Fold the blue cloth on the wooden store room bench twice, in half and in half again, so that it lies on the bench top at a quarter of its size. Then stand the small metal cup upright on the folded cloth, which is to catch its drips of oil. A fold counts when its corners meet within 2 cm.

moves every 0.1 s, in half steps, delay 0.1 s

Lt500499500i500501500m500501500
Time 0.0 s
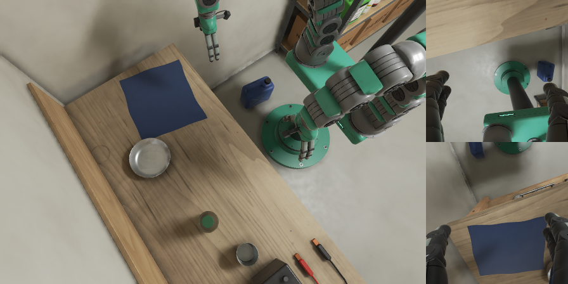C572 R497707419500600500533500406126t500425646i512574647m488574647e557628435 L574709322500600500467500594126t500575645i512426647m488426647e630624346

R496502500500502500500t500506500i500494500m500494500 L489500508500502500500t500494500i500506500m500506500
R490506502500508500500t500512500i500489500m500489500 L470504519501508503500t500488500i500512500m500512500
R481512506500514500500t500511500i500489500m500489500 L448510532503514504500t500489500i500512500m500512500
R474514507500518500500t500509499i500490499m500490499 L430514545505520507500t500490500i500511500m500511500
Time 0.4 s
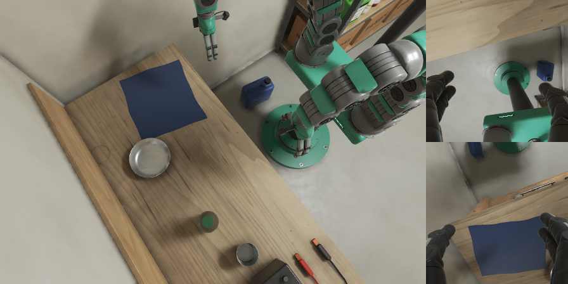C572 R495708419500600500528500404111t500436646i512563647m488563647e555629435 L568710325499600501471499596110t500564646i512437647m488437647e626625347

R468518506500522500500t500507500i500489500m500489500 L416518554505524507500t500493500i500511500m500511500
R467522508502524501500t500506500i500489500m500489500 L413520557504526509500t500495500i500511500m500511500
R467522508502526501500t500506500i500488500m500488500 L410520558506526510500t500495500i500511500m500511500
R465520507500526500500t500506500i500489500m500489500 L407520558506528510500t500494500i500511500m500511500
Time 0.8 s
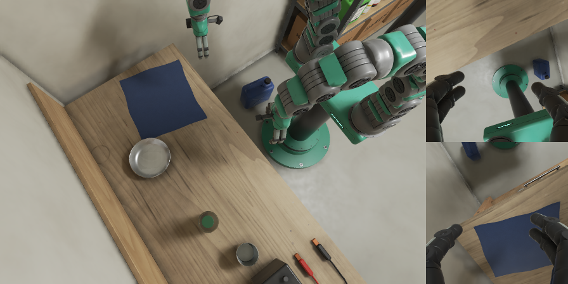C572 R489712420501600501512501401090t500444646i512550647m488550647e549633435 L550713336495600505489495599090t500557646i512450647m488450647e614630349

R465522507500528500500t500507500i500489500m500489500 L406524558508530511500t500492500i500511500m500511500
R467526508500528500500t500508500i500488500m500488500 L407526558507532513500t500491500i500512500m500512500
R467528508502530501500t500509500i500488500m500488500 L408526557507532513500t500491500i500512500m500512500
R467530508502532501500t500509500i500488500m500488500 L410526558507532513500t500491500i500512500m500512500
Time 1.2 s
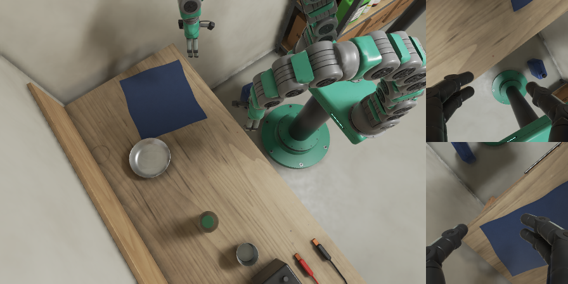C572 R482717422501600501492501400067t500453646i512537647m488537647e541638435 L531718348490599511512490599066t500547646i512464647m488464647e599637351

R468530506500532500500t500509500i500495500m500495500 L411528556507534513500t500491500i500505500m500505500
R470530507500532500500t500509500i500495500m500495500 L413530552508536515500t500491500i500505500m500505500
R470530507502534501500t500512500 L421532550508536515500t500489500
R472532506502534501500t500501500 L425532547508536515500t500497499i500504499m500504499
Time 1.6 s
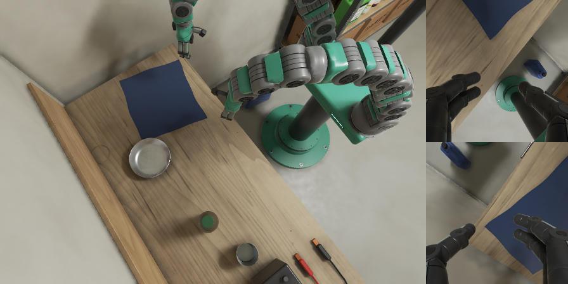C572 R475723423502600502468502405049t500464646i512530647m488530647e534643435 L514724359486597519536487592048t500536646i512471647m488471647e585646352

R475532505500534500500t500508498i500492498m500492498 L431530543507536513500t500488497i500511497m500511497
R478532504500534500500t500503500i500499500m500499500 L435532539507536513500t500496500i500501500m500501500
R479532505502534501500t500507499i500496499m500496499 L442532535509536513500t500492498i500504499m500504499
R482534504503532499500t500512497i500493498m500493498 L447536534509536513500t500501501i500495501m500495501
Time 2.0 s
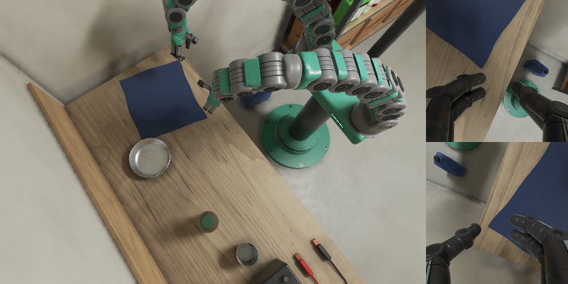C572 R470730424502600502446503416039t500470645i512526646m488526646e529648436 L500730368485595528560486579035t500528645i512476646m488476646e573657353

R485536503501532498500t500501500i500502500m500502500 L452534527509534513500
R485536503500534500500 L459534524507534513500
R487534503502534501500 L463532519507536513500
R490534502502534501500 L469534518507536513500
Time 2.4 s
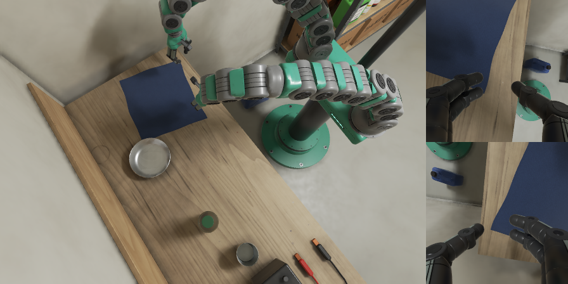C572 R467737425504600503428504431038t500472645i512527646m488527646e524653436 L491736373486592536579488561039t500529645i512472646m488472646e564669352

R490536502500532500500 L475538514508536511500
R492536503500532500500 L482534513508536511500
R495536502502532501500 L486536506508534511500
R498534499502532501500 L490532502507532513500
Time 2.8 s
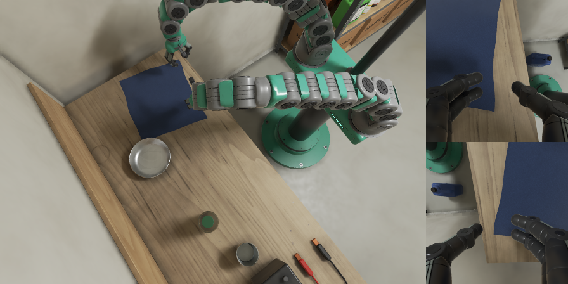C572 R465745425504600502414505450040t500471645i512527646m488527646e522657436 L487743376489589544592492538040t500529645i512472646m488472646e557680349

R500524500500522500500 L497524501507522508500
R498510499500510500500 L499512502503510504500
hold
L500500500500500500500
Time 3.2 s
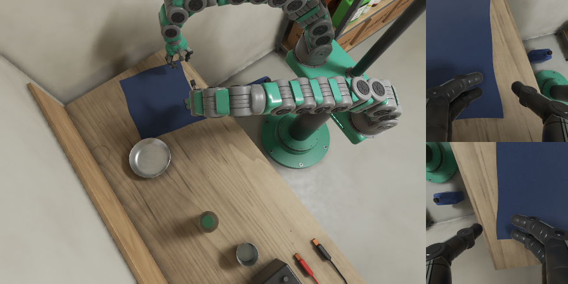C572 R465748425505600502409505459040t500471645i512527646m488527646e521659435 L486746376490588547596495528040t500529645i512472646m488472646e556684347

R500500500
R498510499 L499512497
R494528499 L497528492500498500500
R492542498 L495542488
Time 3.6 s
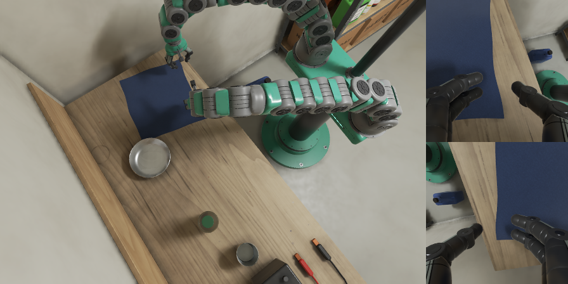C572 R465750425505600502409505459040t500471645i512527646m488527646e520660435 L486749376490587548596495529040t500529645i512472646m488472646e556685347

R492548498 L493548487500496500500
R495548497 L495548488500496500500
R498544499 L497542492500496500500
R498534499 L500534496
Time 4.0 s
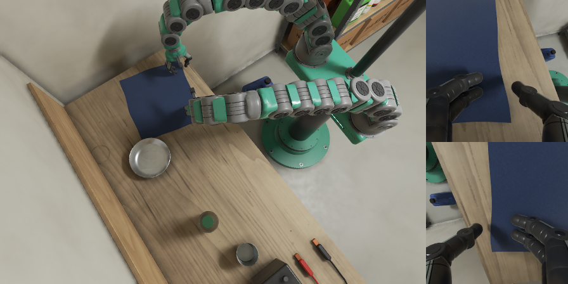C572 R463760425505600502409506459040t500471645i512527646m488527646e517665434 L485758373490587548595494531040t500529645i512472646m488472646e555689345

R498526499 L499528497
R500520500 L501520498500498500500
R504518502i500503502m500503502 Lm500498502
Ri500504503m500504503
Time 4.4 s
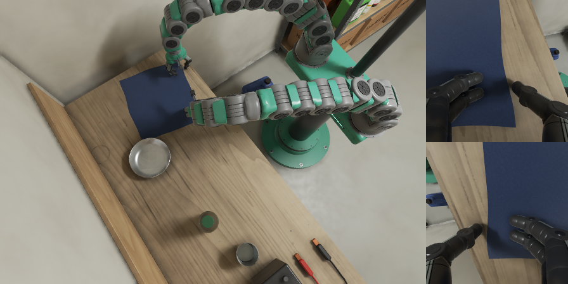C572 R463762424503600502409503459037t500471645i512525644m488525645e517666434 L485760373487587548595496532039t500529645i512472646m488474644e555688345

Ri500505503m500505503 Lm500497503
Ri500505503m500505503 Lm500497503
R509514509502496496500m500506503 L512514508495500493500
R516510522502490496500i500506503 L526508524488502492500m500496504
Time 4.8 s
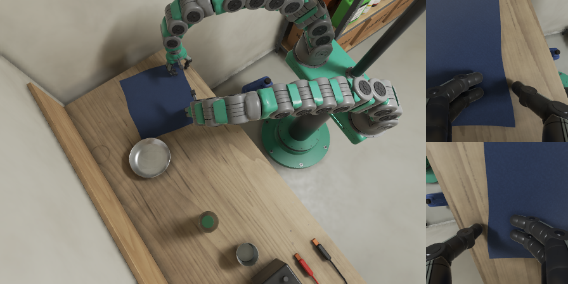C572 R463761425502600502409503458039t500471645i512527646m488527646e518665435 L485760374488588546595497531040t500529645i512472646m488472645e556687346

R523508534503484495500i500505503m500505503 L539508542479504489500
R526510542503480495500 L551510558471506486500
R528512541501478498500i500499501m500500501 L551512558468506484500m500505501
R527514539497482501500i500496500m500498500 L548514551470506485500m500508500
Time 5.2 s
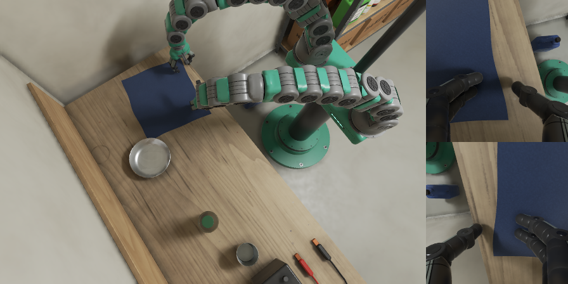C572 R468761432501600501416502446046t500471645i512535648m488533648e522661439 L494760382494596529596497529044t500529645i512472646m488463648e559678360

R524516532494488508500i500494500m500496499 L539514542473504486500m500511500
R519520525486496518500i500493499m500495499 L530514533480504487500m500512499
R519520521481498524500i500492499m500495499 L523512525481502488500m500513499
R517520520480500526500i500491499m500495499 L521512524480502490500m500512499
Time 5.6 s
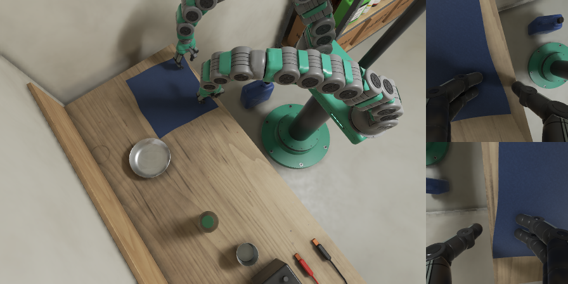C572 R471762437488599491420485442044t500471645i512533647m488532647e530656449 L500761388500599512596497528041t500529645i512472646m488469647e561676373

R516518517483500525500i500491499m500494499 L520514522481502497500m500510499
R513516514485500521500i500491499 L520516519482502509500
R510516512486500518500i500491499m500494499 L519516516485500521500
R508514511487500516500i500491499 L519518516488500528500
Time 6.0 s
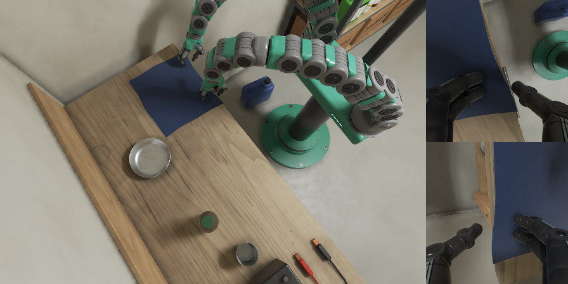C572 R473764439471593479425464445043t500471645i512531647m488530647e538656463 L503762392493600499596507527039t500529645i512472646m488474646e567672383

R508514511490502515500 L520518513488500532500m500505500
R509514509490502515500i500490498m500494499 L519520512489500535500m500505500
R509514509488500514500 L516520513490498533500m500505500
R509514509488500514500 L516520513490498533500
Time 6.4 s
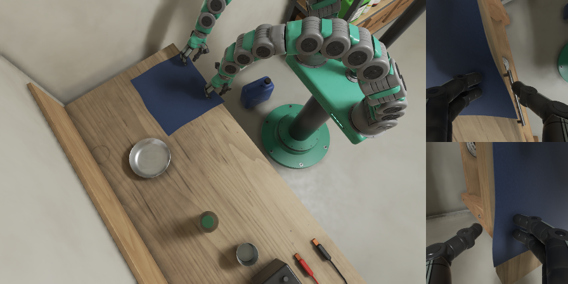C572 R474765440459587471430450449042t500471645i512530647m488529647e543659474 L505764393468594491591533525041t500529645i512471646m488471647e582666395

R506514510488500514500i500490498 L514520512490500533500
R506514510490500515500m500494499 L514518512491500536500
R507514508490500515500m500494500 L512518511491500536500i500503500m500509499
R507512508488500514500 L512518511489500535500m500510499
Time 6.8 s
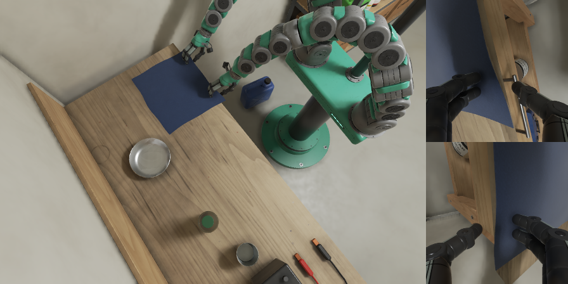C572 R475767441450579464437438454042t500471645i512529647m488529647e547665486 L507766395444582485579558522043t500529645i512470647m488469647e594669408

R505508507490500511500 L507510508492500525500m500511498
R504500502i500490498m500493499 L505498503496498512500i500504500m500512498
R502496501m500493499 L502494501i500505500
R500498500500500500500m500494499 Li500502500m500509498
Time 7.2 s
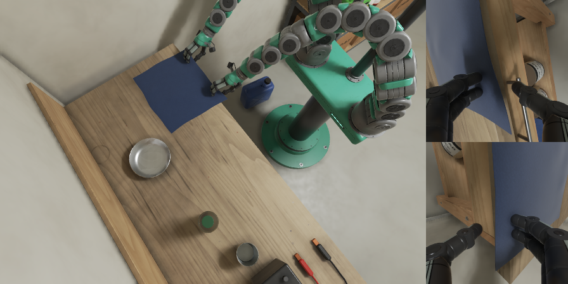C572 R476766442446574461440433456037t500471645i512524646m488526646e550669493 L508766396435574482571567520038t500529645i512473647m488476647e601674416

Ri500495499 Li500499500
Lm500504499
Ri500497500m500498500 Lm500503499
Ri500496500m500496500 Li500501500m500505499
R498500499t500505500i500495500m500494500 L498500499t500495500i500506500m500501500
R496498498m500495500 L496498498m500500501
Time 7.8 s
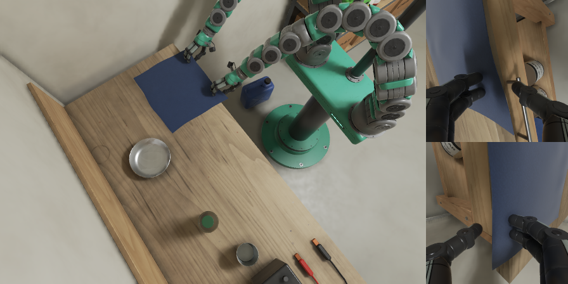C572 R476766442445574461440433457035t500472645i512523646m488524647e550669493 L508766396436574482571567520036t500528645i512474647m488476646e601674416

R495498497i500496500m500494500 L495498497t500495500i500506500
R495498497t500504500i500496500m500494500 L494498499t500495500i500506500m500499500
R495498497t500504500i500496500m500495500 L494496499t500495500i500506500
R495496497t500504500i500496500m500494500 L494492499t500495500i500506500
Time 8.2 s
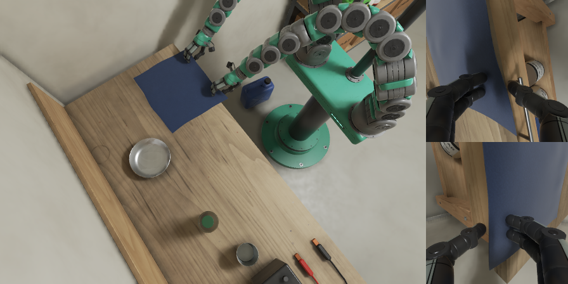C572 R475765441445574461440433457025t500478645i512519646m488519647e550668492 L507765396436574482572567520027t500522645i512480647m488476647e600673415

R495494497t500504500i500496500m500494499 L494492499t500495500i500506500
R495492497t500504501i500496501m500494500 L496490500t500495500i500506499
R496490495t500504500i500496500m500495500 L497490501t500495500i500506499
R497490496t500505500i500495500m500495500 L497490501t500495500i500506500
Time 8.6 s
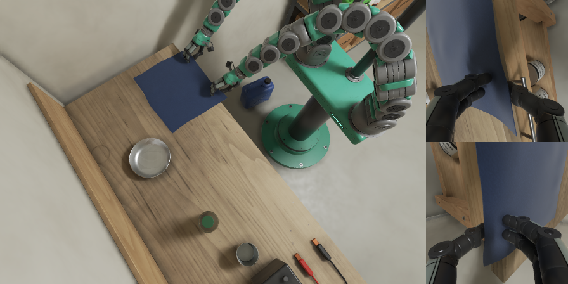C572 R474764441445574461440433457014t500482646i512514647m488513647e550667491 L506764396436574482572567521017t500516645i512487647m488476647e600672414

R499494497t500506500i500495500m500495500 L496494500t500495500i500505500
Rt500505500i500495500m500495500 Lt500495500i500505500
Rt500505500i500495500m500495500 L500500500t500495500i500506500
Rt500505500i500495500m500495500 Lt500495500
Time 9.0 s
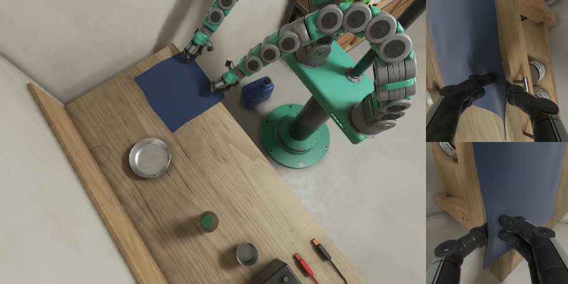C572 R473763440446574461440433457004t500488646i512509647m488508647e550666490 L505763396436574482571567520012t500512646i512490648m488476647e600672414

Rt500506500i500494500m500494500 Lt500494499i500502499
R500500500t500507499i500493499m500493499 Lt500493499
Rt500506499i500492499m500497499 Lt500496498i500506498m500501500
Rt500506497i500494497m500493497 Lt500493497i500510497m500504499
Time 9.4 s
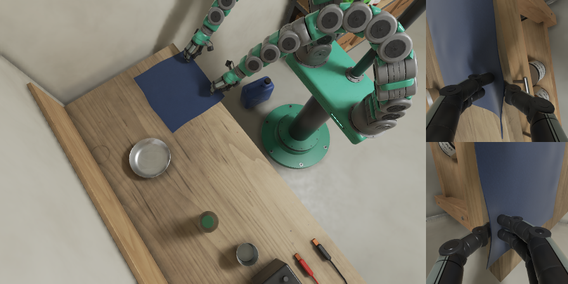C572 R473762440445574461440433457001t500490647i512508648m488508649e550666490 L506763396436574482571567520009t500508647i512488648m488476647e600672414

Rt500511495i500491496m500490496 Lt500490494i500514495m500508498
Rt500515493i500488494m500486494 Lt500488494i500514495m500508498
hold
hold
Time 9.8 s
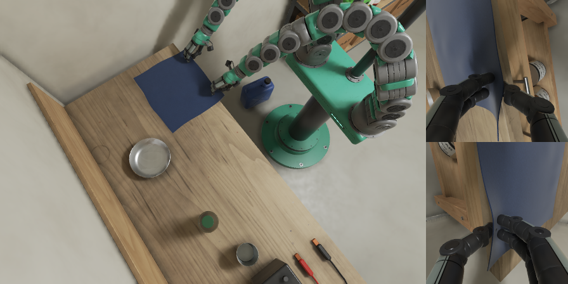C572 R473762440445574461440433457000t500491646i512507648m488507648e550666490 L506762396435574482571567521003t500506645i512489648m488484645e600672414

hold
Li500515495
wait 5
R500488500508500488500 L502490501510498489500
R499472502516500477500 L504476505519496480500
R496458500521500472500i500488495 L504468502524494474500m500501500
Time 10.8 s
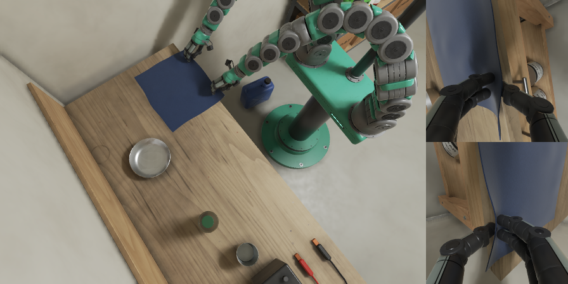C572 R474760441451580465435440453000t500492646i512507648m488506648e549660484 L506760396440579486574561526000t500505644i512491648m488484644e598666409

R495456497521500472500 L503466499525492472500t500491496
R493454496521500472500e480444402 L500462496527492473500
R488452494518500473500 L494456495528492476500
R472448481517500475500 L481454484530488481500i500513495m500501500
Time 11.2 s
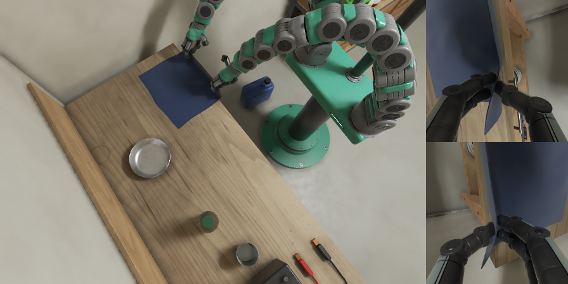C572 R473751440467592476426460446000t500492646i512506648m488506648e545649465 L506753396455589498582542540000t500503644i512492648m488485645e591657394

R455450468516500477500 L464450473531486487500
R444462460515500479500 L450456461531486487500
R437472457514500480500 L441464457530488486500t500492496
R439484456514500482500 L440478454523492485500m500501499
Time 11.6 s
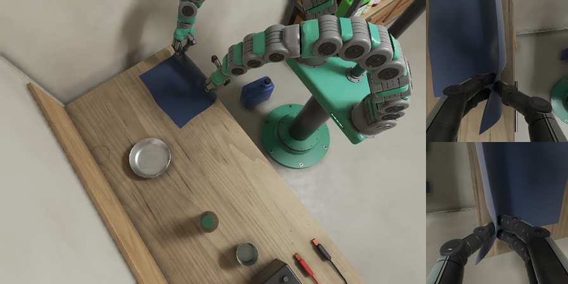C572 R463743433482598487421478443000t500492646i512506647m488506648e533649450 L497744390463592513580524555000t500503644i512492648m488485645e582656377

R443490458513500484500 L443484453517496484500
R446498461512500486500 L444494456512500486500i500513494
R453506465509500487500 L450500461509500491500m500501500
R457510469508500488500 L458510468505500494500
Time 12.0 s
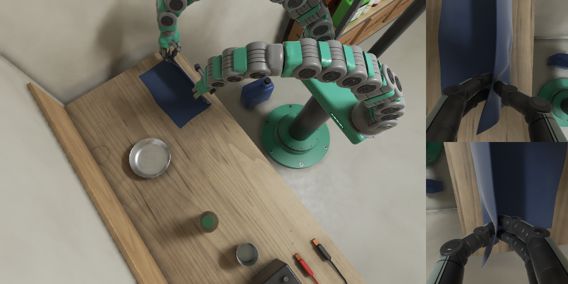C572 R453741425493600495419492442000t500492646i512506647m488506648e518658440 L487742382472594521581511558000t500503644i512492648m488485644e568665365

R460516473508500488500 L461512471505500496500
R463518476508500488500 L464514473504500497500
R466522478507500490500e443580467 L468522475504500497500
R476522486505502494500e460564468 L477520484
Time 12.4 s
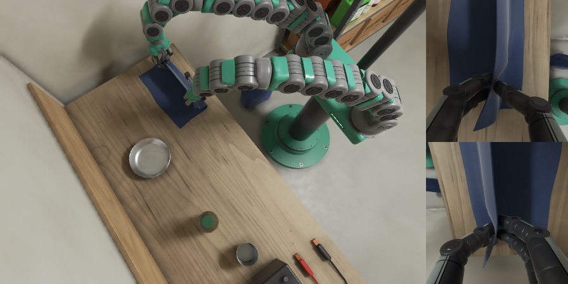C572 R446744420502600501419502441000t500492646i512506647m488506648e506673433 L479745376475594524581507558000t500503644i512492648m488486644e560675360

R489514495504502497500 L488510492
hold
hold
L500502500
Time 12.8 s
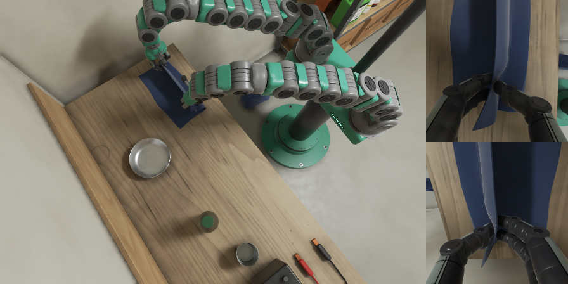C572 R445746419503600502419504442000t500492646i512506647m488506648e504677431 L478746375475594524581507558000t500503644i512492648m488486644e558677359

L500500500
hold
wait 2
R487508491495498504500 L490510493498498504500
R472518479493496510500 L480518486495498506500
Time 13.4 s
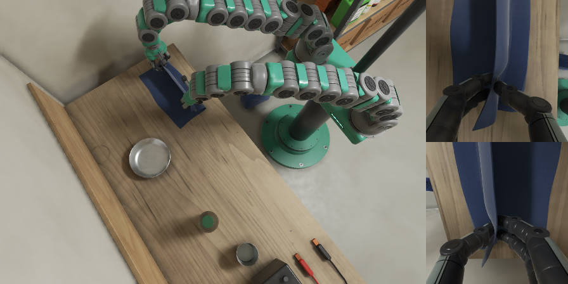C572 R444746418502600501419502441000t500492646i512506647m488506648e503678431 L477747375474594524581508558000t500503644i512492648m488486644e558677359

R464526473491496513500 L474526480494496508500
R464528473491496513500 L472526479494496508500
R471524478490496511500 L478524482495496506500
R477518484493498510500 L485518486497496505500
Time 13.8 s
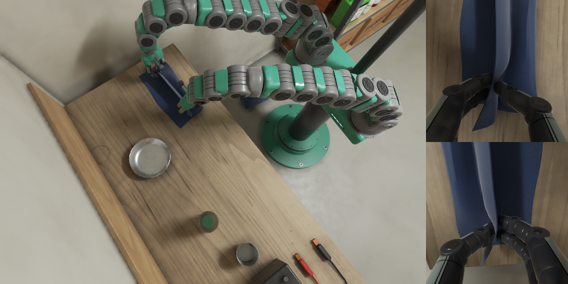C572 R437752413494600495421492439000t500492646i512506647m488506648e502681430 L472752371470593519579513560000t500503644i512492648m488486644e556681358

R488510492 L493508492498498504500
R496504498498500504500
hold
hold
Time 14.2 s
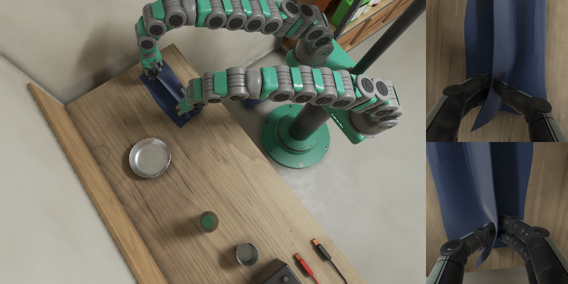C572 R435753412491599493421489439000t500492646i512506647m488506648e503680431 L471753370468593518578515560000t500503644i512492648m488486644e556682358

hold
L500500500
hold
R496500498t500510495i500492496m500491496 L496500498t500497499i500508497m500497501
R493498496498500504500t500498498i500504498m500504498 L494498495499500502500t500520504i500485501m500481503
R490498493495500504500t500484499i500518499m500517499 L490498493498500504500t500543504i500462501m500466503
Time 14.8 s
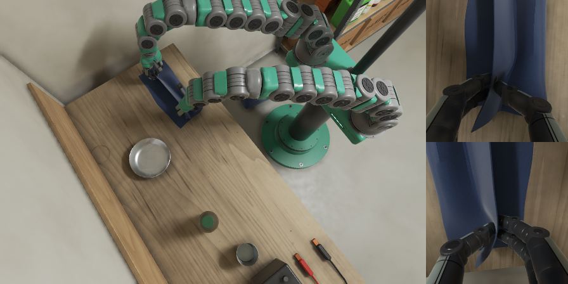C572 R435753411491599493421489439000t500492646i512506647m488506648e502680431 L470753370468593518578515560000t500504644i512492648m488484645e556682358

R488496492495500506500t500480500i500521500m500520500 L488496492497500505500t500547502i500455500m500462501
R487494491495500506500t500482501i500519501m500519501 L488496492495500506500t500534499i500467499
R488492492496500507500t500491500i500510500 L488494492494500508500t500520497i500480497
R492488494497500505500 L494482495
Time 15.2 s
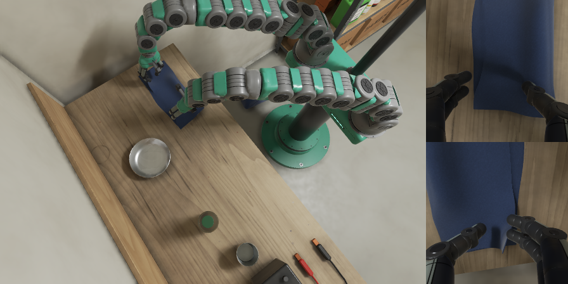C572 R432752410487599490422484440036t500473646i512526647m488525647e503680431 L468752368464592516578520560086t500551647i512450649m488446647e556682358

R499484497 L503464495498500504500
R504478505499498502500m500500499 L514444489501498503500i500498499
R508470511499494502500 L525430477502494501500
R507468513502486501500 L534426459503484499500
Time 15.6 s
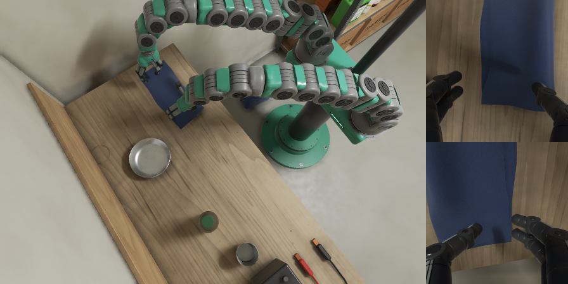C572 R432748410485598489423481439040t500471645i512528646m488528647e505676432 L469744366461591515576523560097t500558646i512443647m488443647e560674357

R507474513505476503500 L541430447504472500500
R504478511506470505500 L547438434506466501500
R503478513506468505500 L550444424507464499500
R503484513505470503500 L551448418507464499500
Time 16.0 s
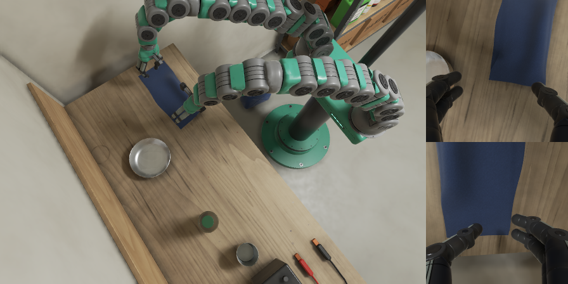C572 R433743412484598489435481426040t500471645i512528646m488528646e506673434 L478730354458590510563521575098t500558646i512443647m488443647e572660352

R503486513505472503500 L552454414504466500500
R501488512505472503500 L554458411504468500500
R501488512506472505500 L555466409505470498500
R501492512504474505500 L553466408504472500500
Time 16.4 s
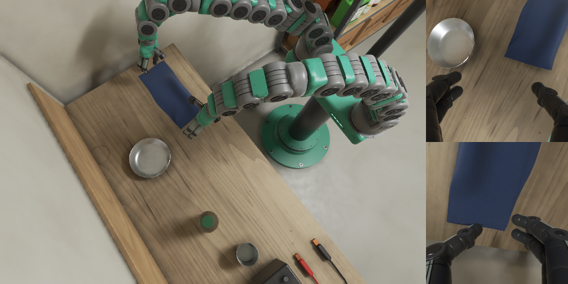C572 R434740415484598490452483414040t500471645i512528646m488528646e507671436 L489721336456590504543518589098t500558646i512443647m488443647e583650344

R500490513505476503500 L554472406504472500500
R498492513505476503500 L552474406504472500500
R499494511505476503500 L552472406504472500500
R499496511505476503500 L554476406504472500500
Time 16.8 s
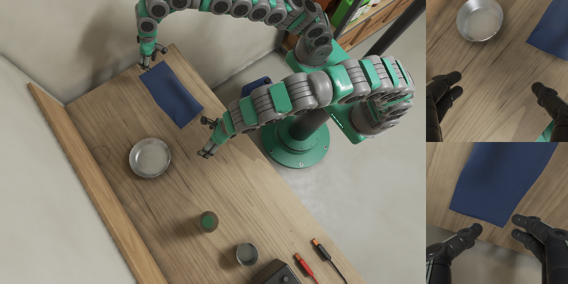C572 R433738418483598490469485406040t500471645i512528646m488528646e507670438 L500715317455589498524515596098t500558646i512443647m488443647e594644335

R497496510505478503500 L554482406504472500500
R497496510505478503500 L552484406504472500500
R499498511505476503500 L553484404504472500500
R499500511504476505500 L553484404504474500500
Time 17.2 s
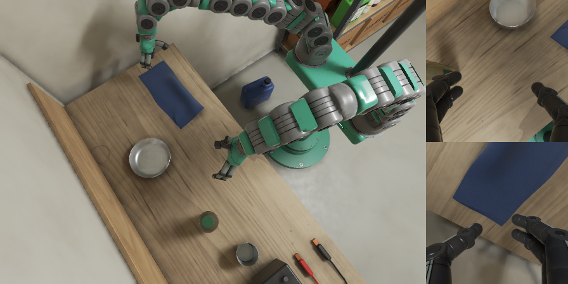C572 R433737420483598491485489402040t500471645i512528646m488528646e507670439 L512711297455589492505511599098t500558646i512443647m488443647e602641326

R499500511504476505500 L553486404506472501500
R497500510505476503500 L554488402506472501500
R496502512506474501500 L554490402504470500500
R496502512506474501500 L553492404504470500500
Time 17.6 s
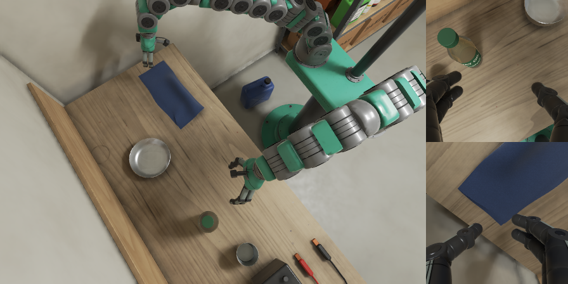C572 R433737422482598492503492400040t500471645i512528646m488528646e507670440 L523708277456589487485506599098t500558646i512443647m488443647e609640316

R496504512506474501500 L552494406504468500500
R498506508506472501500 L553494404506466501500
R497510510505470503500 L552496406505464503500
R497510510507468504500 L548498410505464503500
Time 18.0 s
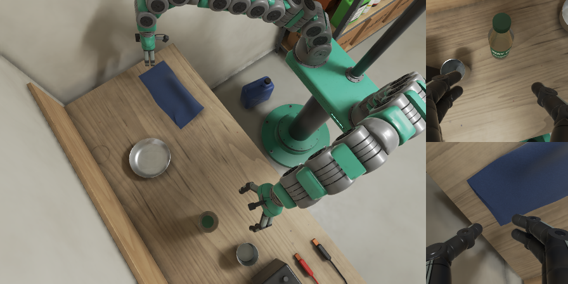C572 R432738424483598493522497403040t500471645i512528646m488528646e506671442 L534707257459589482462502593098t500558646i512443647m488443647e614641307

R497510510508468502500 L544502417506462501500
R497512505506468501500 L537506427506462501500
R496516507506468501500 L530510441506462501500
R498518504506468501500 L523510455506462501500
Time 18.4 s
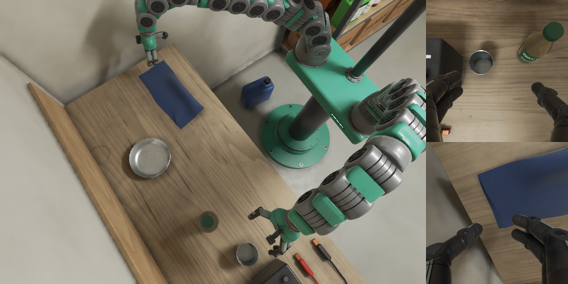C572 R431741426483598493544502410040t500471645i512528646m488528646e505673443 L543707241464590476439497580098t500558646i512443647m488443647e615643300

R499518502507466499500 L517510471504462502500
R499514502506474501500 L510508485504470502500
R499508502
L499500497500496500500
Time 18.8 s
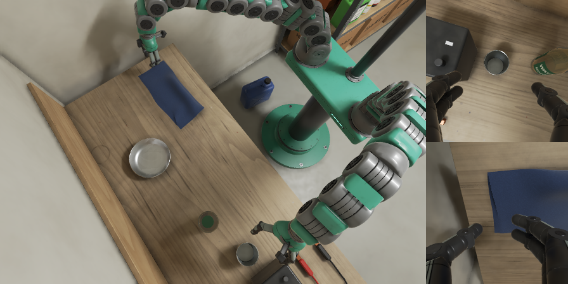C572 R431744426483598494561506421040t500471645i512528646m488528646e505675443 L546709235469591471423494563098t500558646i512443647m488443647e614644299

hold
hold
R501518498
R502538496
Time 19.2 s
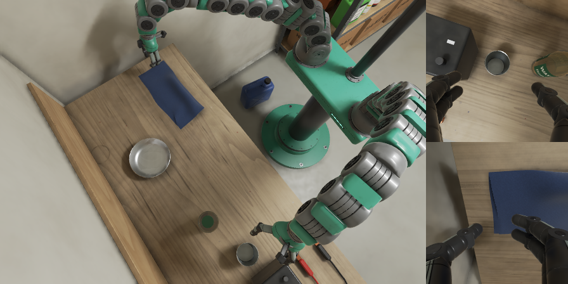C572 R431744426483598494561506421040t500471645i512528646m488528646e505675443 L546709235469591471422494563098t500558646i512443647m488443647e613644300

R502552496501500498500
R504556497
R504552497
R501544498
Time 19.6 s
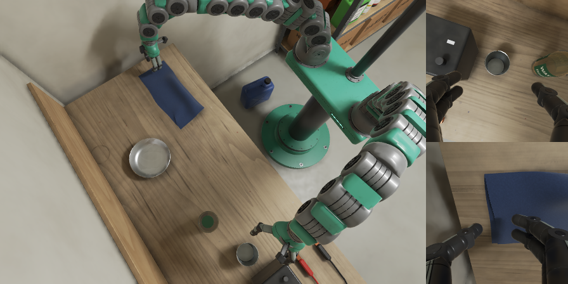C572 R432755426484599495561506421040t500471645i512528646m488528646e504678442 L546709235469591471422494563098t500558646i512443647m488443647e613644300

R503536499
R503528499
hold
R497508501i500501501
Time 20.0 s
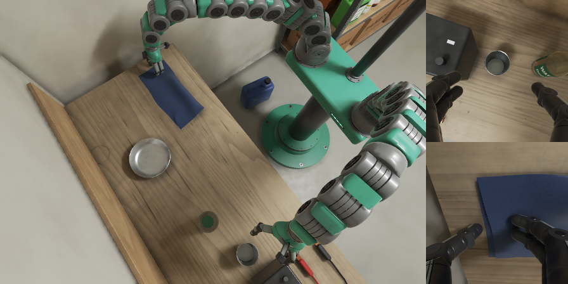C572 R432761425484599495561505421040t500471645i512527645m488528646e504680441 L546709235469591471422494563098t500558646i512443647m488443647e613644300

hold
Ri500501502
R501508503i500501502
R517508511502508501500
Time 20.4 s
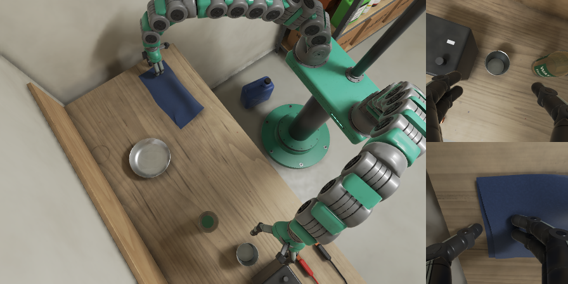C572 R432761425485599494561505421040t500471645i512528645m488528646e504680442 L546709235469591471423494563098t500558646i512443647m488443647e613644300

R534508522503518499500i500501502
R554508525503526499500i500503503
R569508524503530499500
R573508515503532499500i500507503
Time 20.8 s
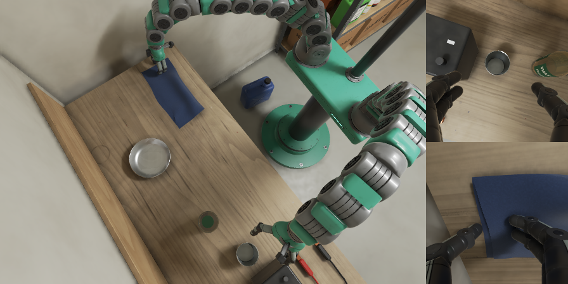C572 R439761429484599497550505413038t500471645i512523645m488528646e511671441 L546709235469591471423494563098t500558646i512443647m488443647e613644299

R575508507502532496500i500509503
R576508496503532495500i500511503
R576506487502532496500i500513504
R574508477502532496500i500513503
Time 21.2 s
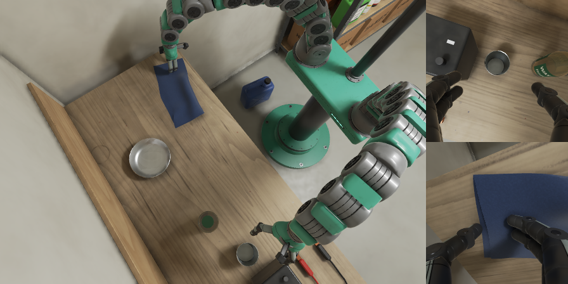C572 R454761430485599501529505404037t500471645i512522645m488528646e522663436 L546709235469591471423494563098t500558646i512443647m488443647e613644299

R573508472502532496500i500515504
R570508468502532496500i500514503
R568508463502532496500i500516503
R566508462502534496500i500516503
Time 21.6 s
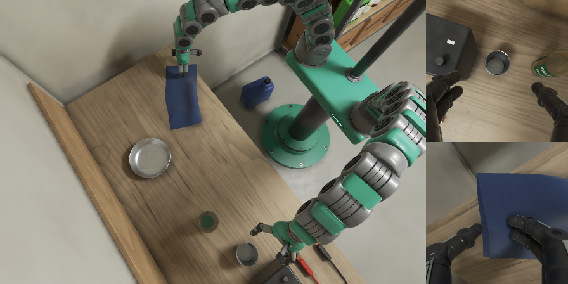C572 R469761425487599503507504400038t500471645i512524646m488528646e533658428 L546709235469591471423494563098t500558646i512443647m488443647e613644300

R566508458502534496500i500516503e549498439
R565508457502534496500
R562510457502534496500i500514503
R556512461496530500500
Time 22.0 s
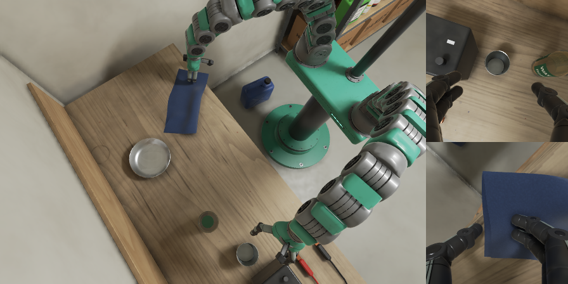C572 R482761417489599506483504401041t500471645i512529646m488528646e543657418 L546709235469591471422494563098t500558646i512443647m488443647e613644300

R549512465488526501500
R541516472478522504500
R536518478471518508500
R532518481470516510500i500509502
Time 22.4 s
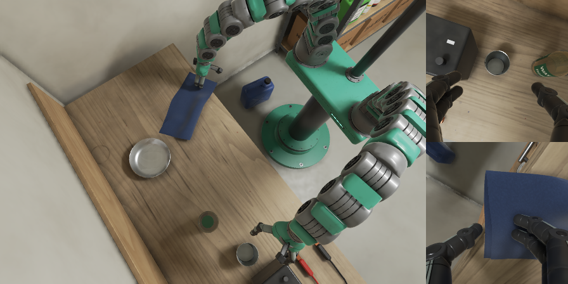C572 R491761410486599496466491406042t500471645i512532647m488528646e550653421 L546709235469591471423494563098t500558646i512443647m488443647e613644299

R531518478472516511500i500507502
R531516478471516512500i500503501
R531516478472516515500i500500501
R531514478472516515500i500497501
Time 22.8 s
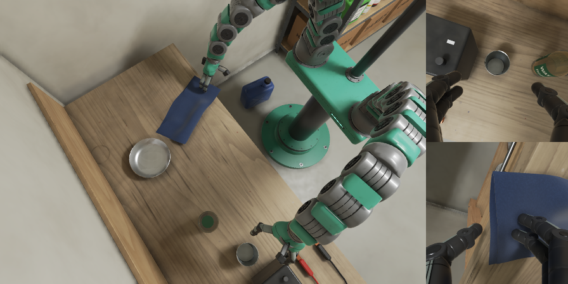C572 R497764406476594476458468415046t500471645i512538648m488529646e554651434 L546709235469591471423494563098t500558646i512443647m488443647e613644299

R531514475472516515500i500495500
R531514475471516517500i500493500
R531514473473514518500i500492499m500498501
R528514476477512515500i500491499
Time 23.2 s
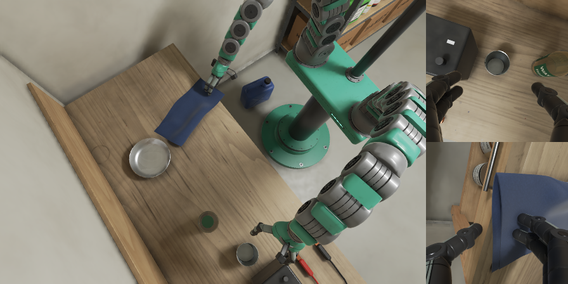C572 R502766401462584461454446430045t500471645i512536648m488529646e555657455 L546709235469591471423494563098t500558646i512443647m488443647e613644299

R521510481483510512500i500490499e498546553
R514506485487506507500i500490498e503522513
R508498488494502504500i500489498m500497500
R503494495i500490498m500497500
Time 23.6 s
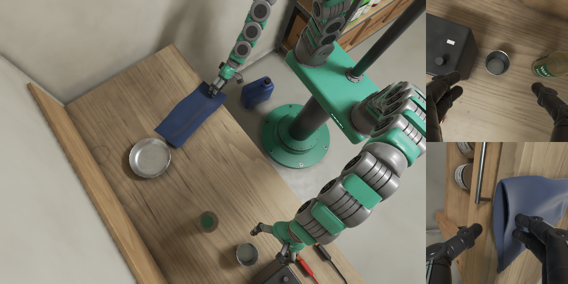C572 R506767397452575454455434440042t500471645i512531648m488529647e556662461 L546709235469591471423494563098t500558646i512443647m488443647e613644299

Ri500491498
Rm500501500
Ri500496499
Ri500497499
R500500500t500504500i500495500m500495500
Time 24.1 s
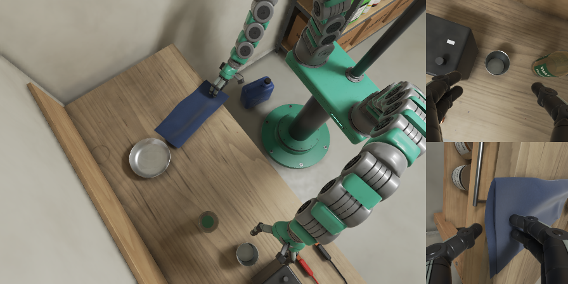C572 R506766397452575454455434440039t500471645i512525646m488528647e556662461 L546709235469591471423494563098t500558646i512443647m488443647e613644300

R497498496497500496500t500505500
R494498495495500493500m500494500
R492498494493500492500t500505500i500495500m500494500
R494496495493500492500t500505500i500496500m500494500
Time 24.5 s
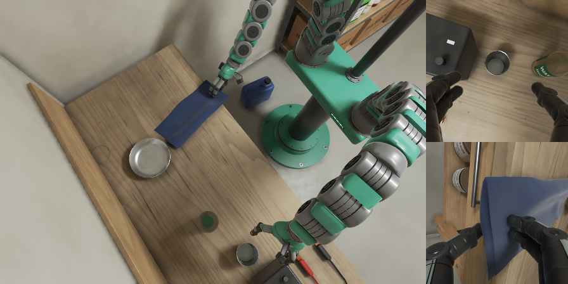C572 R505765396455575452452434442028t500476645i512521646m488521647e555662462 L546709235469591471423494563098t500558646i512443647m488443647e613644300

R496494495t500505500i500496500m500494500
R498494499t500505500i500496500m500494500
R499492502t500505500i500496500m500494499
R501492503t500505500i500496500m500494499
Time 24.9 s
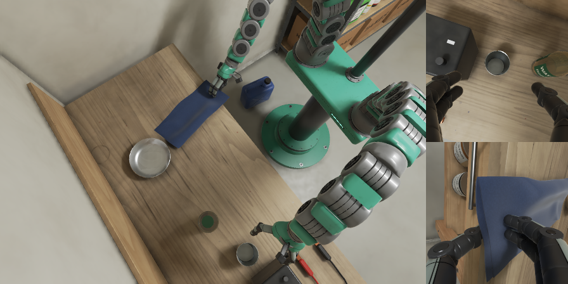C572 R505764395457575450451434443017t500482645i512516646m488516647e555661463 L546709235469591471422494563098t500558646i512443647m488443647e613644300

R501492503t500505500i500496500m500494499
R502492501t500505500i500496500m500495500
Rt500505500i500496500m500496500
Rt500505500i500496500m500495500
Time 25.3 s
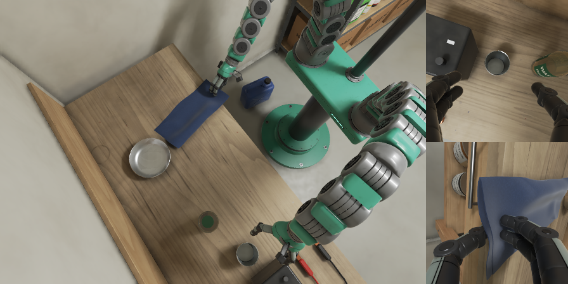C572 R505762396457575450451434443007t500488646i512512646m488511647e556660463 L546709235469591471423494563098t500558646i512443647m488443647e613644300

Rt500505500i500496500m500494500
Rt500506499i500495500
Rt500502499i500494500m500498499
Ri500494500
Ri500493499
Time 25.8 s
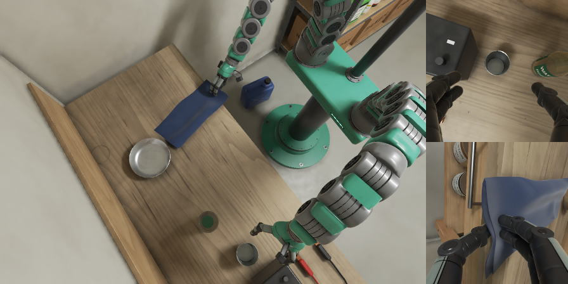C572 R505762396457575450451434443005t500488647i512509648m488511648e556660463 L546709235469591471423494563098t500558646i512443647m488443647e613644300

Ri500492499
Rt500507497i500495497m500495498
Rt500511495i500492496m500492497
Rt500515494i500489495m500490496
Rm500490496
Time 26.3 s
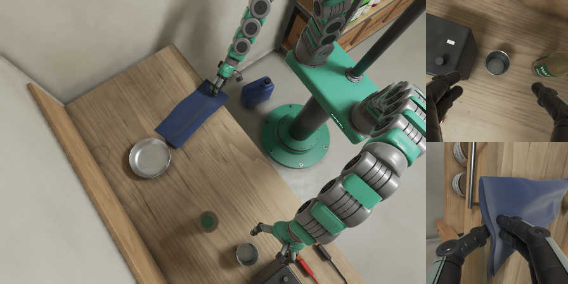C572 R505762396457575450451434443003t500489646i512507647m488509647e556660463 L546709235469591471423494563098t500558646i512443647m488443647e613644300

Rt500514494
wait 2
R510492512509500491500
R518480522520502483500
R520462523525502477500
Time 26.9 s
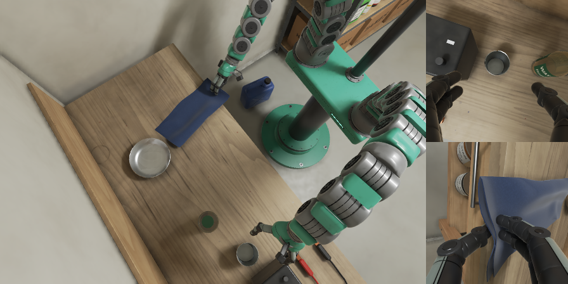C572 R507761398461580455447440440001t500489646i512506647m488508646e560654458 L546709235469591471422494563098t500558646i512443647m488443647e613644300

R520448519526502475500
R514426512525500477500
R506410505524500479500
R492404489523498480500
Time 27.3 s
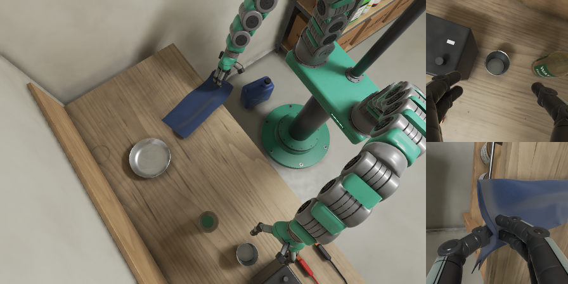C572 R510747402474592471439460431000t500490646i512505647m488506646e571639440 L546709235469591471422494563098t500558646i512443647m488443647e613644300

R478410473522498480500
R466426456520496479500
R459442448519496480500
R454458441520494483500e431512438
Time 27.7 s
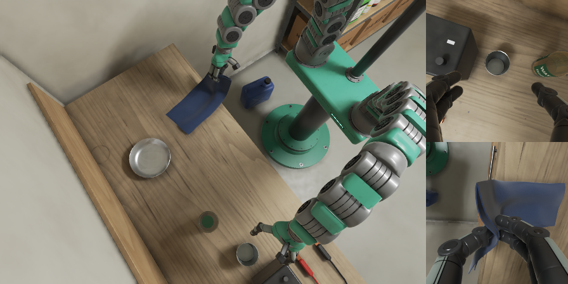C572 R504731394487598485436480425000t500490646i512505647m488506646e568635423 L546709235469590471422494563098t500558646i512443647m488443647e613644300

R451472437520494483500e414522449
R447484437517496484500e408532451
R447496442513496488500
R449504441512494490500 L500500500
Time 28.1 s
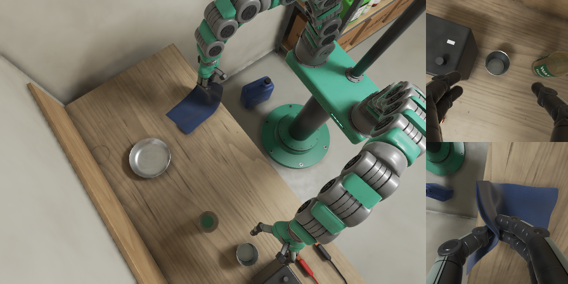C572 R495727382498600497438497422000t500490646i512505647m488506646e550641412 L546709235469590471422494563098t500558646i512443647m488443647e613644300

R451510442511494492500
R452512444510496494500
R453516447507496495500
R450524443e437570452
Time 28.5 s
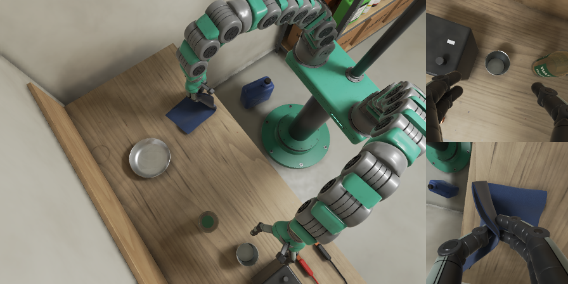C572 R485728371503600505441506420000t500490646i512505647m488506646e535654401 L546709235469590471422494563098t500558646i512443647m488443647e613644300

R447534442498498499500e443574449
R456536451496500503500e464560457
R469532468495500506500
R482520482
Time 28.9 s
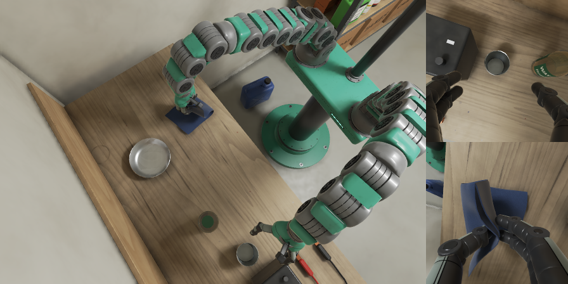C572 R477735361503600504442505419000t500491646i512505647m488506646e526667393 L546709236469591471423494563098t500558646i512443647m488443647e613644300

R492508494
hold
hold
R509500518500502500500
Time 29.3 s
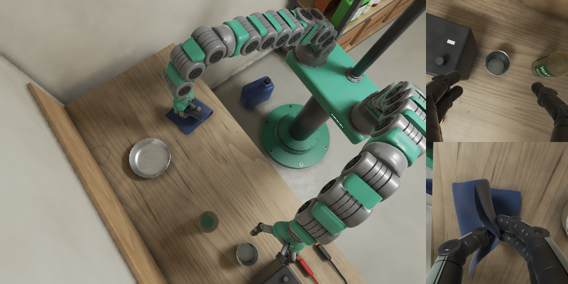C572 R476736360502600503442503419000t500491646i512505647m488506646e526667393 L546709235469591471422494563098t500558646i512443647m488443647e613644300

R515504532501504498500
R511518532504504497500
R502538519505504496500 L500500500
R490544502505506496500
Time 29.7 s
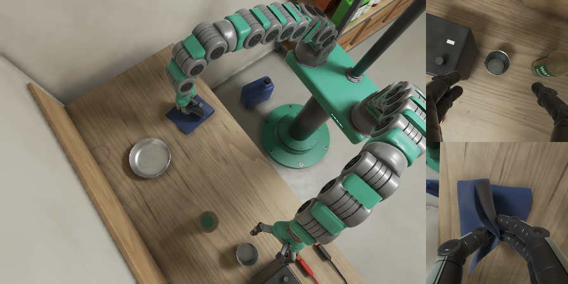C572 R478740365504600505440506420000t500491646i512505647m488506646e528664396 L546709235469591471423494563098t500558646i512443647m488443647e613644300

R483544489504504497500
R482538482504502497500
R485524486
R493514492
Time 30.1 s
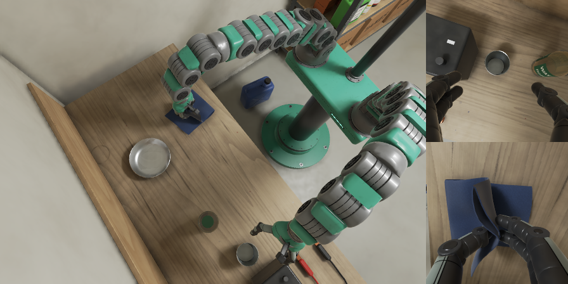C572 R474747363506600507438509422000t500491646i512505647m488506646e523673392 L546709235469591471422494563098t500558646i512443647m488443647e613644300

hold
R498500499
hold
hold
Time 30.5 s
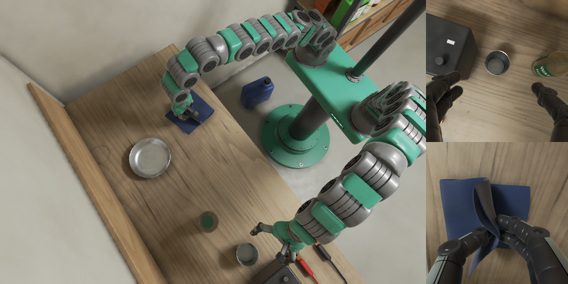C572 R474748362506600507438509422000t500491646i512505647m488506646e522674392 L546709235469591471423494563098t500558646i512443647m488443647e613644300

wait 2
R496500491498498504500
R490500484495498504500
R491502487
R496502494497500501500
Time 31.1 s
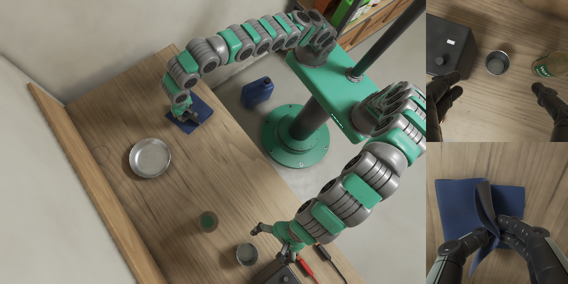C572 R472748360504600505438506421000t500491646i512505647m488506646e522675391 L546709235469591471423494563098t500558646i512443647m488443647e613644300

hold
hold
hold
R496498498496498503500t500511495i500491496 L500508500
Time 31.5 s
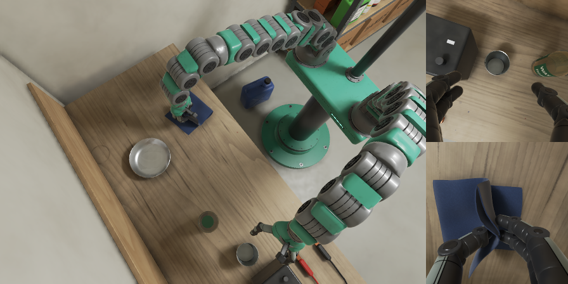C572 R472748360503600504439505421000t500491646i512505647m488506646e522675391 L546709235469591471423494563098t500558646i512443647m488443647e613644300

R492498494495500506500t500499499i500503499m500505500 L498516499
R491498491495500506500t500477501i500523501m500525502 L497526496
R492498489495500504500t500465501i500538500m500537501 L494532495
R492494489494500504500i500533500m500530501 L494540495
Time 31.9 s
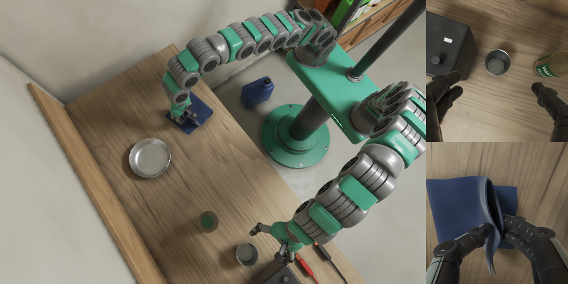C572 R471747358500600501439500421035t500472647i512524648m488526648e523673392 L545714235469591471422494563098t500558646i512443647m488443647e613646299

R493490492493500505500t500478499i500524499m500522499 L492544494
R498474499495502504500i500512499 L492548494
R506454510495504504500 L490548493
R516428526495506504500t500498499i500503499 L491546491
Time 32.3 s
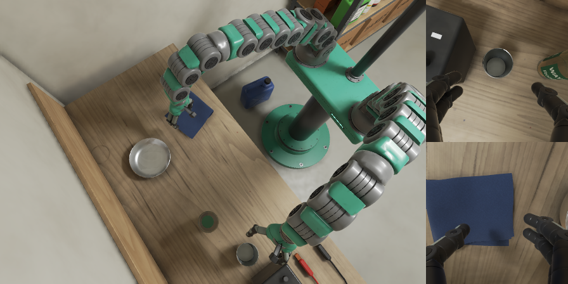C572 R470743358497600497438496422079t500451646i512547647m488547647e525669394 L544724233469591471423494563098t500558646i512443647m488443647e611650297

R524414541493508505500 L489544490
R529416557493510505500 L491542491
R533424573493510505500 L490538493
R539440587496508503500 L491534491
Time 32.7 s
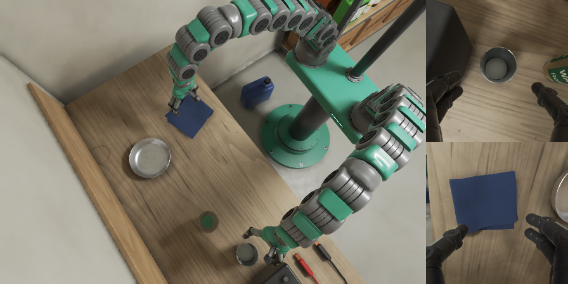C572 R476726369492599492433488427080t500451645i512548646m488547647e536651406 L542732232469591471423494563098t500558646i512443647m488443647e608655294

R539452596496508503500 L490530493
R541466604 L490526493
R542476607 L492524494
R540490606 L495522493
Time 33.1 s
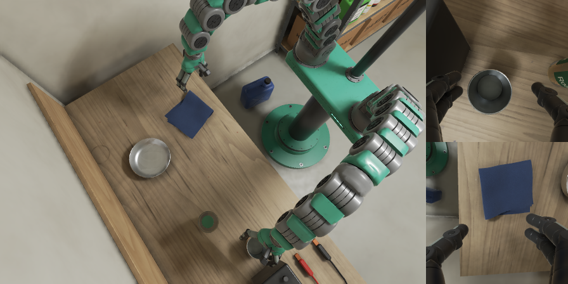C572 R484719389489599490431485429080t500451645i512548646m488547647e547638424 L540738230469591471423494563098t500558646i512443647m488443647e606659292

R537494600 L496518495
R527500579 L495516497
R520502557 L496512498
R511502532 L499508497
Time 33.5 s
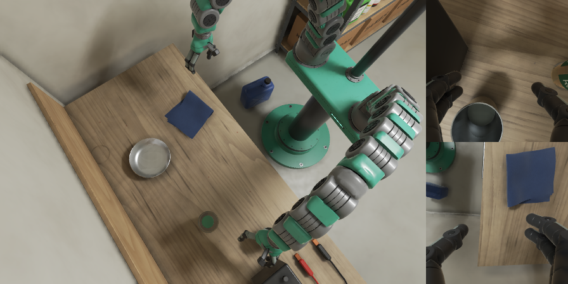C572 R491718406490599490431486429080t500451645i512548646m488547647e554633436 L539741229469591471423494563098t500558646i512443647m488443647e605661291

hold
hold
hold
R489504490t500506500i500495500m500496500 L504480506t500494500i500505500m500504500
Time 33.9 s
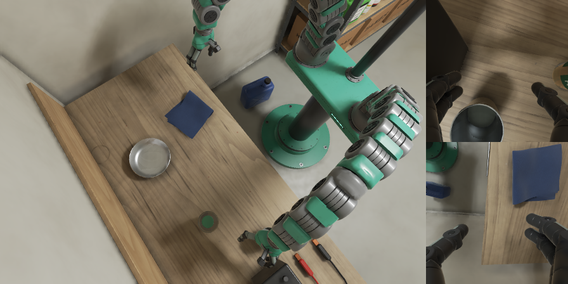C572 R491718407490599490431486429080t500451645i512548646m488547647e554633437 L539742229469591471422494563098t500558646i512443647m488443647e605661291

R475508478500502500500t500512500i500489500m500490499 L510458516t500488500i500510500m500510500
R458512463500506500500t500512500i500488500m500489499 L519436534t500488500i500512500m500511500
R445518454501508498500t500510500i500488500m500488500 L522428554501502498500i500512500m500512500
R439524449501508498500t500511500i500488500m500488500 L516432575499508497500t500496500i500512500m500512500
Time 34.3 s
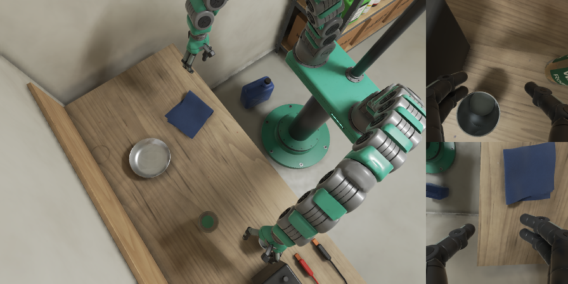C572 R483720401492599491428488431057t500463645i512536646m488537646e546637431 L542730235469590470423494563075t500546646i512455647m488454647e609652297

R439522449500508500500t500511500i500488500m500488500 L507446591498514495500t500497500i500512500m500512500
R446524452500508500500t500512500i500488500m500488500 L495458603496520494500t500495500i500512500m500512500
R452524458501508503500t500511500i500489500m500489500 L483478608496522494500t500493500i500510500m500511500
R458522463501506503500t500507498i500495499m500495499 L470486608498520495500t500490500i500505500m500505500e495478563
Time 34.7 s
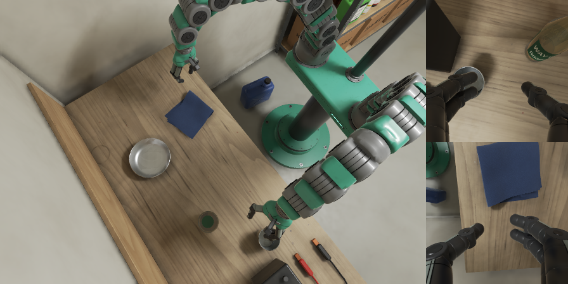C572 R472725391492599492424489435029t500477645i512523647m488523646e535646421 L541722255468590471431499572056t500541646i512468647m488468647e613642313

R464522468500506500500t500501500i500499500m500499500 L464494605498518495500t500488500i500504500m500504500
R467522472500506500500t500501500i500499500m500499500 L457502606498518495500t500497499i500504499m500504499
R470518476500506500500t500510497i500491498m500492498 L453504602498518495500t500489497i500511497m500511497
R472518477500506500500t500501500i500499500m500499500 L445504600497518496500t500499500i500501500m500501500
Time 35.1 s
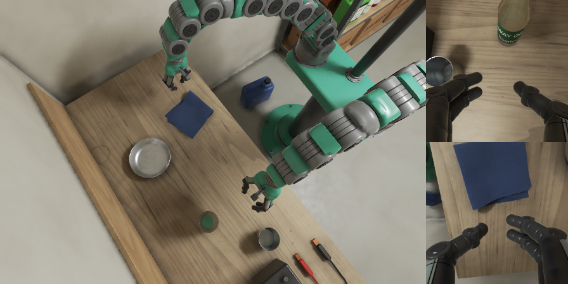C572 R465729385493600493422490438021t500481644i512519646m488519646e528654415 L533722277468591473440503580040t500531645i512474646m488474646e608640326

R472518479500506500500t500503499i500497499m500497499 L442506596497518496500t500491499i500504500m500504500
R479520480500506500500t500509497i500493498m500492498 L440510595497516496500t500501501i500495501m500495501
R478520482t500500501i500499500m500500501 L438512592496516495500i500496501
R478522482500504500500t500504499i500496499m500497499 L436516591497516496500
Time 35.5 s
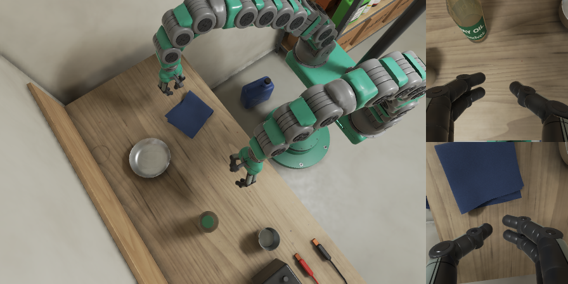C572 R460733381493600494419491442008t500488642i512513645m488513645e522661411 L520723296467591474450507586037t500528645i512474646m488474646e599642338

R480520483502506501500t500493503i500505502m500505502 L433520587497516496500
R481520484502506501500t500494502 L431524584497516496500
R483524485500506500500 L425522581497518496500
R485528486500506500500 L424526578495518497500
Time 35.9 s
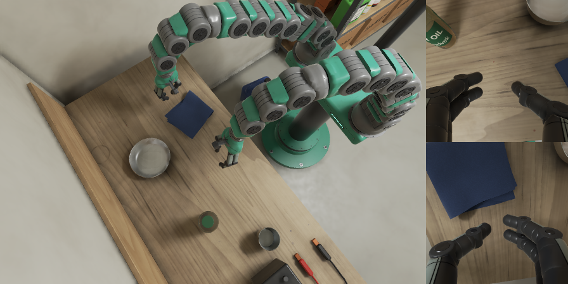C572 R456737378493600495417491445019t500482645i512517646m488518646e518668407 L506727314468591475461511591040t500529645i512472647m488472646e588648348

R485526486500506500500 L424534574495520497500
R486528488500506500500 L423538568495522497500
R486534488501508498500 L424552560496524495500
R489538490501510498500 L431562548496526495500
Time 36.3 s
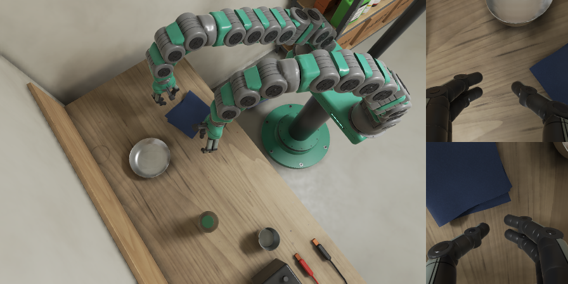C572 R453743375494600496414492449020t500481645i512518646m488518647e515675404 L490735328467592477476516596040t500529645i512472647m488472646e574660354

R490540493501510498500 L446572535494524495500
R493530496 L467564517496516498500
R496524498500504500500 L486552506
R501512498 L496526498
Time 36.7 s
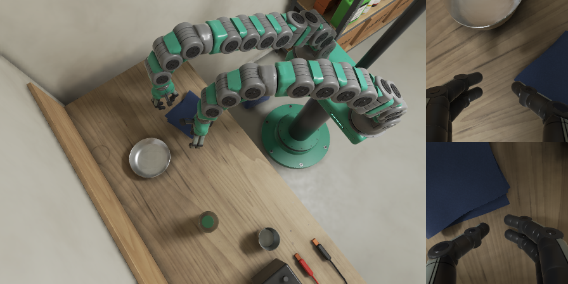C572 R452750374494600496412493453020t500481645i512518646m488518647e513679403 L482748333468592478487519597040t500529645i512472647m488472646e566670355

R502506501500502500500 L500508500499500502500
L501500498
R500500500
hold
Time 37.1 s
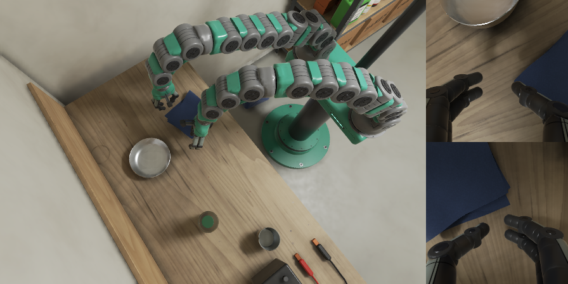C572 R452750374494600497411493454020t500481645i512518646m488518647e513679403 L482749333467592478487519597040t500529645i512472647m488472646e566671356

hold
R500514500501500498500 L502514501
R497528501502500496500 L504528505
R496538500502500496500 L504538505
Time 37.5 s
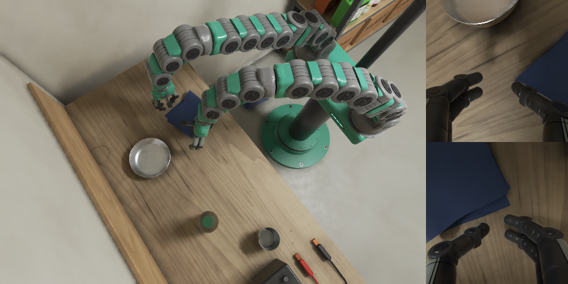C572 R452753374495600497411494454020t500481645i512518646m488518647e512681402 L482752333467592478487519597040t500529645i512472647m488472646e566672356

R496540500502500496500 L504536505
R497534501502500496500 L504534502
R497528501502500496500 L502530501
R498520499 L502524501
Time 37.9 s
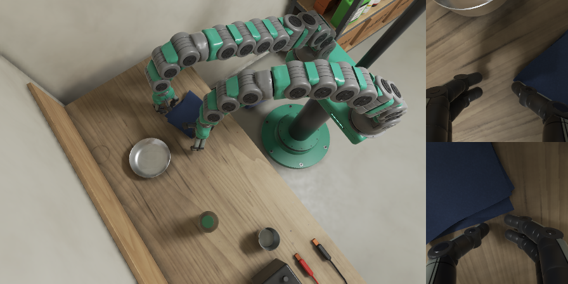C572 R451760374498600499411498454020t500481645i512518646m488518647e509687401 L483759334467592478487519597040t500529645i512472647m488472646e565674357

R498518499501500498500 L500518500500502500500
L495512502
L487510503
L482510504t500503502
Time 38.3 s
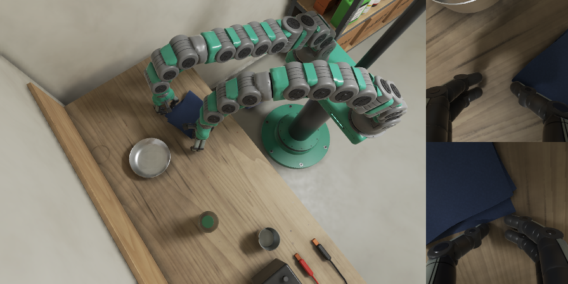C572 R451761374499600499411499454020t500481645i512518646m488518647e509689401 L482760334466592479488518598037t500526644i512472647m488472646e565676356

Rt500499501 L482508504
L482508504t500506503
L482508504t500508503
Rt500499501 L487508504t500508502
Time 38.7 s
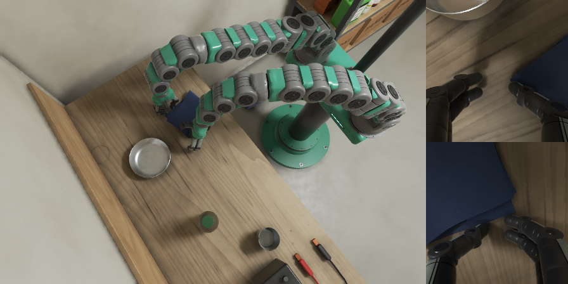C572 R451761374499600499411499454020t500481645i512518646m488518647e509689401 L478760335467592479488518598036t500525645i512472647m488472646e562678356

Lt500509502
hold
Rt500499501 Lt500509502
Lt500510502
L498506504
L493498505t500511502
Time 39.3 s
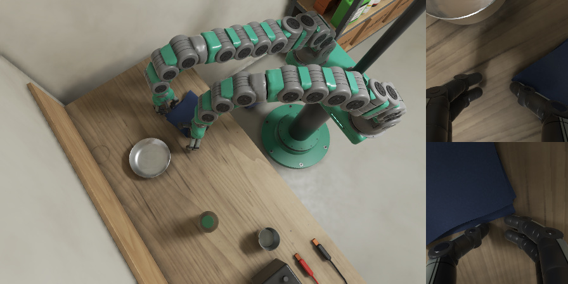C572 R451761374499600499411499454020t500481645i512518646m488518647e509689401 L478760335466592478488519598038t500527645i512472647m488472646e562679356

Rt500498501 L488490510498502499500t500510501
L485488512
L485490517t500502500
L485494517t500499500
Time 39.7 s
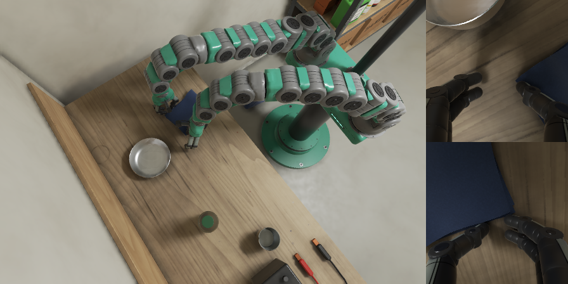C572 R451761374499600499411499454020t500481645i512518646m488518647e509689401 L476758337467592478489519598048t500537647i512472647m488472646e560680357

L485500517t500495499
L485502517t500494499
L486502515t500495499
Lt500497499
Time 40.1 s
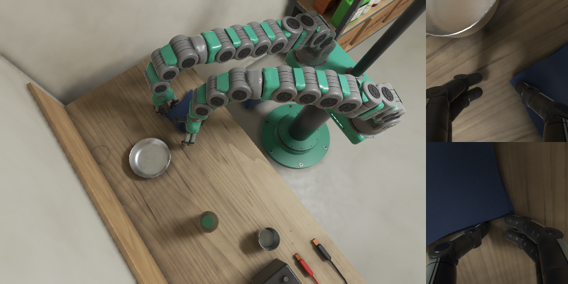C572 R451761374499600499411499454020t500481645i512518646m488518647e509689401 L472758341467592478489519597042t500531646i512472647m488472646e558683359

Lt500498500
Lt500499500
hold
hold
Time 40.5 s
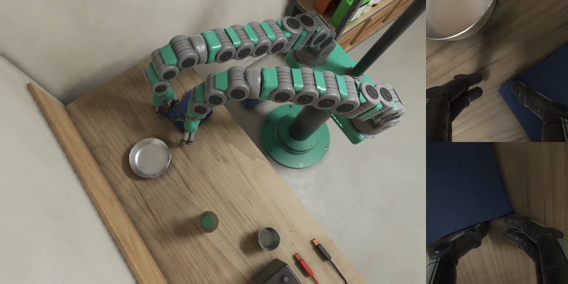C572 R451761374499600499411499454020t500481645i512518647m488518647e509689401 L472758341467592478489519597039t500529645i512472647m488472646e558684359

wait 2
R501494503498500508500t500495501i500503500m500503500 L503478499t500503500i500497500m500497500
R504474506495500513500t500488501i500509500m500508500 L510454498t500509500i500492500m500491500
R509448513494500512500t500481500i500514500m500513500 L525428490t500514500i500486500m500486500
R511432519t500483499i500517500m500517500 L540418478502498501500t500517500i500483500m500483500
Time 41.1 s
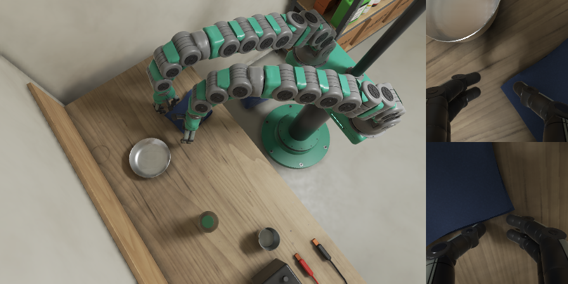C572 R452757375493600497412492454038t500470646i512525647m488525647e513679404 L474750340466592478489519598054t500536645i512465647m488465646e560678358

R515422528499498502500t500490499i500513500 L557416462504488502500t500518500i500482500m500482500
R518424536501496498500 L569424452506476505500t500516500i500483500m500483500
R523430548502496496500 L579440441506470505500t500511500m500489500
R528434555503496495500 L583450434507470504500
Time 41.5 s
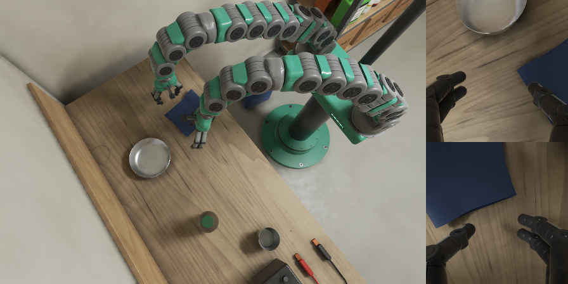C572 R455741382493600496413492452060t500460645i512537647m488537647e518667410 L488735331466591477475515596094t500556646i512445647m488445647e574660356

R535442563501496498500m500501500 L585456431507472504500
R537452568499496502500 L585466426507474504500
R541454575498498504500 L584470424507476504500
R542462575499498502500 L583476421507476504500
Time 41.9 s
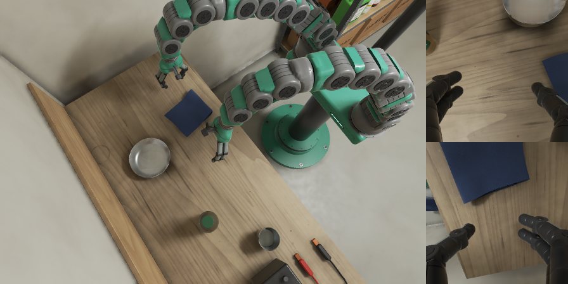C572 R463731396491600495414490450061t500460645i512538647m488538647e527653422 L505728317466591476458509590097t500558646i512443647m488444647e588648350

R543468578499498502500 L583480421505476503500
R542472580498496504500 L581482420504478505500
R539480574 L580488417505478503500
R538482566499498502500 L579492415505478503500
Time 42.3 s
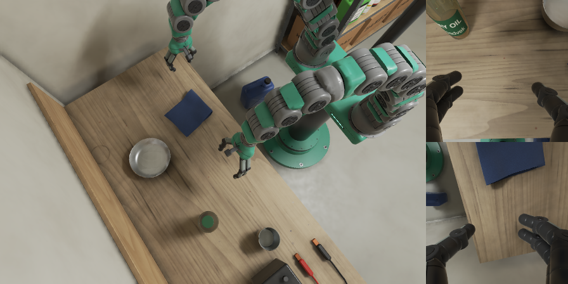C572 R471725412489599493415487449061t500460645i512538647m488538647e538642436 L522724300467591474444503583098t500558646i512443647m488443647e601641341

R528488550 L576492413504478505500e556482448
R520492535500498500500 L577494411504478505500e556484443
R509498518 L574500412505478503500
R503498508 L573502409505478503500
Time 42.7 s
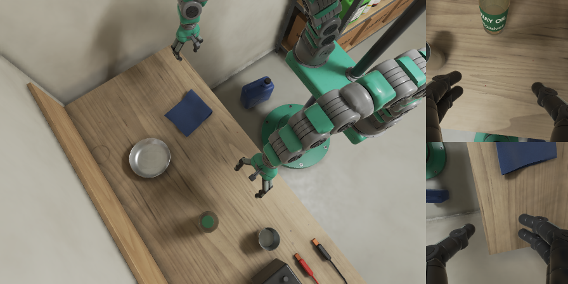C572 R476723420488599493416486448061t500460645i512538647m488538647e543639442 L538723282467591473432498573098t500558646i512443647m488443647e613638330

L569508409504476505500
L567512408504476505500
L563520406504474505500
L557528406506476505500
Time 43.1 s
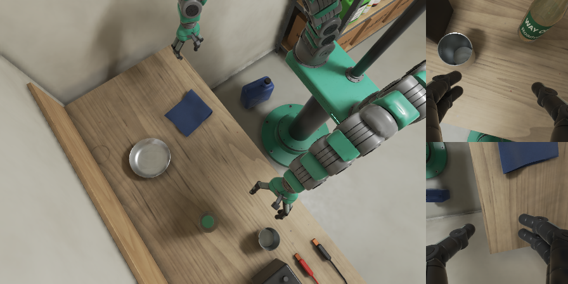C572 R476723420488599493416486448061t500460645i512538647m488538647e543639442 L552726263469591471421492561098t500558646i512443647m488443647e621639318

L545538411504482505500
L535546419502490501500
L519552436
L506552454498498499500
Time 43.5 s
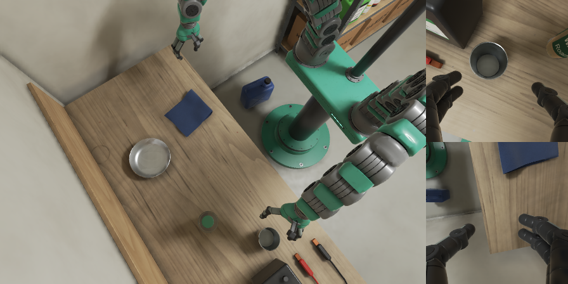C572 R476723420488599493416486448061t500460645i512538647m488538647e543639442 L559734246470591471416489553098t500558646i512443647m488443647e623645305

L497544471
L495532484
L495518493
hold
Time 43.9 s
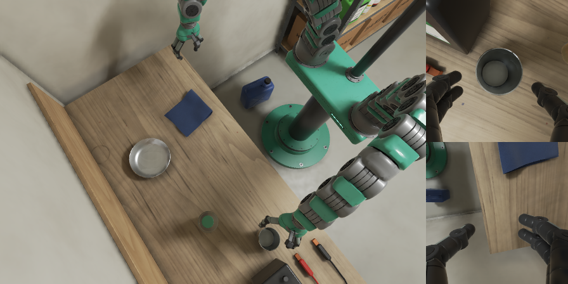C572 R476723420488599493416486448061t500460645i512538647m488538647e543639442 L559741242470591470416490553098t500558646i512443647m488443647e621649301

hold
hold
L494518495
L486536488
L483548485
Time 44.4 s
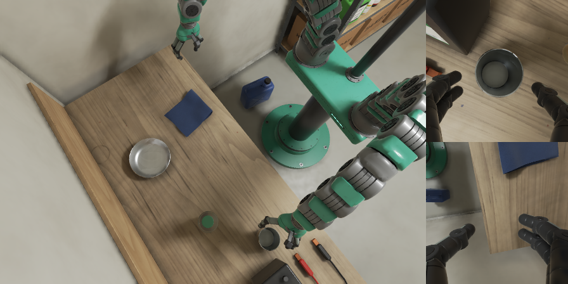C572 R476723420488599493416486448061t500460645i512538647m488538647e543639442 L558744241470591470416490553098t500558646i512443647m488443647e619651300

L483544485
L487534486
L489526490
L494514495
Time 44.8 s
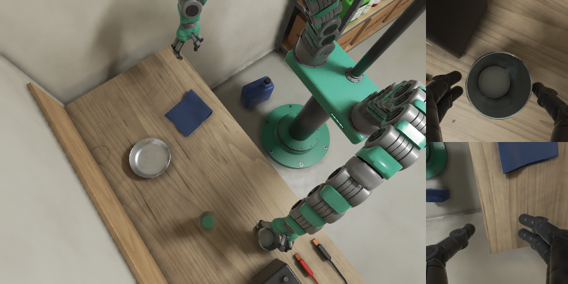C572 R476723420488599493416486448061t500460645i512538647m488538647e543639442 L555752238470591470416490553098t500558646i512443647m488443647e615657296

hold
L500500500
hold
Lt500496500i500501500m500503500
Lt500490500i500507500m500509500
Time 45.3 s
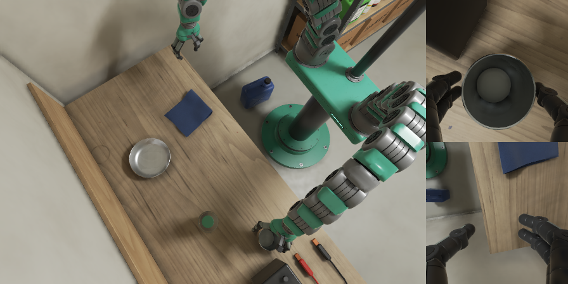C572 R476723420488599493416486448061t500460645i512538647m488538647e543639442 L554753238470591470416490553097t500558646i512443647m488444647e615657296

Lt500487500i500511500m500512500
Lt500491500i500511500m500512500
Lt500495500i500511500m500512500
Lt500497500i500511500m500505500
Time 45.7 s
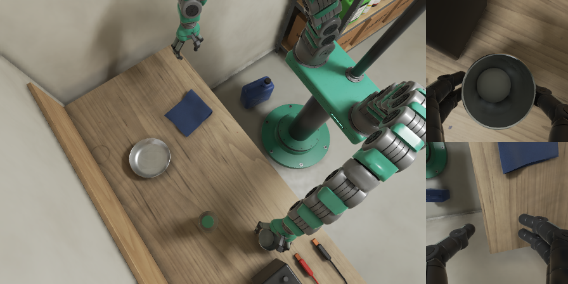C572 R476723420488599493416486448061t500460645i512538647m488538647e543639442 L554753238470591470416490553074t500546646i512454647m488456647e615657296

Lt500505500i500501500m500502500
Lt500497500i500502500m500506500
Lt500489499i500506499m500510499
Lt500485499i500509499m500511499
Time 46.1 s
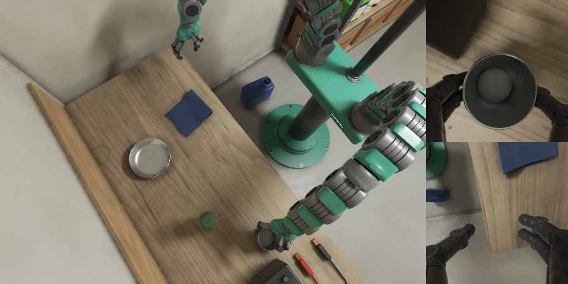C572 R476723420488599493416486448061t500460645i512538647m488538647e543639442 L554753238470591470416490553071t500547646i512458647m488458647e615657296

Lt500483498i500514498m500516498
Lt500483498i500515498m500518498
hold
Li500515498
hold
L500496500
L500478500
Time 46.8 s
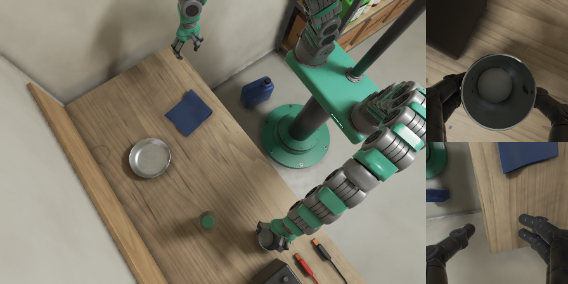C572 R476723420488599493416486448061t500460645i512538647m488538647e543639442 L554753238470591470416490553069t500545645i512459647m488458647e615657296

L499456506
L491436527500504500500
L481428551500506500500
L466438575500514500500e505462547
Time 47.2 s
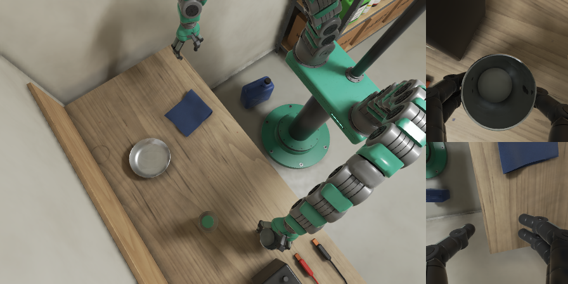C572 R476723420488599493416487448061t500460645i512538647m488538647e543639442 L553744242470591470417490554069t500545645i512459647m488458647e616651302

L455456589500522500500
L445474595502524501500
L443484594503520499500
L440488595501518498500
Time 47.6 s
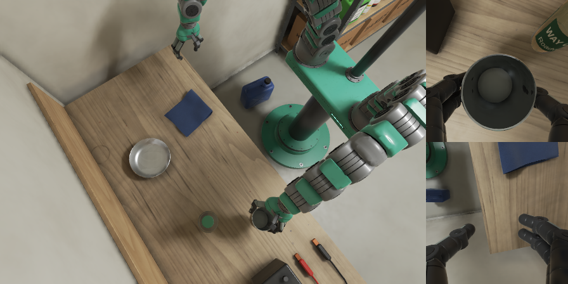C572 R476723420488599493416487448061t500460645i512538647m488538647e543639442 L544735260466590475425490565069t500545645i512459647m488458647e614646312

L438490596500518500500
L439492594502516501500
L439494594502514501500
L437494594502514501500
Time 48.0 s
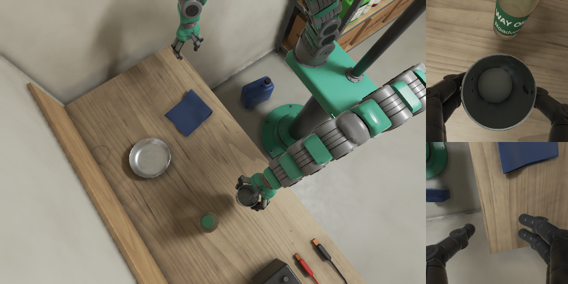C572 R476723420488599493416487448061t500460645i512538647m488538647e543639442 L531734279463591479433490573069t500545645i512459647m488458647e606645323

L434494594502514501500
L435496593500514500500
L437498594500514500500
L435498593500514500500
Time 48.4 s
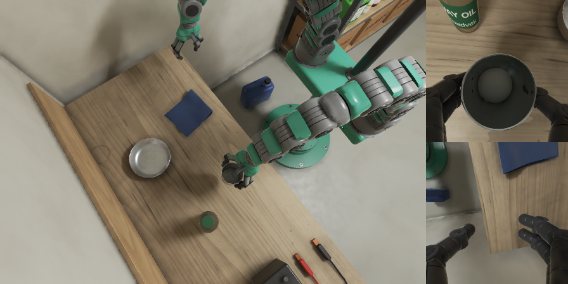C572 R476723420488599493416486448061t500460645i512538647m488538647e543639442 L517733299462591482440490580069t500545645i512459647m488458647e597647335

L435496593502514501500
L433496592501514503500
L435498593501514503500
L435500593500514500500
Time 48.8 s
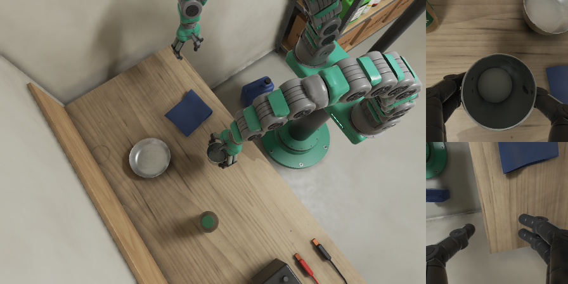C572 R476723420488599493416486448061t500460645i512538647m488538647e543639442 L503732318460591486448490585069t500545645i512459647m488458647e588650345

L433498592500516500500
L436502591501516503500
L434502590501516503500
L437508589502518501500
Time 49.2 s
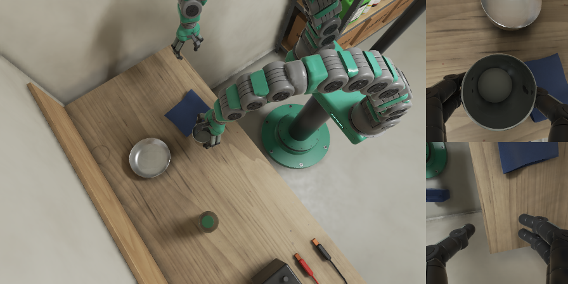C572 R476723420488599493416486448061t500460645i512538647m488538647e543639442 L490732337459591491458490590069t500545645i512459647m488458647e578656354

L437508585501518503500
L446514576501518503500
L449518570501520503500
L458528557499518502500
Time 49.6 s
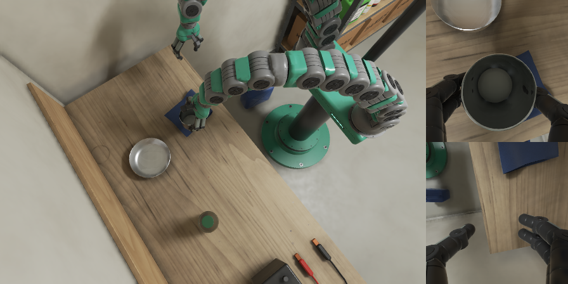C572 R476723420488599493416486448061t500460645i512538647m488538647e543639442 L477734354458591496470490595069t500545645i512459647m488458647e568664360

L465540547500512500500
L477546533502506501500
L485548521
L493548510
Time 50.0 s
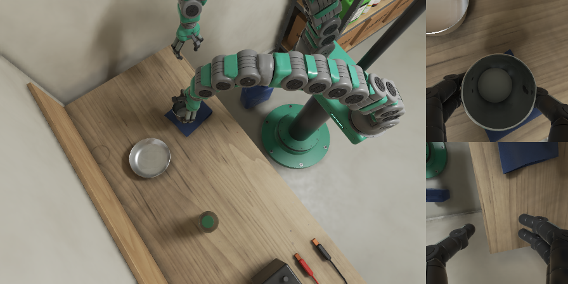C572 R476723420488599493416486448061t500460645i512538647m488538647e543639442 L471742363458591500477490597069t500545645i512459647m488458647e562672363

L497542505
L500532500
L502524501
L501514498
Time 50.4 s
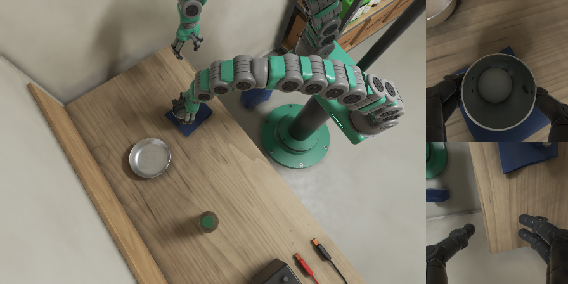C572 R476723420488599493416486448061t500460645i512538647m488538647e543639442 L470750364458591500477489597069t500545645i512459647m488458647e562675364

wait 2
L500500500
Lt500488500i500511499m500513499
Lt500496500i500504500m500505500
Lt500501500i500499500m500499500
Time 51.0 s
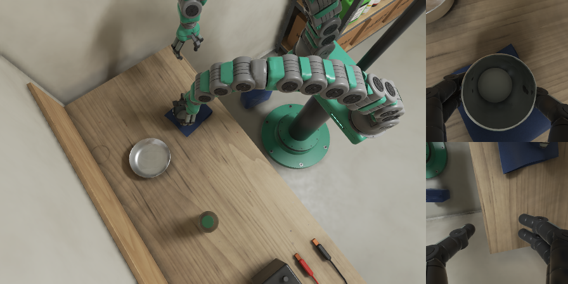C572 R476723420488599493416486448061t500460645i512538647m488538647e543639442 L470751364458591500477489597071t500546645i512458647m488457647e562675364

Lt500501500i500499500m500499500
Lt500501500i500498500m500498500
Lt500502500i500498500m500498500
Lt500505500i500493500m500494500
Lt500512500i500488500m500489500
Li500488500m500489500
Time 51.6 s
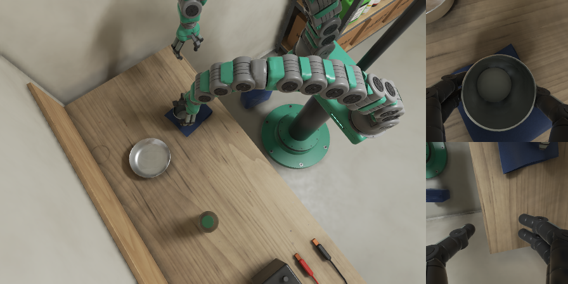C572 R476723420488599493416486448061t500460645i512538647m488538647e543639442 L470751364458591500477489597080t500550645i512454647m488453647e562675364

Lt500506500
hold
hold
hold
hold
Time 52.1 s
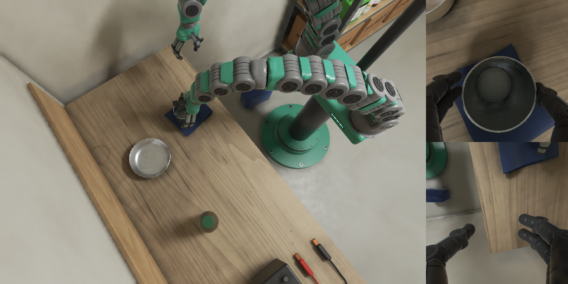C572 R476723420488599493416486448061t500460645i512538647m488538647e543639442 L470751364458591500477489597097t500558645i512444647m488444647e562675364

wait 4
L502498501
L509482500
L516462499
L527440500
L536424500
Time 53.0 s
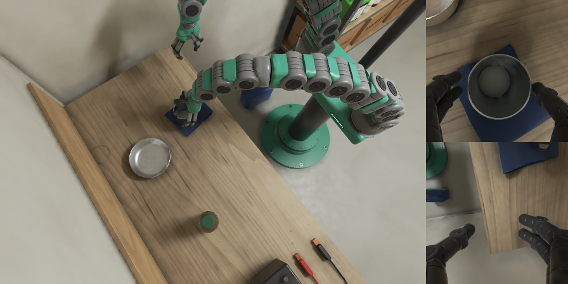C572 R476723420488599493416487448061t500460645i512538647m488538647e543639442 L473745364457590500477489597097t500558645i512444647m488444647e565670364

L547412497
L556416492
L567422487
L574428482
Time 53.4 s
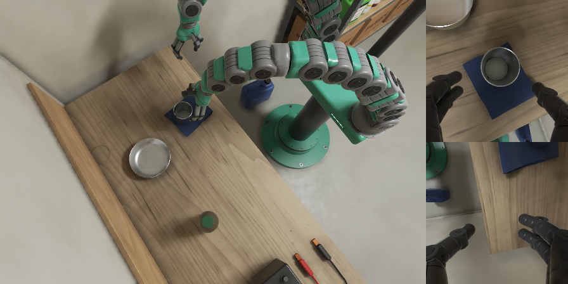C572 R476723420489599493416487448061t500460645i512538647m488538647e543639442 L484727362457590500477489597097t500558645i512444647m488444647e577655364

L584442476499502497500
L589454471
L594460469
L592466468
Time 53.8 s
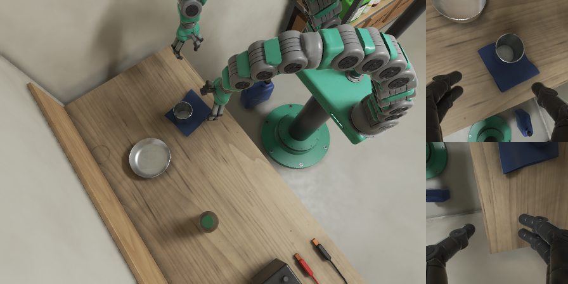C572 R476723420489599493416487448061t500460645i512538647m488538647e543639442 L502717357456590500478489597097t500558645i512444647m488444647e594641363

L590470469e580454480
L585476469e573460479
L568484476e556472483
L549488482e539482490
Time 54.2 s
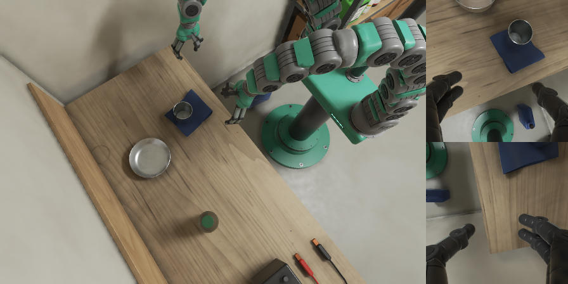C572 R476723420489599493416487448061t500460645i512538647m488538647e543639442 L519712351456590500478489597097t500558645i512444647m488444647e610633359

L524494492e516492495
hold
hold
hold
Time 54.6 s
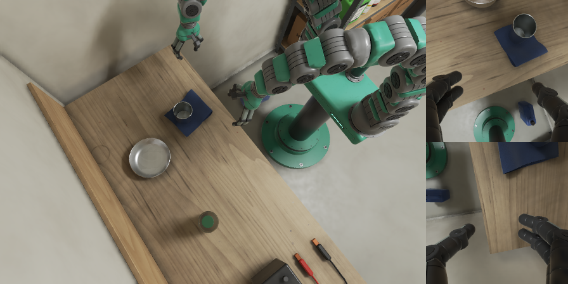C572 R476723420488599493416486448061t500460645i512538647m488538647e543639442 L522711350457590500478489597097t500558645i512444647m488444647e612632358

hold
hold
hold
hold
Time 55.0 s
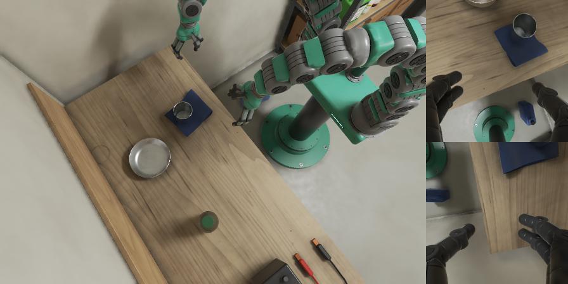C572 R476723420488599493416486448061t500460645i512538647m488538647e543639442 L522711350458591500478490597097t500558645i512444647m488444647e612632358

hold
hold
hold
hold
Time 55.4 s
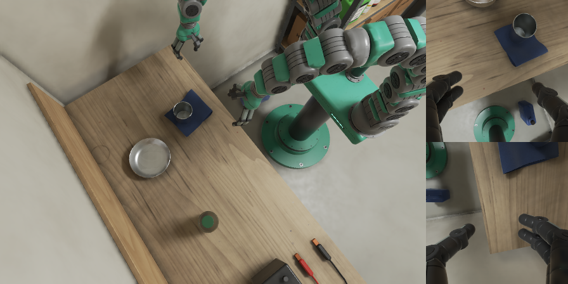C572 R476723420488599493416486448061t500460645i512538647m488538647e543639442 L522711350458591500478490597097t500558645i512444647m488444647e612632358

done
